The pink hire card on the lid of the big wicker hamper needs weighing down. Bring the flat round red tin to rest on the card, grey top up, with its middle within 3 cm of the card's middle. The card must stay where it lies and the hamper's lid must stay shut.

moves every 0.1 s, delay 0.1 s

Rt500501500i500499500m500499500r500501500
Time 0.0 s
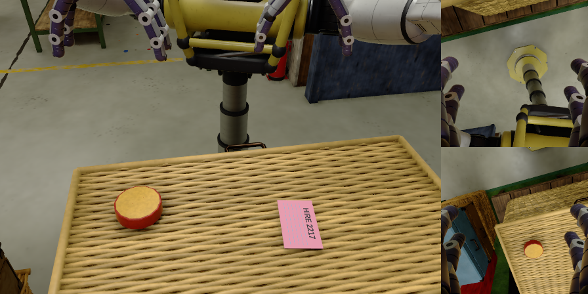C539 R436592455500600500600500492201t529383735i529616735m471616735r471384735e358562526 L553608495500600500400500507202t529617735i529383734m471383734r471617734e656579476

R501500499t500512500i500488500m500488500r500512500
R501501497500501500500e502494502
R502502493500503500500t500510500i500489500m500489500r500511500e504488505
R503502490500505500500t500506499i500490499m500490499r500510499e507484506
R505503484500506500500t500505500i500489500m500489500r500511500e510483506
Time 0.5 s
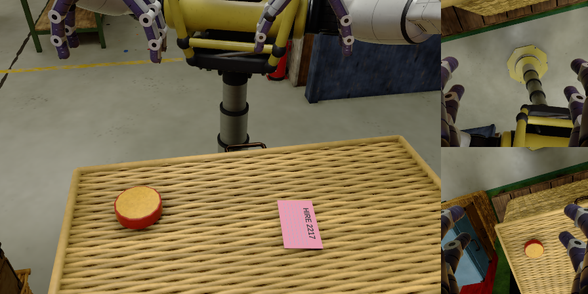C539 R436593454500600500600500490183t529396735i529604735m471604735r471396735e360559527 L553608495500600500400500507202t529617735i529383734m471383734r471617734e656579476

R506504480499507500500t500506500i500489500m500489500r500511500e514483503
R507505476499509500500t500507500i500489500m500489500r500512500e516482503
R508505475498510500500t500508500i500489500m500489500r500511500e520479504
R508506473498511500500t500508500i500489500m500489500r500511500e521484500
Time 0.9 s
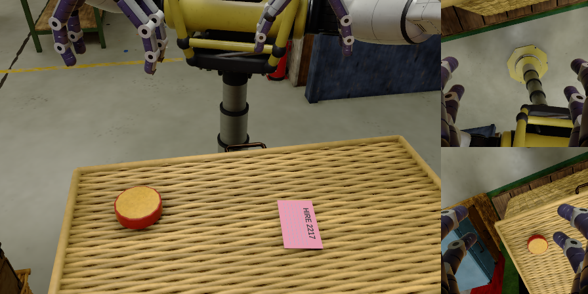C539 R439595445500600502598500479161t529403735i529591735m471591735r471410735e367552527 L553608495500600500400500507202t529617735i529383734m471383734r471617734e656579476

R509507470498512500500t500509500i500489500m500489500r500512500e521494493
R509509467498513500500t500509500i500489500m500489500r500510500e522500488
R509511468498514500500t500509500i500496500m500496500r500505500
R509511469497515500500t500509500i500496500m500496500r500503500
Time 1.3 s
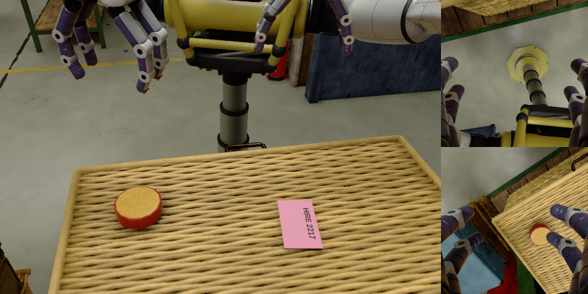C539 R442598432500600502592501461136t529415735i529577735m471577735r471424735e378548523 L553608495500600500400500507202t529617735i529383734m471383734r471617734e656578476

R509512468497515501500t500510500
R510513467498515501500t500501500i500493500m500493500r500507500
R510514466498516501500t500509500i500480499m500480499r500520499e530508485
R509515468498516501500t500502500i500494500m500494500r500506500e529508487
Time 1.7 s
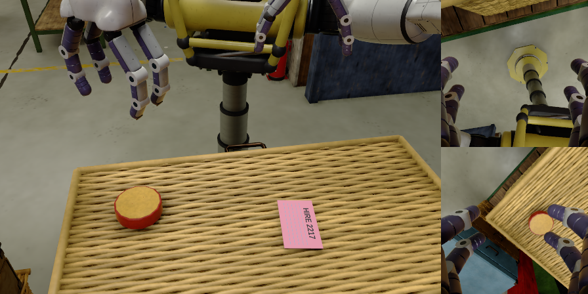C539 R446603418501600502581501441122t529425735i529573735m471573735r471427735e391552515 L553608495500600500400500507202t529617735i529383734m471383734r471617734e655579476

R509516471498516501500i500506500m500506500r500494500e528510488
R509518472497517501500
R508519473497517501500
R507519475498516501500
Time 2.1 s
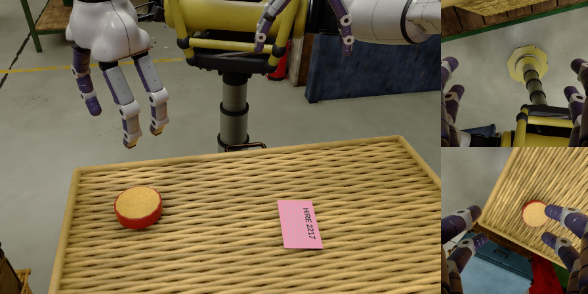C539 R450609405501600502563501422117t529427735i529570735m471570735r471430735e405558508 L553608495500600500400500507202t529617735i529383734m471383734r471617734e655579476

R506519478498515501500
R505519480498515501500
R504518482498515501500
R505518484498514501500
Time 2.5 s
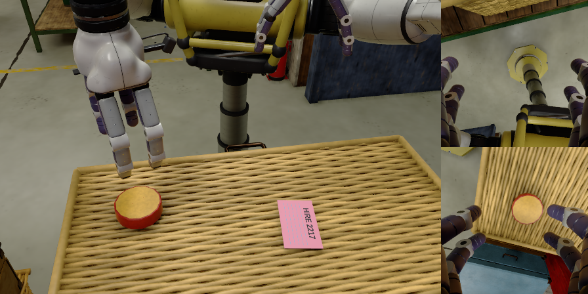C539 R452617396501600502542501409120t529427735i529573735m471573735r471427735e417566502 L553608495500600500400500507202t529617735i529383734m471383734r471617734e656579476

R504518486498513501500
R503518489499512501500
R502517491499511501500
R502516493499510501500
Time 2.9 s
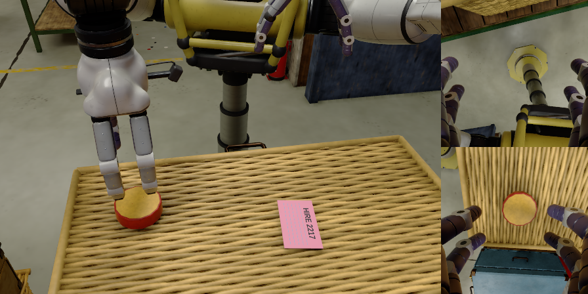C539 R454625390501600501522501403120t529427735i529573735m471573735r471427735e424573499 L553608495500600500400500507202t529617735i529383734m471383734r471617734e656579476

R501515495499509500500
R501514496499507500500
R500512497499506500500e496499499
R501509498500504500500e496500501
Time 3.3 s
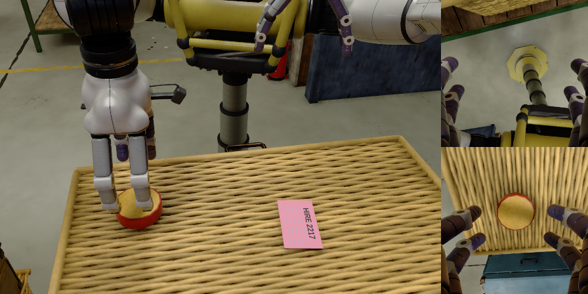C539 R454632388500600500508500400120t529427735i529573735m471573735r471427735e424576498 L553608495500600500400500507202t529617735i529383734m471383734r471617734e656579476

R501507499500503500500e496500501
R500505499e494500501
R500504500e494501501
Re496500501
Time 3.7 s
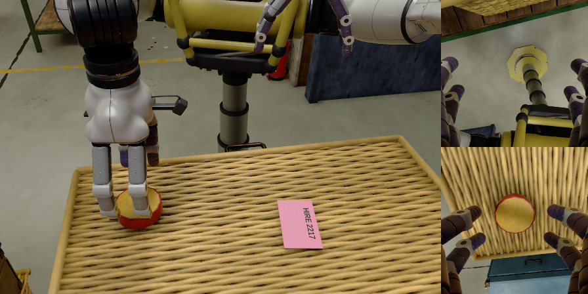C539 R454636387500600500503500400120t529427735i529573735m471573735r471427735e423576498 L553608495500600500400500507202t529617735i529383734m471383734r471617734e656579476

hold
hold
hold
R500501500
R500502500
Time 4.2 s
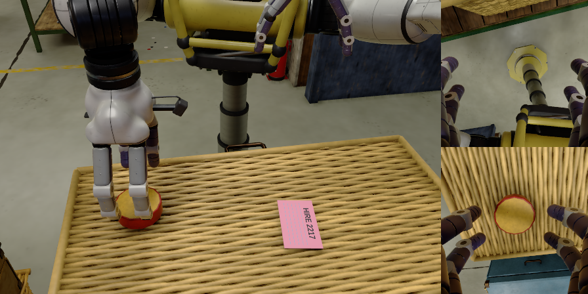C539 R455636387500600500503500400120t529427735i529573735m471573735r471427735e422576498 L553608495500600500400500507202t529617735i529383734m471383734r471617734e656579476

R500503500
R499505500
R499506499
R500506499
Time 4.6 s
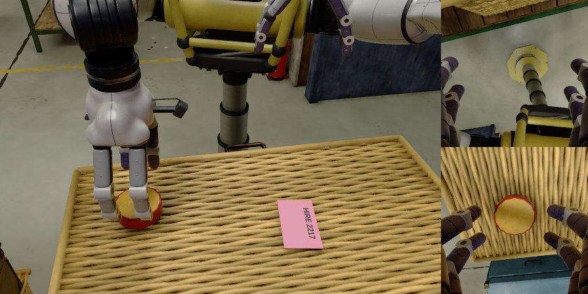C539 R455637387500600500503500400120t529427735i529573735m471573735r471427735e422576498 L553608495500600500400500507202t529617735i529383734m471383734r471617734e656579476

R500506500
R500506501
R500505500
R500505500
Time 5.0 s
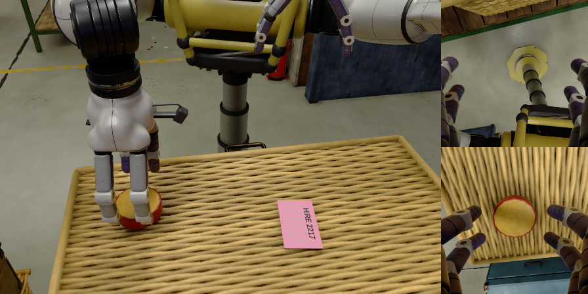C539 R455640387500600500503500400120t529427735i529573735m471573735r471427735e420577497 L553608495500600500400500507202t529617735i529383734m471383734r471617734e656579476

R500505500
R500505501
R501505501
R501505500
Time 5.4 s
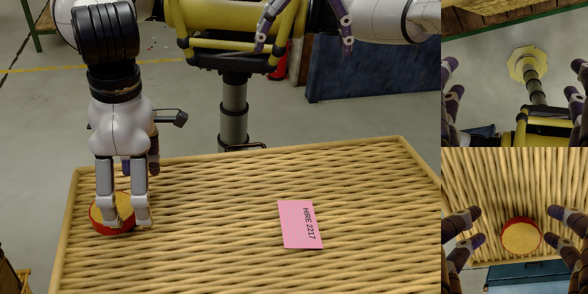C539 R454642387500600500503500400120t529427735i529573735m471573735r471427735e418578497 L553608495500600500400500507202t529617735i529383734m471383734r471617734e656579476

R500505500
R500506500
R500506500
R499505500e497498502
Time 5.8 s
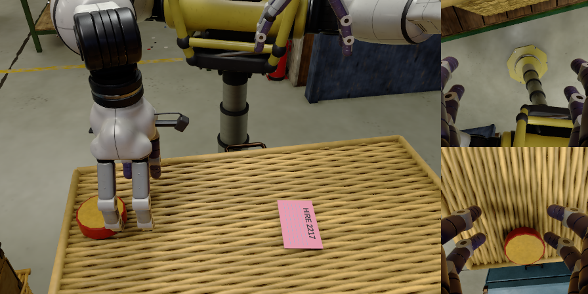C539 R455645387500600500503500400120t529427735i529573735m471573735r471427735e417578497 L553608495500600500400500507202t529617735i529383734m471383734r471617734e656579476

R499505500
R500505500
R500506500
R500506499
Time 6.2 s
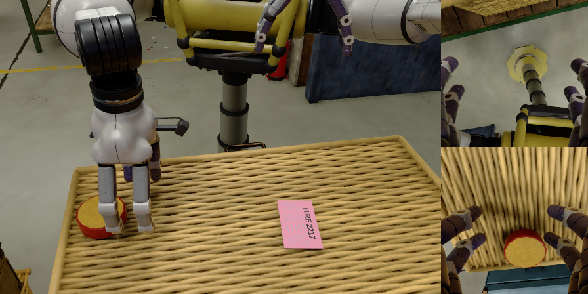C539 R455647387500600500503500400120t529427735i529573735m471573735r471427735e416578497 L553608495500600500400500507202t529617735i529383734m471383734r471617734e656579476

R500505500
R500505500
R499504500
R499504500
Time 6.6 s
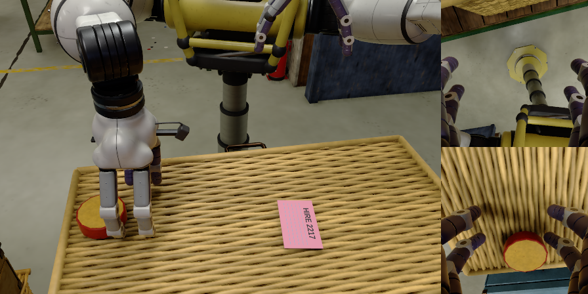C539 R455650387500600500503500400120t529427735i529573735m471573735r471427735e415579497 L553608495500600500400500507202t529617735i529383734m471383734r471617734e656579476

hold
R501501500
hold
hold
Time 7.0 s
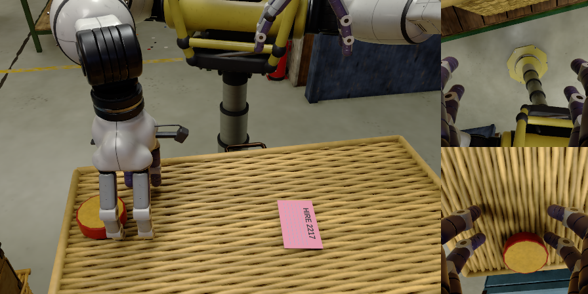C539 R454651387500600500503500400120t529427735i529573735m471573735r471427735e414579497 L553608495500600500400500507202t529617735i529383734m471383734r471617734e656579476

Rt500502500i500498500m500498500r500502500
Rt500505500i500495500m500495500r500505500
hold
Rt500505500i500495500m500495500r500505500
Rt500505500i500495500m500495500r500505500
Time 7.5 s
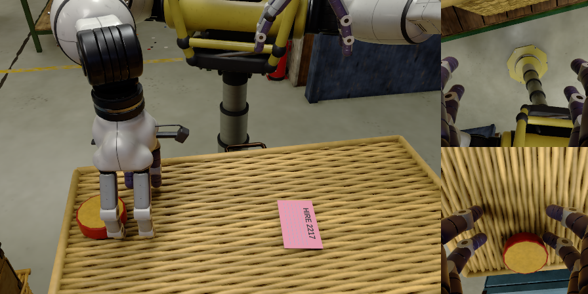C539 R455651387500600500503500400112t529431735i529569735m471569735r471431735e415579497 L553608495500600500400500507202t529617735i529383734m471383734r471617734e656579476

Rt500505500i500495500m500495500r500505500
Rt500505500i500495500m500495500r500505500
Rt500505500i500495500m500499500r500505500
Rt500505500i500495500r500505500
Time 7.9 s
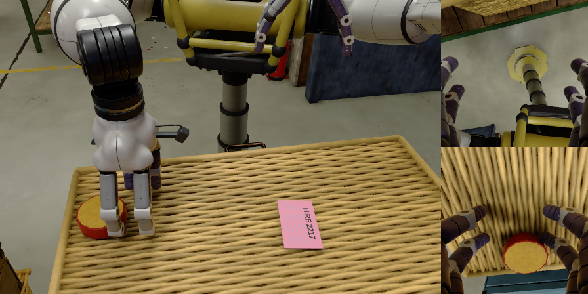C539 R455651387500600500503500400101t529437735i529564735m471565735r471436735e415579497 L553608495500600500400500507202t529617735i529383734m471383734r471617734e656579476

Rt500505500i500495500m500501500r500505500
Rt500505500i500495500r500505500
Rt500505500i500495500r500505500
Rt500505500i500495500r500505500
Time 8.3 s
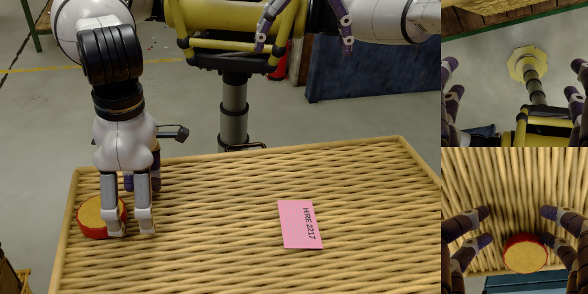C539 R455651387500600500503500400090t529443735i529558735m471566735r471442735e415579497 L553608495500600500400500507202t529617735i529383734m471383734r471617734e656579476

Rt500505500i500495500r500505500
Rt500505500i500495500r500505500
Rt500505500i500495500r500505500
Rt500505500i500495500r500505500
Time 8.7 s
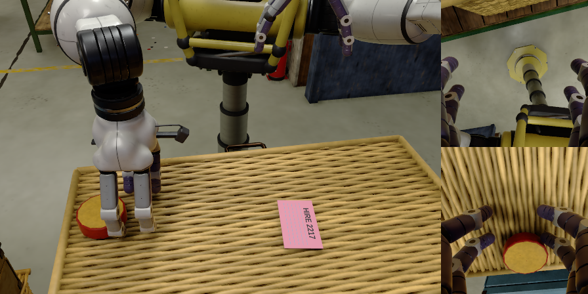C539 R455651387500600500503500400078t529449735i529553735m471566735r471447735e415579497 L553608495500600500400500507202t529617735i529383734m471383734r471617734e656579476

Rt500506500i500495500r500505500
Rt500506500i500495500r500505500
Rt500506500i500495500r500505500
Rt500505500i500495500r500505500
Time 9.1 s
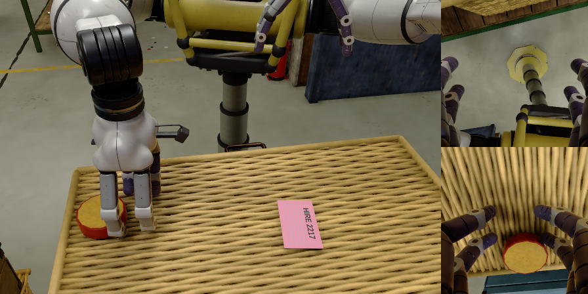C539 R455651387500600500503500400065t529456735i529547735m471566735r471453735e415579497 L553608495500600500400500507202t529617735i529383734m471383734r471617734e656579476

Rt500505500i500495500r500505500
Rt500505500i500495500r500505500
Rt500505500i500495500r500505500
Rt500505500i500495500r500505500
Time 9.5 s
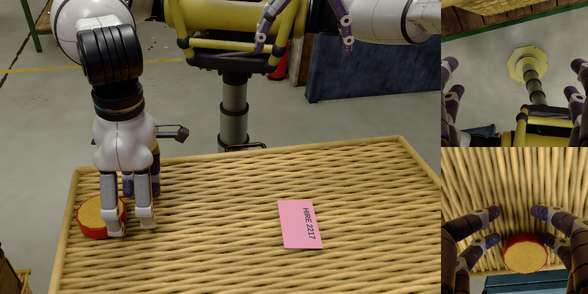C539 R455651387500600500503500400052t529463735i529541735m471566735r471459735e415579497 L553608495500600500400500507202t529617735i529383734m471383734r471617734e656579476

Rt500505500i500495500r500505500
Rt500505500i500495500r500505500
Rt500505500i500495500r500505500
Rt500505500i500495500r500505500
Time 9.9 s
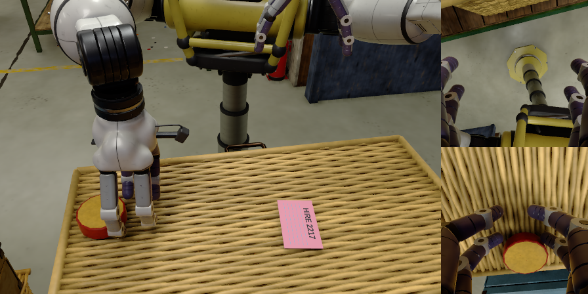C539 R455651387500600500503500400040t529469735i529535735m471566735r471465735e415579497 L553608495500600500400500507202t529617735i529383734m471383734r471617734e656579476

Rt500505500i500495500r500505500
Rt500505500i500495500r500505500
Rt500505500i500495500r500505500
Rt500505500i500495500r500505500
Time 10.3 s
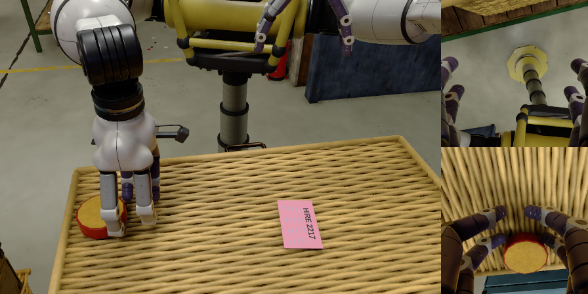C539 R455651387500600500503500400028t529476735i529530735m471566735r471471735e415579497 L553608495500600500400500507202t529617735i529383734m471383734r471617734e656579476

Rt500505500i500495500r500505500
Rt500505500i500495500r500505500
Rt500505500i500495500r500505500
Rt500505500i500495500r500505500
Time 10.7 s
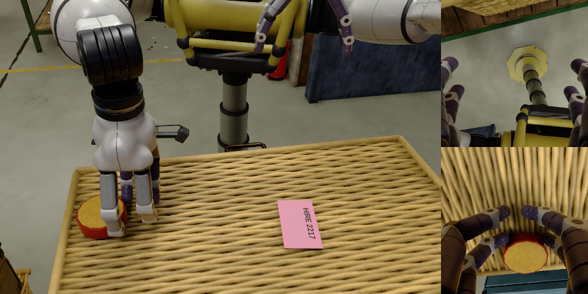C539 R455651387500600500503500400016t529482735i529524735m471566735r471476735e415579497 L553608495500600500400500507202t529617735i529383734m471383734r471617734e656579476

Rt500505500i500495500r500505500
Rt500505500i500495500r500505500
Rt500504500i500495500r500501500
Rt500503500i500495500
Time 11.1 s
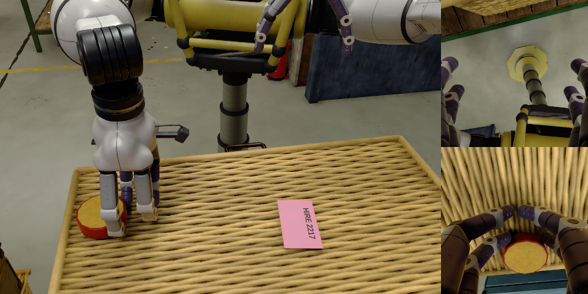C539 R455651387500600500503500400004t529488735i529518735m471566735r471481735e415579497 L553608495500600500400500507202t529617735i529383734m471383734r471617734e656579476

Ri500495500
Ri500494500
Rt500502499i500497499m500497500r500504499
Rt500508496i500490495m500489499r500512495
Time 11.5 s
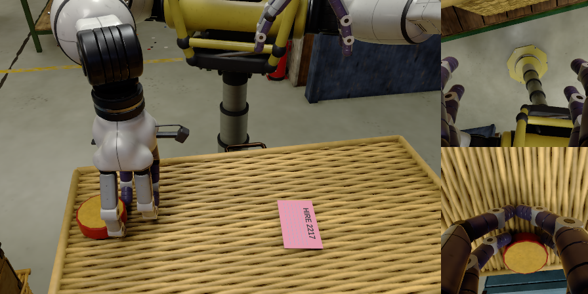C539 R455651387500600500503500400000t529490735i529513735m471566735r471481735e415579497 L553608495500600500400500507202t529617735i529383734m471383734r471617734e656579476

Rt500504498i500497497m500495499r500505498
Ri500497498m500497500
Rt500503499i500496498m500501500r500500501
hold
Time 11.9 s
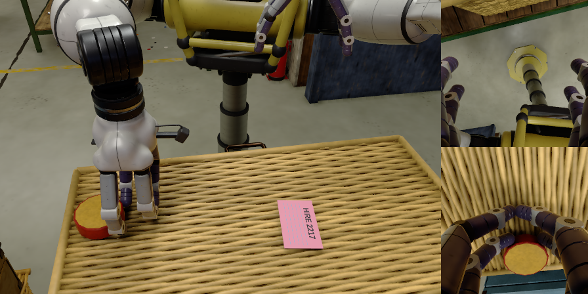C539 R455651387500600500503500400000t529492734i529514734m471560734r471487733e415579497 L553608495500600500400500507202t529617735i529383734m471383734r471617734e656579476

Rt500502499i500496499
hold
hold
hold
hold
hold
hold
hold
hold
hold
hold
Ri500497498
Rt500502499
hold
Ri500497499
hold
hold
hold
hold
hold
hold
hold
hold
hold
hold
hold
Rt500501499
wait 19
Rt500502500
hold
Rt500493501i500506500m500501500r500492501
R500499500t500472503i500531503m500506500r500468503
R500497500t500444501i500553501m500509500r500450502
R501496501t500454500i500545500m500509500r500456500
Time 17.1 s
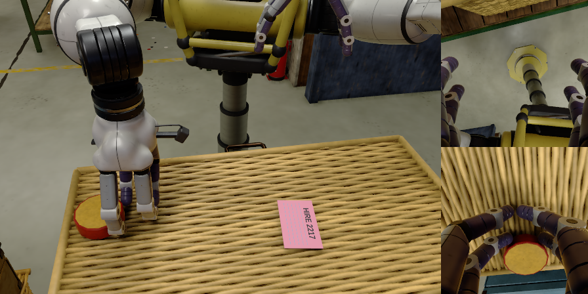C539 R455650387500600500503500400013t529482735i529521735m471562734r471478735e415579497 L553608495500600500400500507202t529617735i529383734m471383734r471617734e656579476

R501494501t500468498i500532498r500468498
R501493500t500486498
R501492500
R501491500
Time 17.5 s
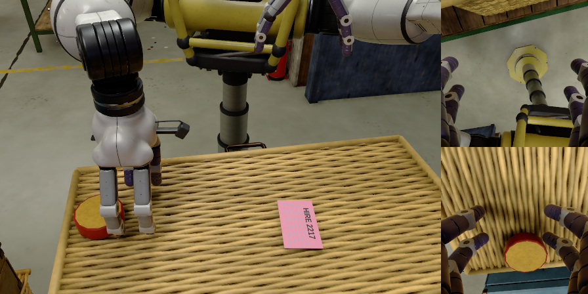C539 R455648387500600500503500400112t529432735i529569735m471570734r471432735e415579497 L553608495500600500400500507202t529617735i529383734m471383734r471617734e656579476

R501490500t500499500
R501490499t500501500
R499491499
R498492499500501500500
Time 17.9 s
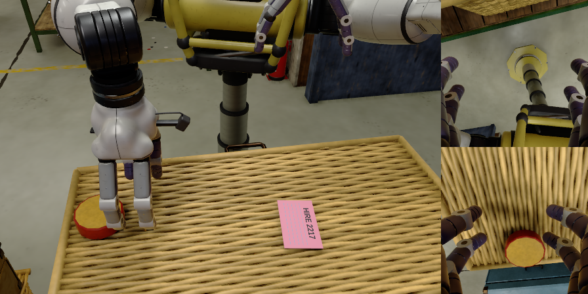C539 R455644387500600500503500400117t529428734i529571735m471570734r471429734e418578497 L553608495500600500400500507202t529617735i529383734m471383734r471617734e656579476

R497491499
R496491499
R496492499
R495494498
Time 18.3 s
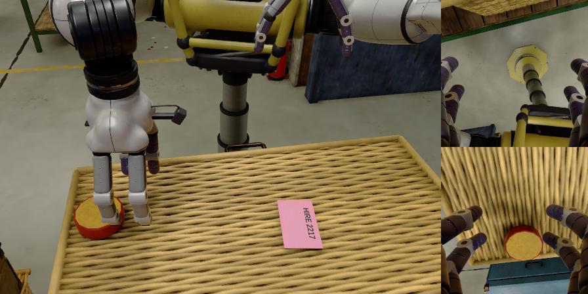C539 R454640387500600500503500400116t529429734i529571735m471570734r471429734e419577497 L553608495500600500400500507202t529617735i529383734m471383734r471617734e656579476

R493495498
R492496498
R490496497
R491497497
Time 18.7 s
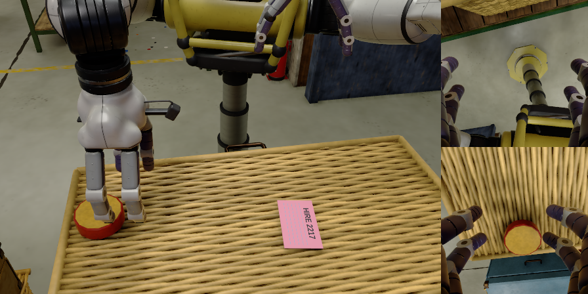C539 R451637386500600500503500400116t529429734i529571735m471570734r471429734e421577497 L553608495500600500400500507202t529617735i529383734m471383734r471617734e656579476

R490498497
R489499496
R488500496
R489500496
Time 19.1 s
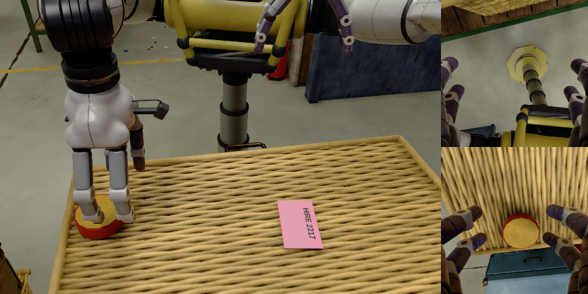C539 R446636385501600500503500400116t529429734i529571735m471570734r471429734e422579497 L553608495500600500400500507202t529617735i529383734m471383734r471617734e656579476

R489501496
R490501497
R489502497
R490502497
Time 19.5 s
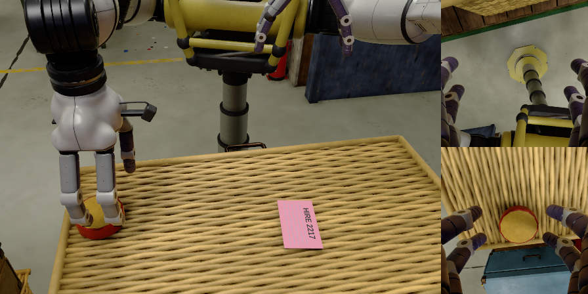C539 R442636383501600500503500400116t529429734i529571735m471570734r471429734e424581496 L553608495500600500400500507202t529617735i529383734m471383734r471617734e656579476

R491503497
R492503497
R493503497
R495503497
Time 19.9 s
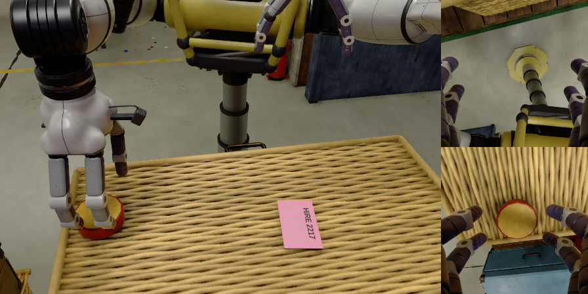C539 R437638382501600500503500400116t529429734i529571735m471570734r471429734e426583495 L553608495500600500400500507202t529617735i529383734m471383734r471617734e656579476

R497504498
R498504498
R498503499e498501501
R499503499e494499502
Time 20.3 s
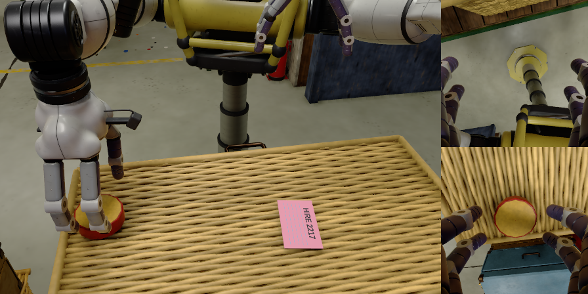C539 R436639381501600500503500400116t529429734i529571735m471570734r471429734e429586494 L553608495500600500400500507202t529617735i529383734m471383734r471617734e656579476

R499502499e493498502
R499502500e490496501
R499502500e492497501
Re497499501
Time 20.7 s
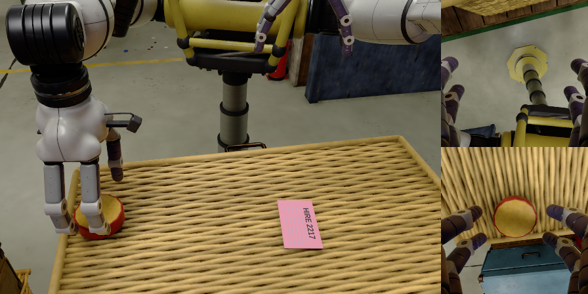C539 R435640381500600500502500400116t529429734i529571735m471570734r471429734e426585495 L553608495500600500400500507202t529617735i529383734m471383734r471617734e656579476

R500500499
hold
hold
hold
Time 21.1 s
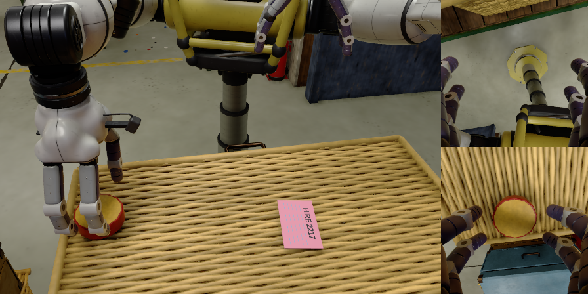C539 R435640381500600500503500400116t529429734i529571735m471570734r471429734e427586495 L553608495500600500400500507202t529617735i529383734m471383734r471617734e656579476

R499501500
R500502500
R500503500
R500504500
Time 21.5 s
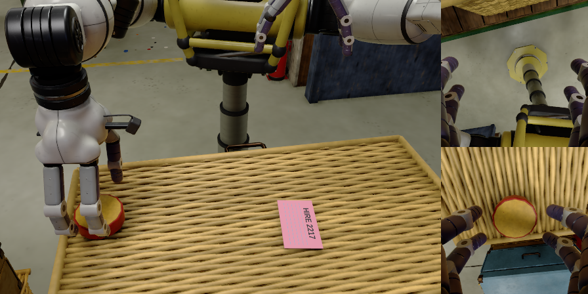C539 R435641381500600500503500400116t529429734i529571735m471570734r471429734e427586495 L553608495500600500400500507202t529617735i529383734m471383734r471617734e656579476

R500505500
R500506499
R500505499
R500506500
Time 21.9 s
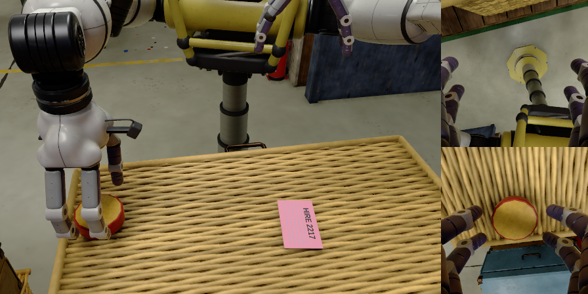C539 R435643381500600500503500400116t529429734i529571735m471570734r471429734e423585495 L553608495500600500400500507202t529617735i529383734m471383734r471617734e656579476

R500506500
R500505500
R500505500
R499505500
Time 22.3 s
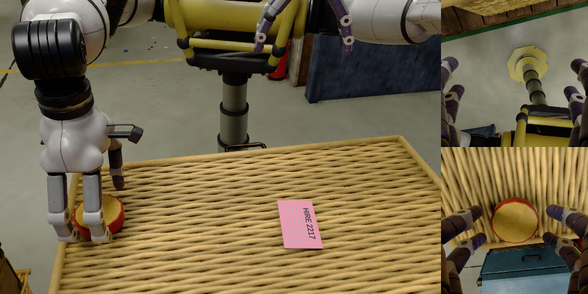C539 R435646381500600500503500400116t529429734i529571735m471570734r471429734e420584495 L553608495500600500400500507202t529617735i529383734m471383734r471617734e656579476

R499506500
R500506500
R501506500
R500505500
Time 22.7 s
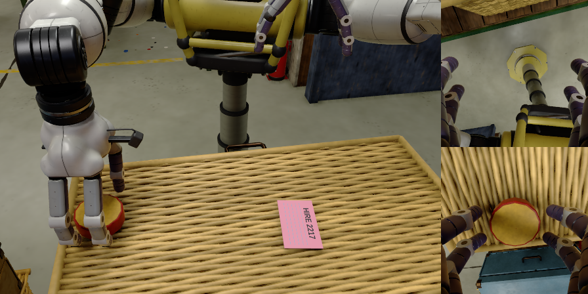C539 R435648381500600500503500400116t529429734i529571735m471570734r471429734e417584495 L553608495500600500400500507202t529617735i529383734m471383734r471617734e656579476

R500506500
R500505499
R500503499
hold
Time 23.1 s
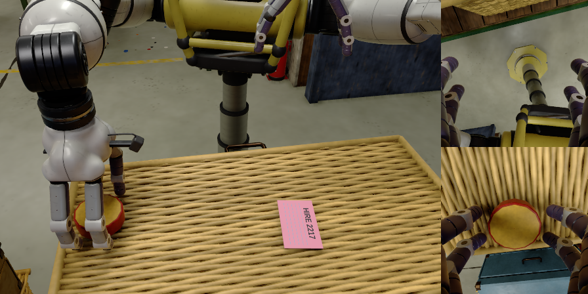C539 R435651381500600500503500400116t529429734i529571735m471570734r471429734e415585495 L553608495500600500400500507202t529617735i529383734m471383734r471617734e656579476

hold
R500500500
hold
Rt500506500i500494499m500494500r500506500
Rt500512500i500488499m500488500r500512500
Rt500512500i500488500m500488500r500512500
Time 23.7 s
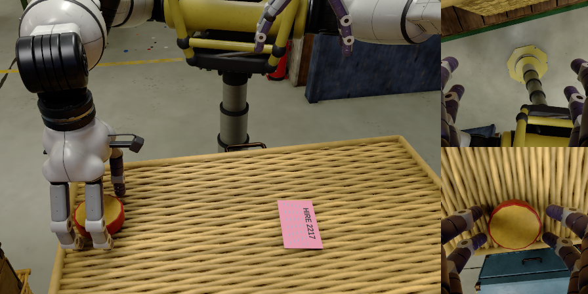C539 R435651381500600500503500400111t529432734i529569734m471568734r471432734e415585495 L553608495500600500400500507202t529617735i529383734m471383734r471617734e656579476

Rt500501500i500498500m500499500r500501500
Rt500507499i500489499m500489499r500511499
Rt500503500i500496500m500497500r500504500
Rt500510499i500487499m500487499r500513499
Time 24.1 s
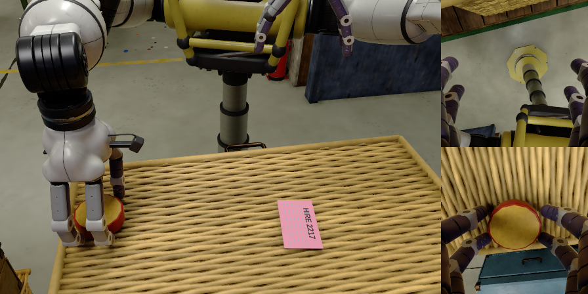C539 R435651381500600500503500400090t529442734i529557734m471557734r471442734e415585495 L553608495500600500400500507202t529617735i529383734m471383734r471617734e656579476

Rt500500501i500500501m500500501r500501501
Ri500502501m500502501r500498501
Ri500504501m500504501
Rt500499500r500498500
Ri500501500m500501500
hold
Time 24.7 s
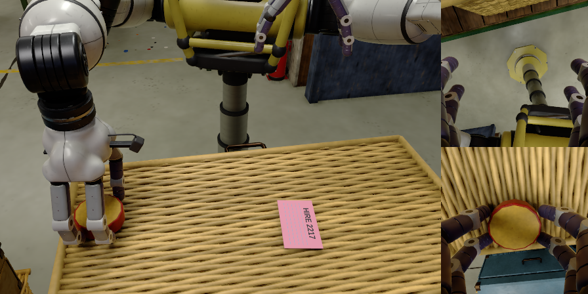C539 R435651381500600500503500400087t529444735i529556735m471556735r471443735e415585495 L553608495500600500400500507202t529617735i529383734m471383734r471617734e656579476

hold
Rt500503499i500496499m500496499r500504499
Rt500511498i500484497m500484497r500516497
Rt500504499i500494499m500494499r500506499
Rt500511498i500484497m500483497r500517497
Rt500515497i500477495m500477495r500523495
Rt500513498i500480496m500480496r500520496
Rt500509499i500485498m500485498r500516498
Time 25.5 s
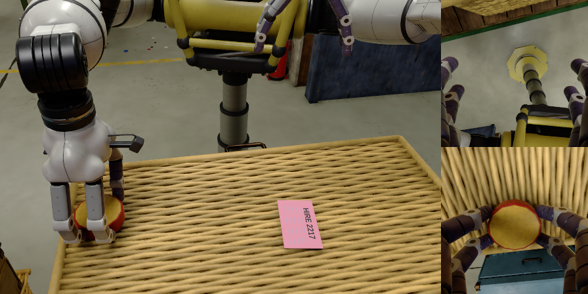C539 R435651381500600500503500400076t530449734i529551734m471551734r471448734e415585495 L553608495500600500400500507202t529617735i529383734m471383734r471617734e656579476

Rt500506499i500489498m500489498r500511498
Rt500504499i500493499m500493499r500508499
Rt500502500i500495500m500495500r500505500
Rt500501500i500497500m500497500r500504500
R500499500r500504500
R500497500
R501494501
R501489502
R502485503
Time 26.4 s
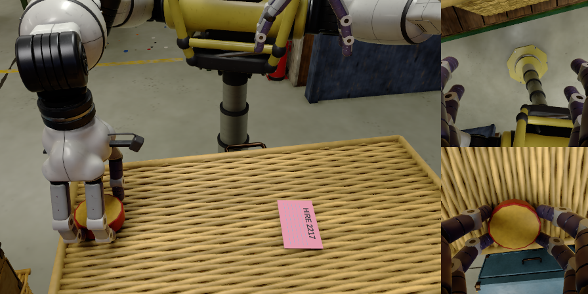C539 R435650381500600500503500400079t530448734i529552734m471552734r471447735e415585495 L553608495500600500400500507202t529617735i529383734m471383734r471617734e656579476

R503482503
R504483503
R505485504
R505488504
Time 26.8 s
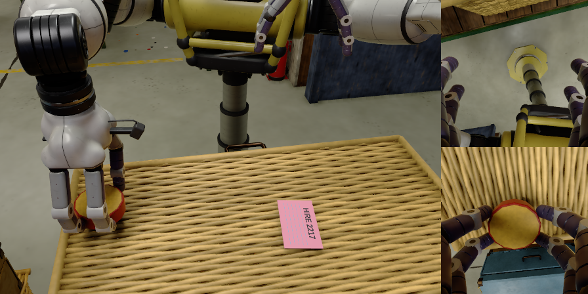C539 R437644382500600500503500400079t530448734i529552734m471552734r471447735e417582496 L553608495500600500400500507202t529617735i529383734m471383734r471617734e656579476

R503490503
R502494502
hold
hold
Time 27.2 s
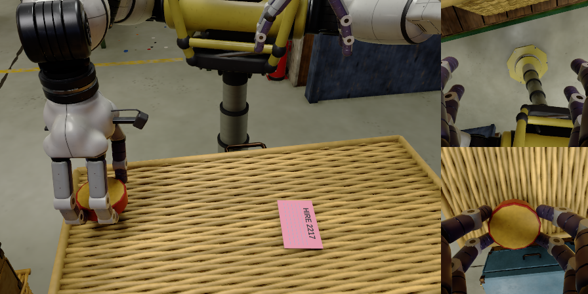C539 R438640383500600500503500400079t530448734i529552734m471552734r471447735e418580496 L553608495500600500400500507202t529617735i529383734m471383734r471617734e656579476

hold
Rt499503500i500494499m500494499r500507499
Rt499510498i500484497m500485497r500517497
Rt499517496i500474494m500474494r500527493
Rt500517496
Rt500515497i500477495m500477495r500524495
Rt500513497i500479495m500479495r500521495
Rt500512498i500480496m500481496r500520496
Rt499511498i500482496m500482496r500518496
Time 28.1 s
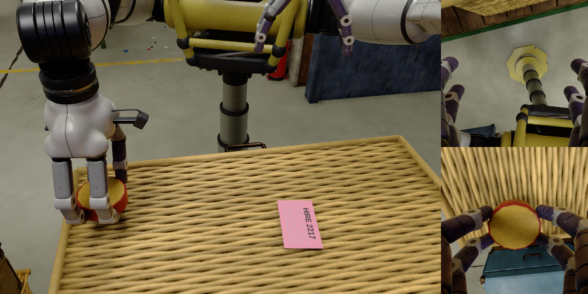C539 R438640383500600500503500400076t530449734i529551734m471551734r471448734e418581496 L553608495500600500400500507202t529617735i529383734m471383734r471617734e656579476

Rt499510498
Ri501483496m501483496r501517496
Rm501483497
hold
Rt500511498i501482496m501482496r501519496
Lt500494500i500506500m500506500r500494500
R500498501 L500500498500500501500t500488500i500512500m500512500r500488500e504498503
R501497502500500499500 L500500495500500502500t500489500i500512500m500512500r500488500e509496507
R502494502499500497500 L501500492500500503500t500491500i500511500m500511500r500489500e516495511
R502493503499500495500 L502500488501500505500t500494500i500511500m500511500r500489500e522496515
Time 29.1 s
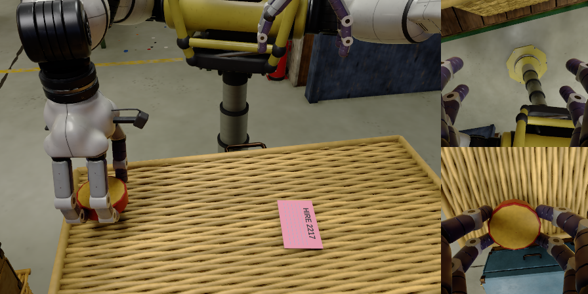C539 R438639383501600500502500400076t530449734i529551734m471551734r471448734e417580497 L553608494499600500400499507186t529606735i529394735m471394735r471606735e657578477

R501491503500501494500 L502499483501500507500t500495500i500511500m500511500r500489500e526498517
R503490503500501493500 L503500478500500509500t500494500i500511500m500511500r500489500e529501519
R505488504500500492500 L503500473500500510500t500493500i500511500m500511500r500489500e529505518
R505488506500501491500 L502499471500501511500t500492500i500511500m500511500r500489500e526514513
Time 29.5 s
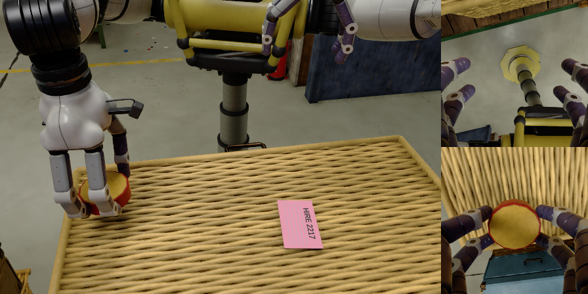C539 R440636384508600499502499400076t530449734i529551734m471551734r471448734e410578498 L553608487490600502401490507166t529598735i529407735m471407735r471593735e667577484

R505487506499501490500 L502499468500500513500t500492500i500511500m500511500r500489500e522522508
R506487507499501488500 L502500464501500514500t500491500i500511500m500511500r500489500e522526507
R508486508500501487500 L502501461501500514500t500491500i500511500m500511500r500489500e521527507
R509486507500501486500e473499508 L501501459500500515500t500491500i500505500m500505500r500495500e519526507
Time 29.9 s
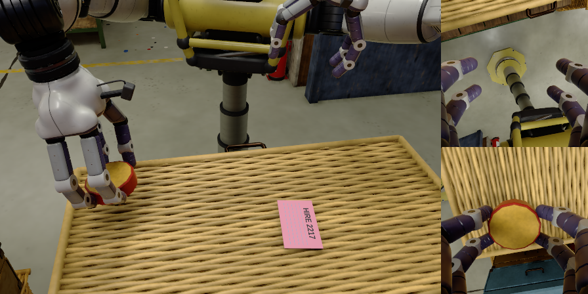C539 R443631387522598497500497400076t530449734i529551734m471551734r471448734e398575501 L553608473473596506404473508142t529588735i529421735m471421735r471579735e676585487

R510486507500501486500 L500501457500500516500t500491500i500505500m500505500r500495500e516526506
R511485507500501485500 L499501456501500516500t500490500e514526505
R512485507499502484500 L498502454501500516500t500500499i500504500m500504500r500496500e512526504
R511487508499502484500 L497502453501499517500t500492500i500518499m500518499r500482499e510527503
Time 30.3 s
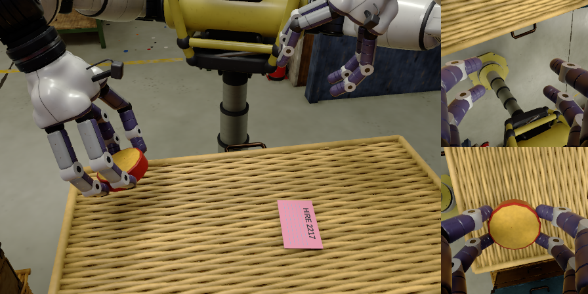C539 R449625390540592495497496400076t530449734i529551734m471551734r471448734e387575505 L552607455453588509413452509123t529576735i529428735m471428735r471572735e683596489

R512487509499501484500 L496502454501499518500t500499500i500503500m500503500r500497500e508526502
R514487509499501483500 L495502455501500518500t500486500i500513499m500513499r500486499e504523500
R515488509500501483500 L494502455501499518500t500499500i500490500m500490500r500510500e502525498
R514490508500501483500 L491503457501499517500t500501500e498527495
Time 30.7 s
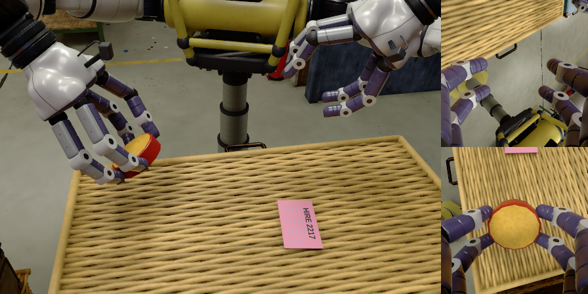C539 R456619393559581492493495400076t530449734i529551734m471551734r471448734e372579509 L549607434432572513428431508108t529570735i529437734m471437734r471563734e684606488

R516489507499501482500 L490503458501499518500e495525493
R517492507499501482500e473534506 L488504460502499518500r500504500e491531491
R519492506499502482500e474540505 L488503463502499517500e488531491
R519494506499501483500e479539503 L487506467501499517500e489530490
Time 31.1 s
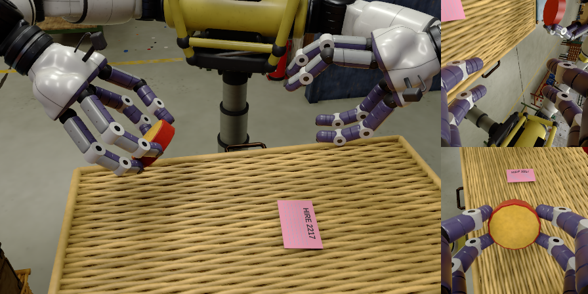C539 R464615396575565489490495401076t530449734i529551734m471551734r471448734e360587513 L544607416417553516447415506116t529571735i529429734m471429734r471571734e680618484

R518492506499501483500e483540501 L484503471501499517500
R518493505499501483500e486545500 L482503473502499516500
R517496503499501483500e490549499 L480503476502499514500
R517497501499501484500e494548499 L480503479502500514500
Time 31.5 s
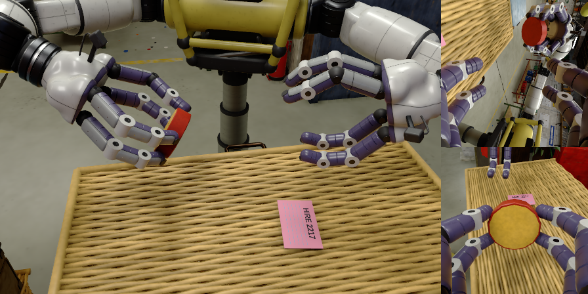C539 R473611398587546486486496401076t530449734i529551734m471551734r471448734e353603514 L537608403407532518469405504117t529571735i529429734m471429734r471571734e673629479

R517498501499501485500 L481503483501500513500
R517497501499501485500 L481501487501499512500
R516500501499501486500e501542500 L480502492502499510500
R515501500499501487500i501482496m501483497r501519496e505543498 L481501494502499509500
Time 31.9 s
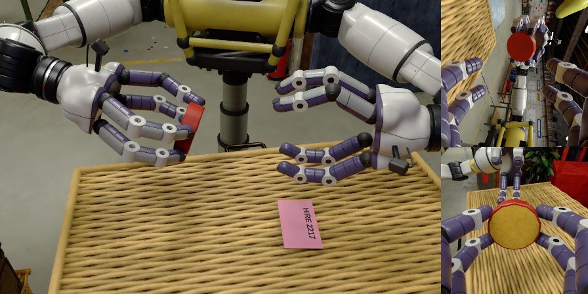C539 R481609399595527483484497401076t530449734i529551734m471551734r471448734e351620514 L529608395403513520487401502117t529571735i529429734m471429734r471571734e665639474

R515501500500501488500e507540498 L481501496501500507500
R513501499500501489500 L483502498501500506500
R511499499499501491500 L484499500501499505500
R509501499499501492500e508527499 L486501501
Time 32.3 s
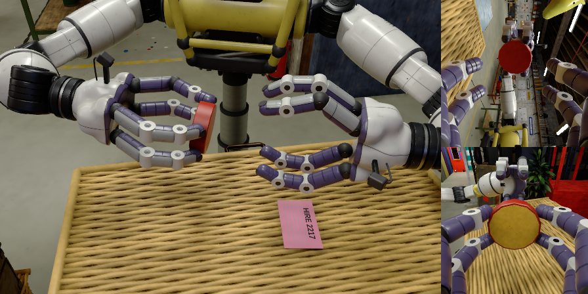C539 R487609398598511481481499402076t530449734i529551734m471551734r471448734e353635513 L521608393402502521497400500117t529571735i529429734m471429734r471571734e659645472

R508500499499500493500e510528499 L488501501500500501500
R506502499500500495500e509522499 L490501501
R504500499500500496500i501482497m501483497r501519497e506515500 L494500501
R503498501499500497500t499511498i501482497m501483497r501519497e503508500 L497499502
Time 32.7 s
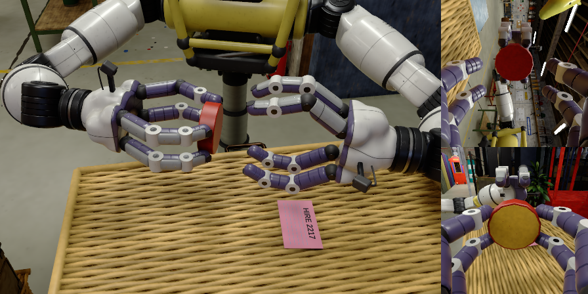C539 R491609397598503481481500402076t530449734i529551734m471551734r471448734e357645512 L515609393402500520500400499117t529571735i529429734m471429734r471571734e656647471

Ri501482496m501483497r501519496e501505501 L499500501500499500500
Ri501482496m501483497r501519496
Ri501483496m501483497r501518496
Ri501483496m501483497r501518496
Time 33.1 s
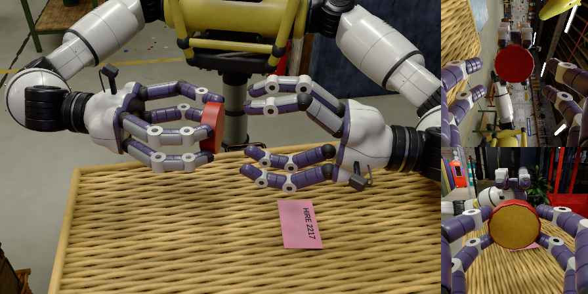C539 R491609397598500481481500402076t529449734i529551734m471551734r471448734e357648512 L514608394402500520500400499117t529571735i529429734m471429734r471571734e656647471

Ri501483497m501483497r501518497
Ri501482497m501483497r501519497 L501500500500500499500
R500499501501500502500i501482496m501482496r501519496 L503500499500500498500
R500500501501500504500i501482496m501483497r501519496 L506499499500500497500
R500499501501500505500i501482496m501483497r501518496 L509498499499499495500
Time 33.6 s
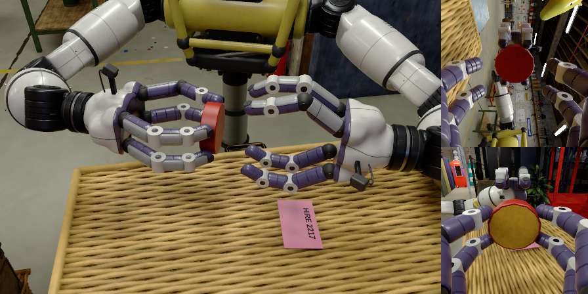C539 R491609398598501481481500402076t529449734i529551734m471551734r471448734e357647512 L515609394402501520498400499117t529571735i529429734m471429734r471571734e657647471

R501501502501500507500i501483497m501483497r501518496 L511498498499499493500
R501501502502500509500i501483497m501483497r501518496 L513499498499499492500
R500501502502500511500i501482496m501483497r501518496 L515500497499499491500
R500502503502500512500i501482496m501483497r501518496 L518499497499499489500
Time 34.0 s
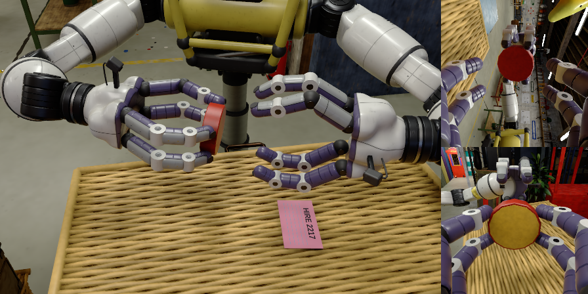C539 R492610398598511481481500402076t529449734i529551734m471551734r471448734e356639512 L519609393402510518490401500117t529571735i529429734m471429734r471571734e660641472

R501503503502500513500i501482497m501483497r501518497 L518499498499499488500
R502503503502500514500i501482497m501483497r501518497 L518498498499499486500
R502503503503500515500i501482496m501483497r501518496e503458496 L520500498499499485500
R502504503503501516500i501483496m501483497r501518496 L521500498498498485500
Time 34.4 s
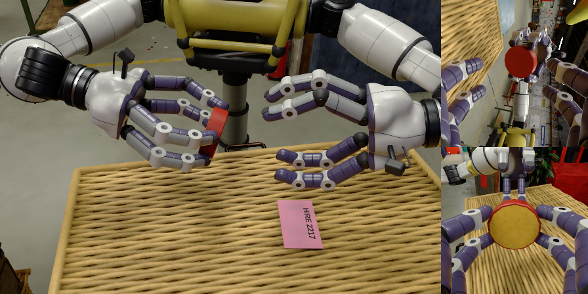C539 R492612399594529482481500402076t529449734i529551734m471551734r471448734e356626510 L527609391405526517473404501117t529571735i529429734m471429734r471571734e662631472

R502503504503500517500i501483496m501483497r501518496 L520501498498498484500
R503505503503500518500i501483497m501483497r501518497 L519503498498498483500
R503505502503500518500i501483497m501483497r501518497 L518504497498499482500
R504506503503500518500i501483496m501483496r501518496 L519503497499499482500
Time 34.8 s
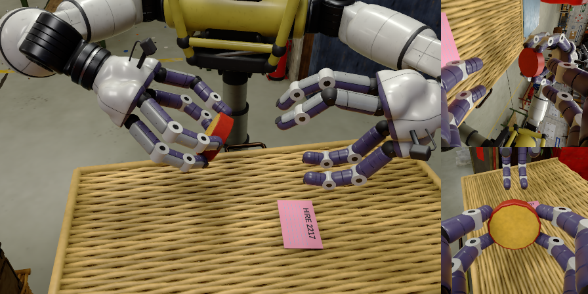C539 R493616401584552484481501402076t529449734i529551734m471551734r471448734e360609508 L537611390413547513452412502117t529571735i529429734m471429734r471571734e664619472

R504506504503501519500i501483496m501483497r501518496 L518503498499498482500
R504507504503501519500i501483496m501483497r501518496e529461494 L518505499498498482500
R504508503503500519500i501483496m501483497r501518496e533463494 L517506499498498481500e491471500
R505510502503500519500i501482496m501483496r501518496e537467493 L515506498498498481500e489471500
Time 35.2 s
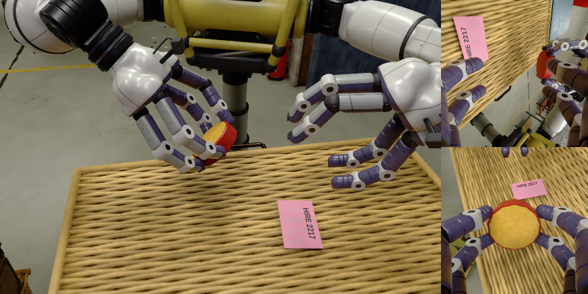C539 R493621402567573487480501402076t529449734i529551734m471551734r471448734e371594505 L546614389427568510432427502117t529571735i529429734m471429734r471571734e661608472

R505511502503500518500i501482496m501483496r501518496e539472493 L513507499498498482500
R505511503502500518500i501482497m501483497r501519496e540475493 L513508500498498482500
R505511503502500518500i501482496m501483497r501519496e541479494 L512509499498499482500
R506511503502500517500i501482496m501483497r501519496e543481494 L510508500498499482500
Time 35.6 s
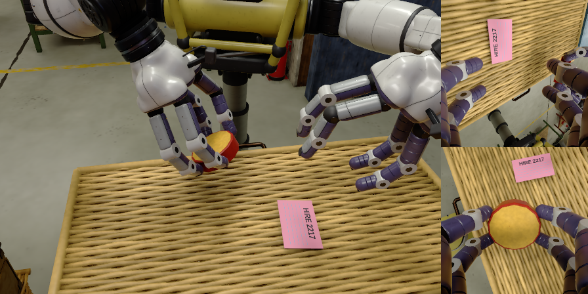C539 R494626403546588492481501402076t529449734i529551734m471551734r471448734e387582502 L554619388447584507416446500117t529571735i529429734m471429734r471571734e658598471

R506512502502500516500i501482496m501483497r501519496e541485496 L508508500498499483500
R505513502502500515500i501482496m501483497r501518496e540488496 L508508501498498484500
R504513503502500514500i501482496m501483497r501518496 L506507501499498485500
R503513502501500513500i501483497m501483497r501518496 L505506500499499486500
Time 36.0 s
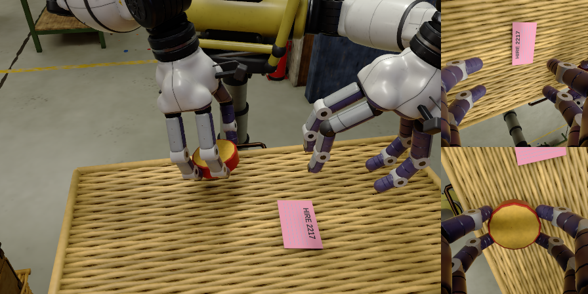C539 R495632405524597496481501402076t529449734i529551734m471551734r471448734e405576499 L559623388468595503405468499117t529571735i529429734m471429734r471571734e652591470

R503513502501500511500i501483497m501483497r501518496 L503505501499500487500
R504513502501500510500i501483496m501483497r501518496 L501505501499499488500e486483500
R504513501501500508500i501482496m501483497r501518496 L500503501498499490500e488480501
R503511501501500507500i501482496m501483497r501518496 L499502501499500491500
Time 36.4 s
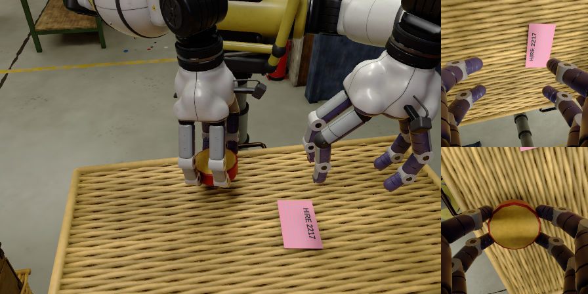C539 R495638405508600499480500402076t529449734i529551734m471551734r471448734e417575498 L562625388486599502401486497117t529571735i529429734m471429734r471571734e646585469

R502511501500500505500i501483496m501483496r501518496 L499501501499500492500e489485501
R501510500500500503500i501483496m501483496r501518496 L499501500499499494500
R500509501i501482496m501483497r501518496 L499499501499499496500e494487503
R501507500i501482496m501483497r501519496 L500500501
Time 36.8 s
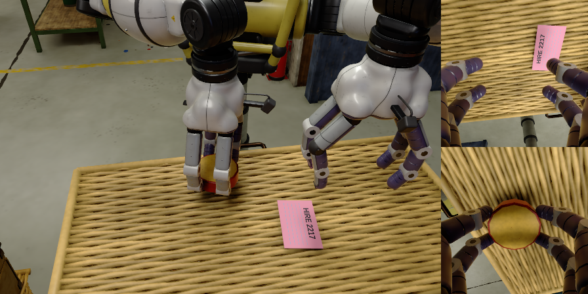C539 R495644406500600500480500402076t529449734i529551734m471551734r471448734e423577497 L563626388498600500400498496117t529571735i529429734m471429734r471571734e641578469

R500506500i501482496m501483497r501519496
R501505500i501482497m501482497r501519496 L500500500500500500500
Ri501482497m501483497r501519496
R500502500i501482496m501483496r501519496
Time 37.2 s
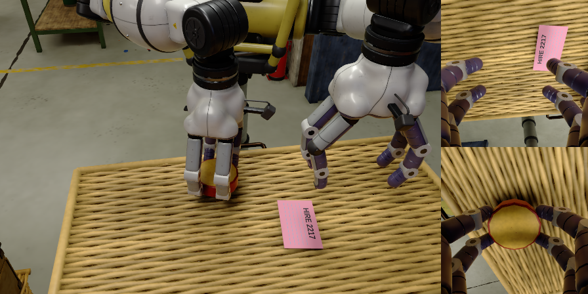C539 R496647406500600500480500402076t529449734i529551734m471551734r471448734e423579497 L563626388500600500400500496117t529571735i529429734m471429734r471571734e640576470

Ri501482496m501483497r501518496
Ri501483496m501483497r501518496
Ri501483496m501483497r501518496
Ri501483496m501483497r501518496
Ri501483496m501483497r501518496
R500500500i501483496m501483496r501518496
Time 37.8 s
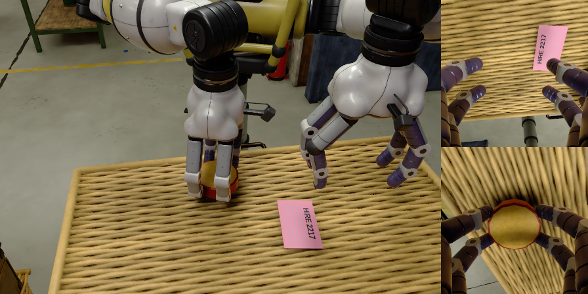C539 R496648406500600500480500402076t529449734i529551734m471551734r471448734e422579497 L563626388500600500400500496117t529571735i529429734m471429734r471571734e640576470

R500501500i501483496m501483496r501518496
R500502501i501483497m501483497r501518496
R500501501i501482496m501483497r501519496
R500501500i501482496m501483497r501519496
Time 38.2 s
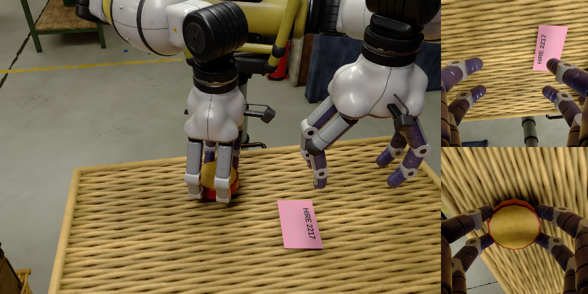C539 R496649406500600500480500402076t529449734i529551734m471551734r471448734e422579497 L563626388500600500400500496117t529571735i529429734m471429734r471571734e640576470

Ri501482496m501483497r501519496e500497501
R500501500i501482497m501483497r501519496
R500501501i501482497m501483497r501518496
R500501501i501483497m501483497r501518496
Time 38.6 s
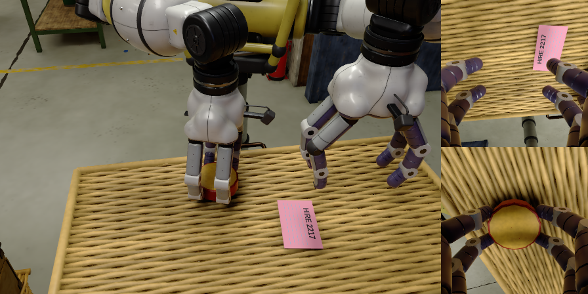C539 R496650406500600500480500402076t529449734i529551734m471551734r471448734e422579497 L563626388500600500400500496117t529571735i529429734m471429734r471571734e640576470

R499501500i501482496m501483497r501518496
Ri501483496m501483497r501518496
R500501501
R500501500
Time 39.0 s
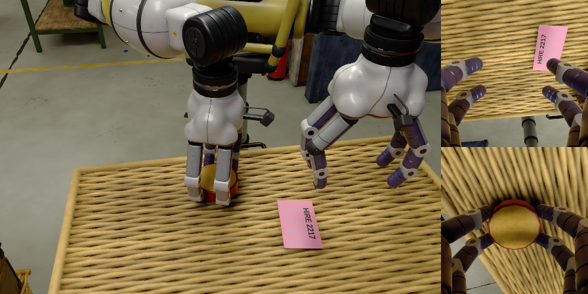C539 R495651406500600500480500402076t529449734i529551734m471551734r471448734e421580496 L563626388500600500400500496117t529571735i529429734m471429734r471571734e640576470

R500501500
R500499500i501483496m501483496r501518496
Ri501483496m501483496r501518496
Ri501483497m501483497r501518497
Ri501483497m501483497r501518497
Ri501483496m501483497r501518496
Ri501483496m501483497r501518496
R500500500t500506499i501489498m501490498r501511498
Rt500501500i500498500m500498500r500502500
Rt500498500i500502500m500502500r500498500
Rt500496500i500504500m500504500r500496500
Rt500492500i500508500m500508500r500492500
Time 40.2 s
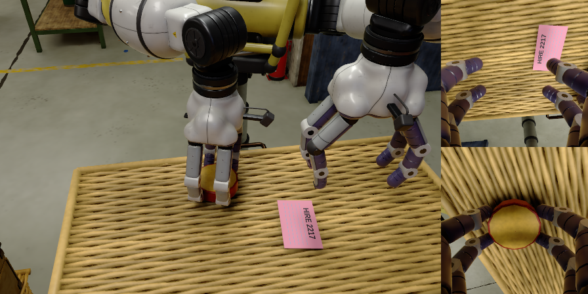C539 R495651406500600500481500402080t530447734i529553734m471553734r471446734e421580496 L563626388500600500400500496117t529571735i529429734m471429734r471571734e640576470

Rt500482500i500518500m500518500r500483500
Rt500487500i500514500m500514500r500486500
Rr500492500
Ri500502500m500502500
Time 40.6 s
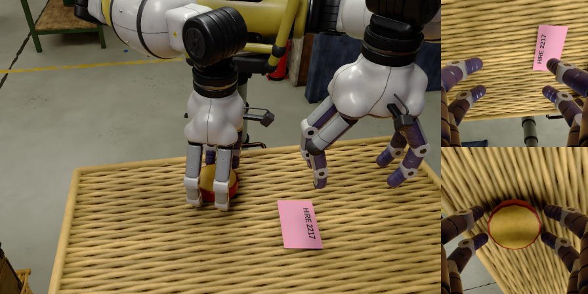C539 R495651406500600500480500402111t530431734i529568734m471568734r471431734e421580496 L563626388500600500400500496117t529571735i529429734m471429734r471571734e640576470

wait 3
R501498500
R501496500
R500493501
R499491501
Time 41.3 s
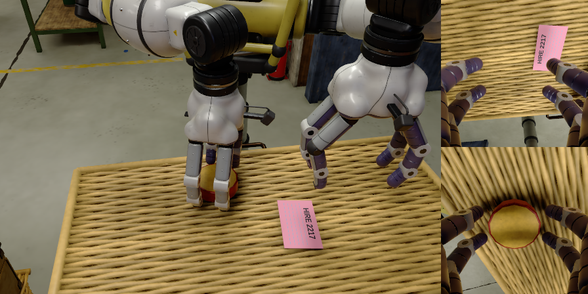C539 R496650406500600500480500402112t530431734i529569734m471569734r471431734e422580496 L563626388500600500400500496117t529571735i529429734m471429734r471571734e640576470

R499488500
R499486499
R498484500
R497483501
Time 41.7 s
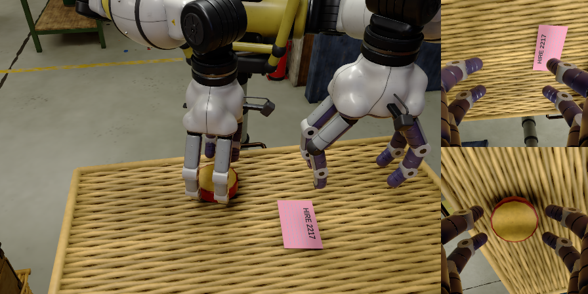C539 R495644406501600500480500402112t530431734i529569734m471569734r471431734e422578497 L563626388500600500400500496117t529571735i529429734m471429734r471571734e640576470

R496481502
R494480502
R491481503e497487505
R488482504
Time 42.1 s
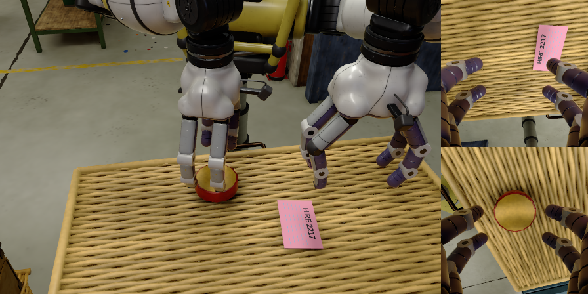C539 R493636407501600500481500402112t530431734i529569734m471569734r471431734e422574498 L563626388500600500400500496117t529571735i529429734m471429734r471571734e640576470

R485481505 L497500501
R483483507 L493499502
R479485509 L488500503
R473486511 L483500504
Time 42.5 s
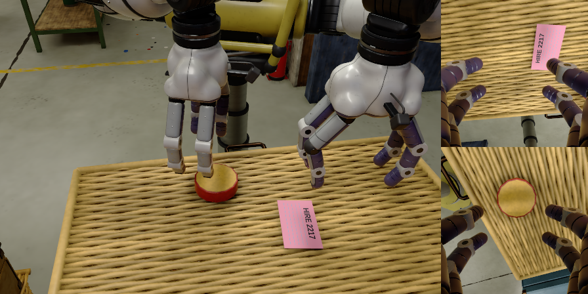C539 R486628409500600499481499402112t530431734i529569734m471569734r471431734e417569501 L561626389500600500400500496117t529571735i529429734m471429734r471571734e640576470

R468487513e468490509 L477500507
R464488514501500500500e465490511 L472500508
R462489516e462493511 L469500509
R459490517e460494513 L465501509
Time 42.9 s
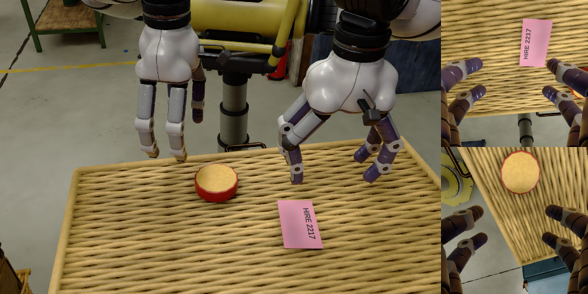C539 R472623415500600498481498402112t530431734i529569734m471569734r471431734e402565505 L550626392500600500400500496117t529571735i529429734m471429734r471571734e635575468

R455493518e458496515 L461501509
R453494519e457498516 L459501509
R452495520e457499517 L459501509
R453496521e459501518 L460502510
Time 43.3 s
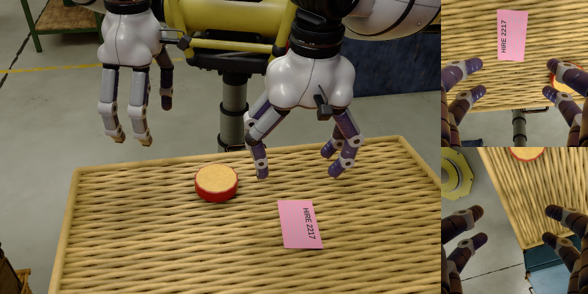C539 R453619424500600498481498402112t530431734i529569734m471569734r471431734e382562512 L533627396500600500400500496117t529571735i529429734m471429734r471571734e624574466

R457497520e464502518 L461503511
R459498518e467502518 L461504511
R463499516 L462505511
R468500514 L464506510
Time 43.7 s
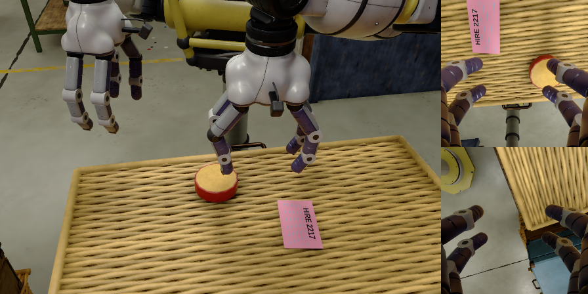C539 R434618432500600498481498402112t530431734i529569734m471569734r471431734e364562522 L516628400500600500400500496117t529571735i529429734m471429734r471571734e612573465

R476500511 L469507508
R483501507 L473508507
R491501504 L478509506
R497500501 L481510505
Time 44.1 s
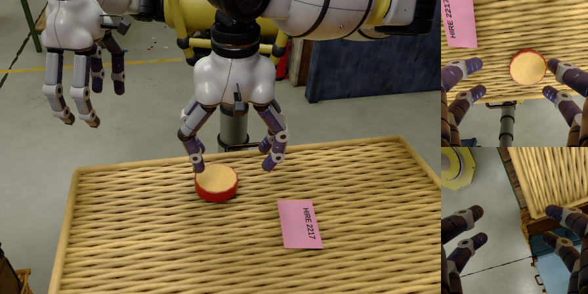C539 R425618437501600499481499402112t530431734i529569734m471569734r471431734e355564527 L503631404500600500400501496117t529571735i529429734m471429734r471571734e601574464

L485511504
R500500499 L488511503
L492510501
L495509500
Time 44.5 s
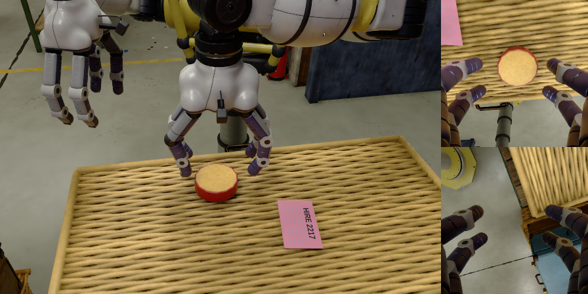C539 R424618437500600500481500402112t530431734i529569734m471569734r471431734e355564527 L497636406500600500400500496117t529571735i529429734m471429734r471571734e597576463

R500500501 L497508500
L498507500
L499505500
L500503500
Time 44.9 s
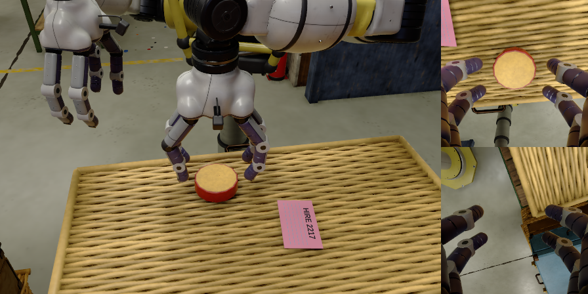C539 R424618437500600500481500402112t530431734i529569734m471569734r471431734e354564527 L495639406500600500400500496117t529571735i529429734m471429734r471571734e596578462

hold
L500501500
hold
L500500500
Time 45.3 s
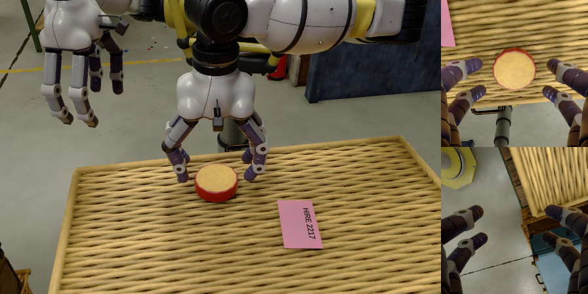C539 R424618437500600500481500402112t530431734i529569734m471569734r471431734e354564527 L495640406500600500400500496117t529571735i529429734m471429734r471571734e596578462

Lt500495500i500505500m500505500r500495500
L500501500
L500503500t500495500i500505500m500505500r500495500
L500505499t500497500i500505500m500505500r500495500
L500505499t500490499i500515499m500515499r500485499
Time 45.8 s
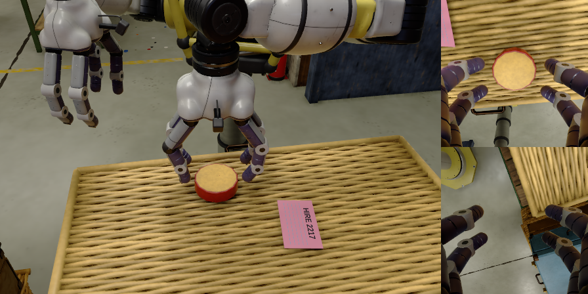C539 R424618437500600500481500402112t530431734i529569734m471569734r471431734e354564527 L495640406500600500400500496108t529567735i529433734m471433734r471566734e597578462

L500505500t500496500i500506500m500506500r500494500
L500505500t500501500i500497500m500497500r500503500
L500506500i500492501m500492501
L500506501
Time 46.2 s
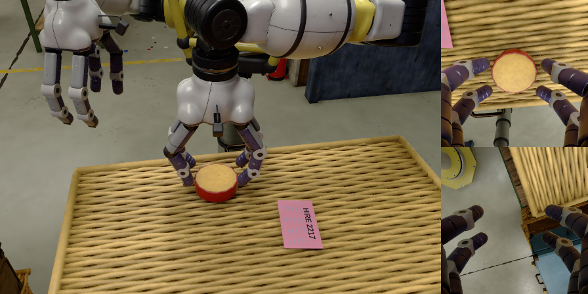C539 R424618437500600500481500402112t530431734i529569734m471569734r471431734e354564527 L495643406500600500400500496095t529561735i529441734m471441734r471559734e597580462

L500505501
L500505500t500501500
L499506500
L499506500
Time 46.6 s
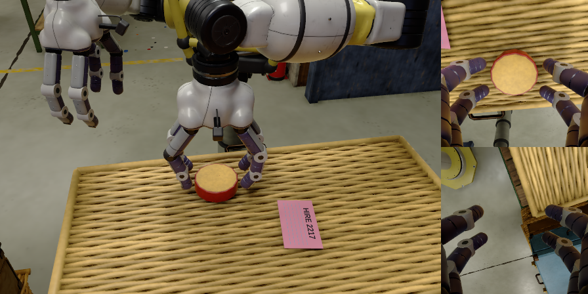C539 R424618437500600500481500402112t530431734i529569734m471569734r471431734e354564527 L495645406500600500400500496103t529564735i529436735m471436735r471564734e597581461

L500506500e501499500
L500506500
L500506500
R500501500 L501506500
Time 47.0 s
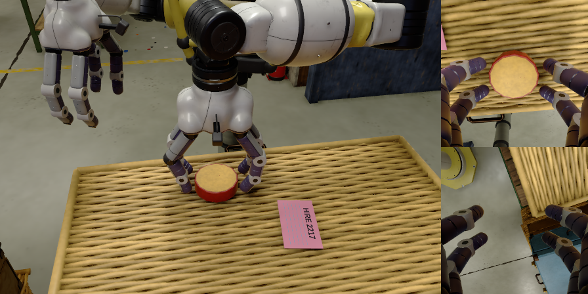C539 R424618437500600500481500402112t530431734i529569734m471569734r471431734e354564527 L495648406500600500400500496104t529565735i529436735m471436735r471564734e598581461

L501506500
R500500500 L500505500
L499503500
hold
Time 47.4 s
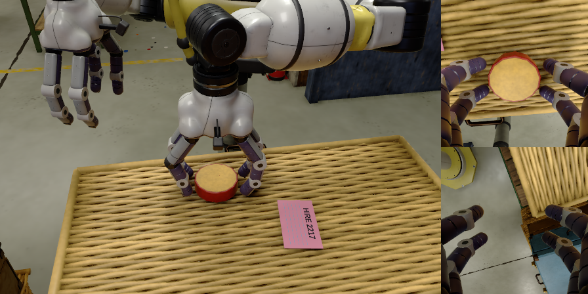C539 R424618437500600500481500402112t530431734i529569734m471569734r471431734e354565527 L495650406500600500400500496104t529565735i529436735m471436735r471564734e598582461

hold
L500500501
hold
Lt500492500i500508500m500508500r500492500
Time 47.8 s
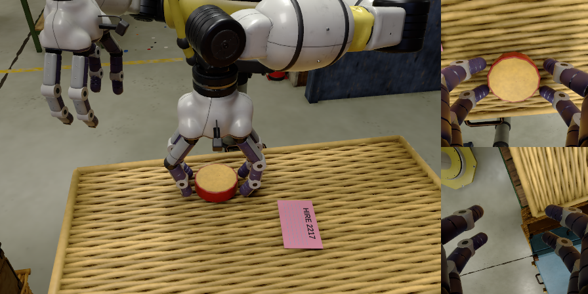C539 R424618437500600500481500402112t530431734i529569734m471569734r471431734e354564527 L495651406500600500400500496104t529565735i529436735m471436735r471564734e598582461

Lt500488500i500512500m500512500r500488500
Lt500488500i500512500m500512500r500488500
Lt500496499i500506499m500506499r500494499
Lt500489498i500518497m500517497r500483498
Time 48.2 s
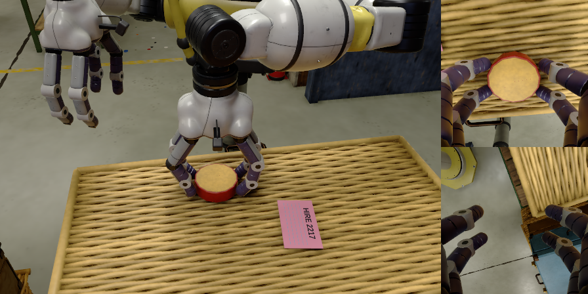C539 R424618437500600500481500402112t530431734i529569734m471569734r471431734e354564527 L495651406500600500400500496084t529554735i529445735m471445735r471555734e598582461

Lt500480495i500531492m500530492r500471493
Lt500474494i500537490m500537490r500464491
Lt500477494i500534491m500534491r500467491
Lt500480496i500530493m500530493r500470493
Lt500482496i500527494m500527494r500474494
Lt500484497i500525495m500524495r500476495
Lt500485497i500524495m500523495r500477495
Li500523495m500522495r500478495
Lt500486497i500522495
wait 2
L500498500
L501495500
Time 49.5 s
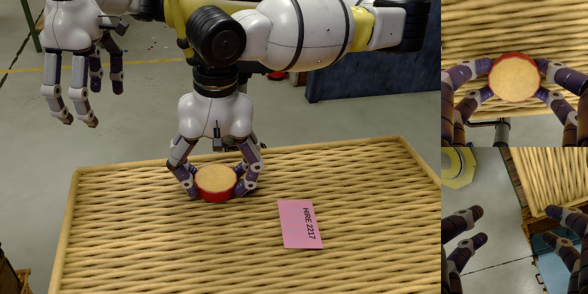C539 R424618437500600500481500402112t530431734i529569734m471569734r471431734e354564527 L495651406500600500400500496078t530551734i529448734m471449734r471551734e599583461

L501492500
L502488500
L504485498
L506484496
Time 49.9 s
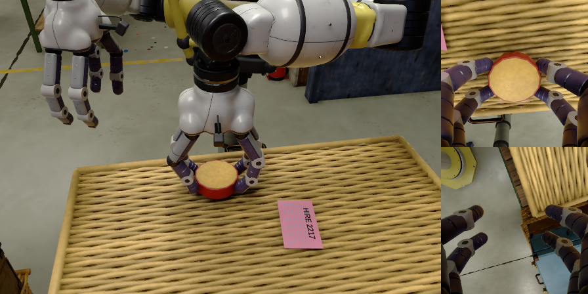C539 R424618437500600500481500402112t530431734i529569734m471569734r471431734e354564527 L496647406500600500400500496078t530551734i529448734m471449734r471551734e598581461

L509485494
L513486492
L517487490
L520487488
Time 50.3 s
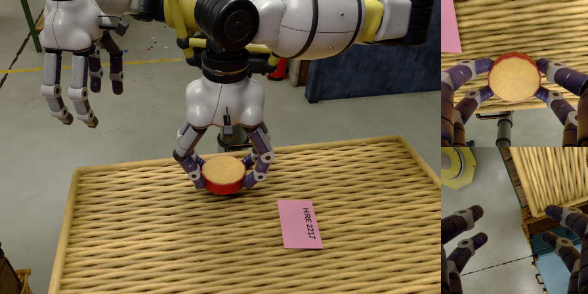C539 R424618437500600500481500402112t530431734i529569734m471569734r471431734e354564527 L500641403500600500400500496078t530551734i529448734m471449734r471551734e600579462

L524488485
L526490483
L528493482
L530495482
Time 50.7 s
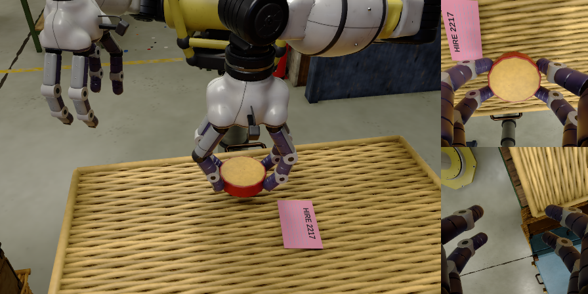C539 R424618437500600500481500402112t530431734i529569734m471569734r471431734e354565527 L511637396499600500400499496078t530551734i529448734m471449734r471551734e605578462

L532498482
L531501482
L530503482
L526504484
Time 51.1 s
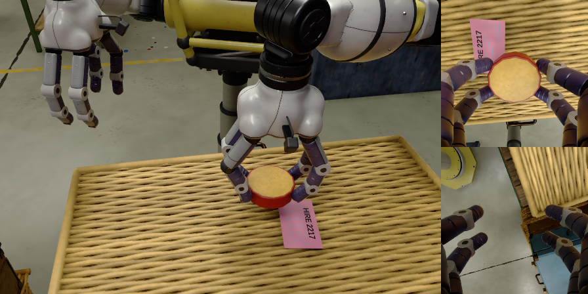C539 R424618437500600500481500402112t530431734i529569734m471569734r471431734e354565527 L525637388499600501400499496078t530551734i529448734m471449734r471551734e611579462

L523506486
L521507488e510501501
L517509490
L514509492
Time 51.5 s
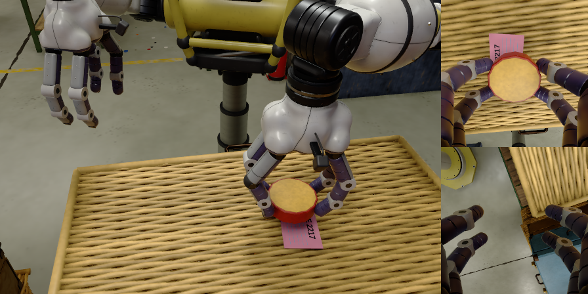C539 R424618437500600500481500402112t530431734i529569734m471569734r471431734e354564527 L535641382499600501400499496078t530551734i529448734m471449734r471551734e616581462

L509509495
L506508497
L504508499
L502506500
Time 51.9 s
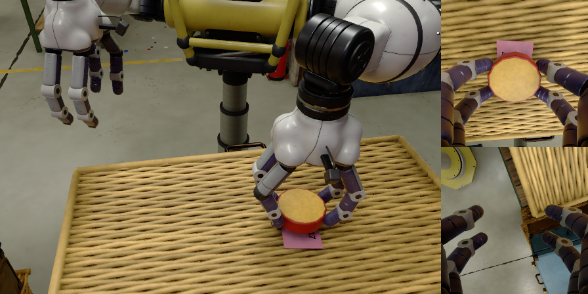C539 R424618437500600500481500402112t530431734i529569734m471569734r471431734e354564527 L538645379500600500400500496078t530551734i529448734m471449734r471551734e619583462

L501504500
L500502500
hold
hold
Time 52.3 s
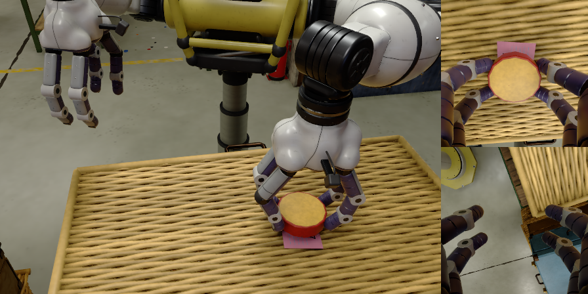C539 R424618437500600500481500402112t530431734i529569734m471569734r471431734e354564527 L539647379500600500400500496078t530551734i529448734m471449734r471551734e620585462

hold
L500499500
L500500500
L500501500
L500502500
L500502500
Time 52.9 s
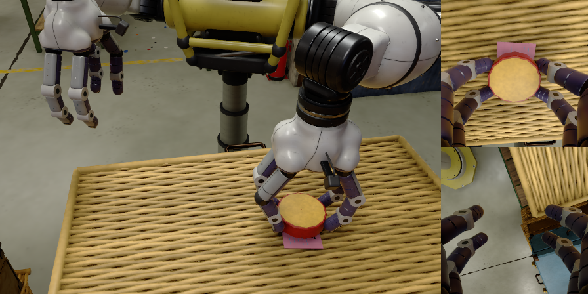C539 R424618437500600500481500402112t530431734i529569734m471569734r471431734e354564527 L539648379500600500400500496078t530551734i529448734m471449734r471551734e620585462

L500501501
L500501501i501522495m501521496r501478495
L500501500
L501501500
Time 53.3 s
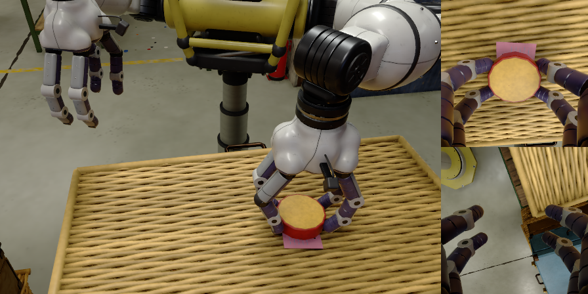C539 R424618437500600500481500402112t530431734i529569734m471569734r471431734e354564527 L539649379500600500400500496078t530551734i529448734m471449734r471551734e621585462

L500501500
L500501500
hold
L500500500
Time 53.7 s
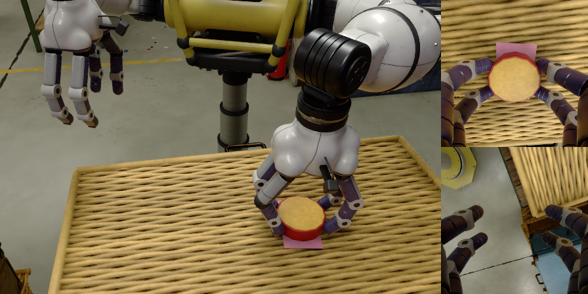C539 R424618437500600500481500402112t530431734i529569734m471569734r471431734e354564527 L539650379500600500400500496078t530551734i529448734m471449734r471551734e621586462

L500501501
L500501501
L500499500
hold
hold
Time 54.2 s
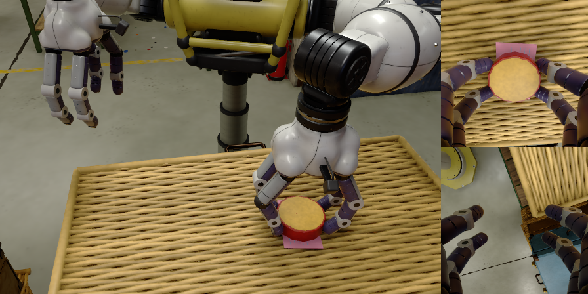C539 R424618437500600500481500402112t530431734i529569734m471569734r471431734e354564527 L539650379500600500400500496078t530551734i529448734m471449734r471551734e621586462

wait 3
L500500500t499487498i501520496m501519496r501480496
Lt500494499i500509499m500509499r500491499
Lt500501500i500499500m500499500r500501500
Lt500502500i500497500m500497500r500502500
Lt500504500i500496500m500496500r500504500
Lt500513500i500488500m500487500r500513500
Lt500517500i500484500m500484500r500517500
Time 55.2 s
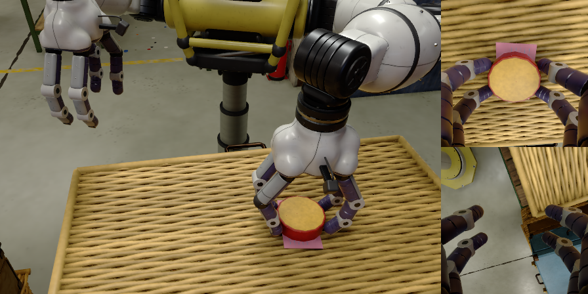C539 R424618437500600500481500402112t530431734i529569734m471569734r471431734e354564527 L539650379500600500400500496085t530555734i529444734m471445734r471555734e621586462

Lt500512500i500488500m500488500r500513500
Li500495500m500495500r500506500
Lr500501500
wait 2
L500498500t500508500i500492500m500492500r500508500
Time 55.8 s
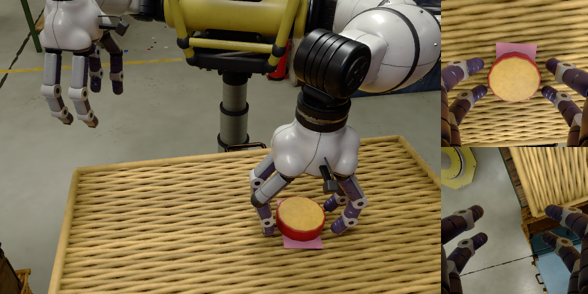C539 R424618437500600500481500402112t530431734i529569734m471569734r471431734e354564527 L539650379500600500400500496113t530569734i529431734m471431734r471569734e621586462

L500496500t500520500i500480500m500480500r500520500
L500493500t500529500i500469500m500469500r500531500
L500490500t500536500i500471501m500463500r500534500
L500487500t500527501i500476501m500477501r500530500
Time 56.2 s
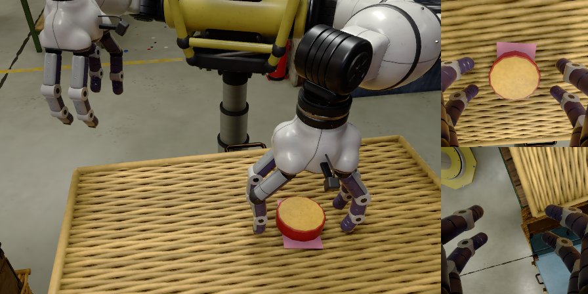C539 R424618437500600500481500402112t530431734i529569734m471569734r471431734e354564527 L539648379500600500400500496161t530594734i529407735m471407735r471593735e621585462

L500485500i500481499m500483499
L500483500t500505500r500507500
L500482500t499503499
L501482501m500498500
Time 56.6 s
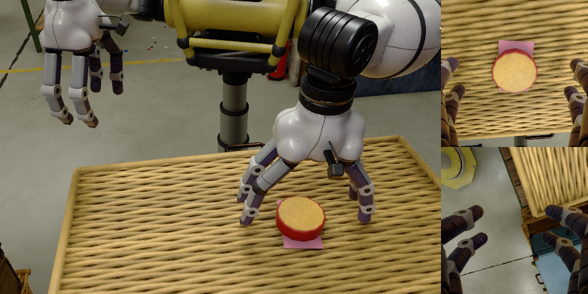C539 R424618437500600500481500402112t530431734i529569734m471569734r471431734e354564527 L539641379499600500400499496202t530616735i529384735m471385735r471617735e619583462

L502481502t500501500
L503480504
L503480505
L503481505
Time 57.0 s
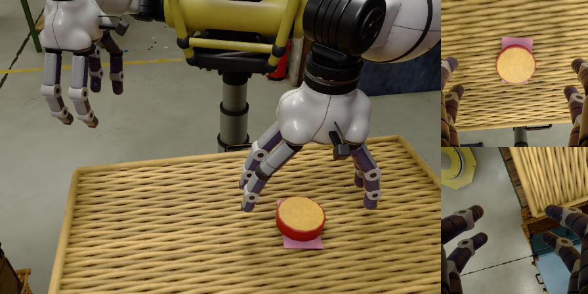C539 R424618437500600500481500402112t530431734i529569734m471569734r471431734e354564527 L540633381500600500400500496202t530617735i529384734m471383735r471617735e618579463

L505482505
L506483507
L507485508
L507486509
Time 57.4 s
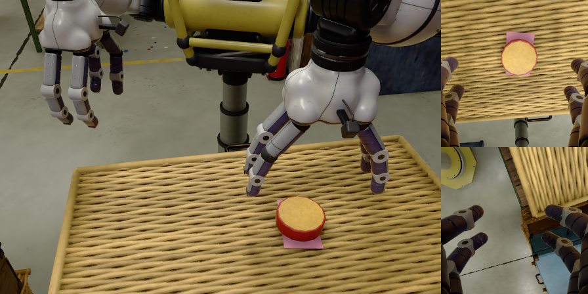C539 R424618437500600500481500402112t530431734i529569734m471569734r471431734e354564527 L542625383500600500400500496202t530617735i529384734m471383735r471617735e620575465

L508486510
L509488511e510486508
L510491511e511482510
L511492512e513487509
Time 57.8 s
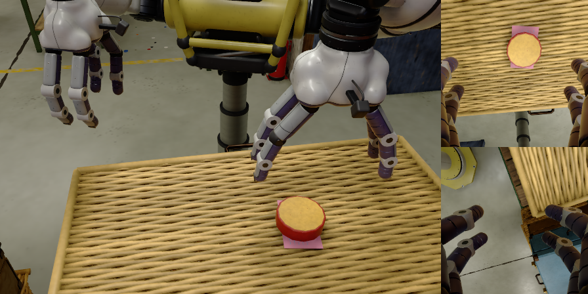C539 R424618437500600500481500402112t530431734i529569734m471569734r471431734e354565527 L546620388500600500400500496202t530617735i529384734m471383735r471617735e624571468

L511493512
L510495511
L509496511
L508497509
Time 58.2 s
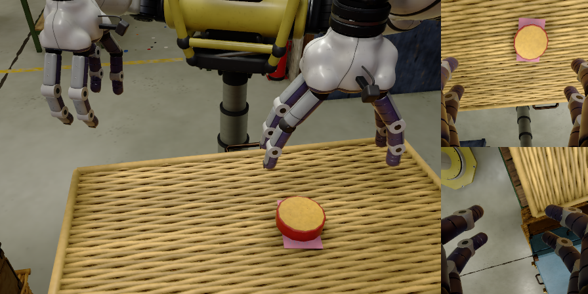C539 R424618437500600500481500402112t530431734i529569734m471569734r471431734e354565527 L550617393500600499400500496202t530617735i529384734m471383735r471617735e631568471

L506498507
L505499505
L503499503
hold
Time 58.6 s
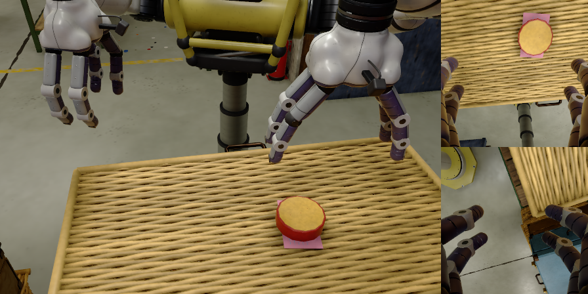C539 R424618437500600500481500402112t530431734i529569734m471569734r471431734e354565527 L553616396500600499400500496202t530617735i529384734m471383735r471617735e636567472

hold
L500500500
hold
hold
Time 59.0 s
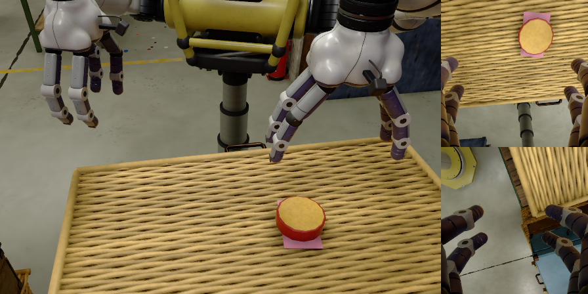C539 R424618437500600500481500402112t530431734i529569734m471569734r471431734e354565527 L553616396500600500400500496202t530617735i529384734m471383735r471617735e636567472

hold
hold
hold
hold
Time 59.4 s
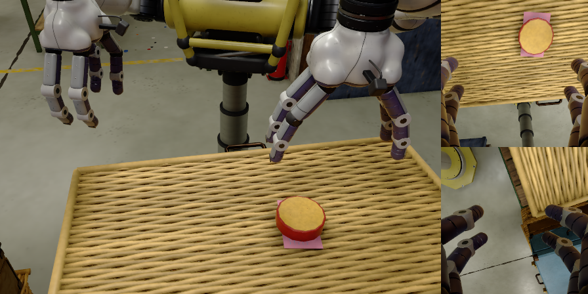C539 R424618437500600500481500402112t530431734i529569734m471569734r471431734e354565527 L553616396500600500400500496202t530617735i529384734m471383735r471617735e636567472

hold
hold
hold
hold
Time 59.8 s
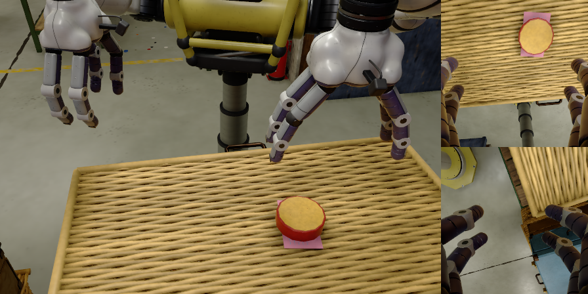C539 R424618437500600500481500402112t530431734i529569734m471569734r471431734e354565527 L553616396500600500400500496202t530617735i529384734m471383735r471617735e636567472

done
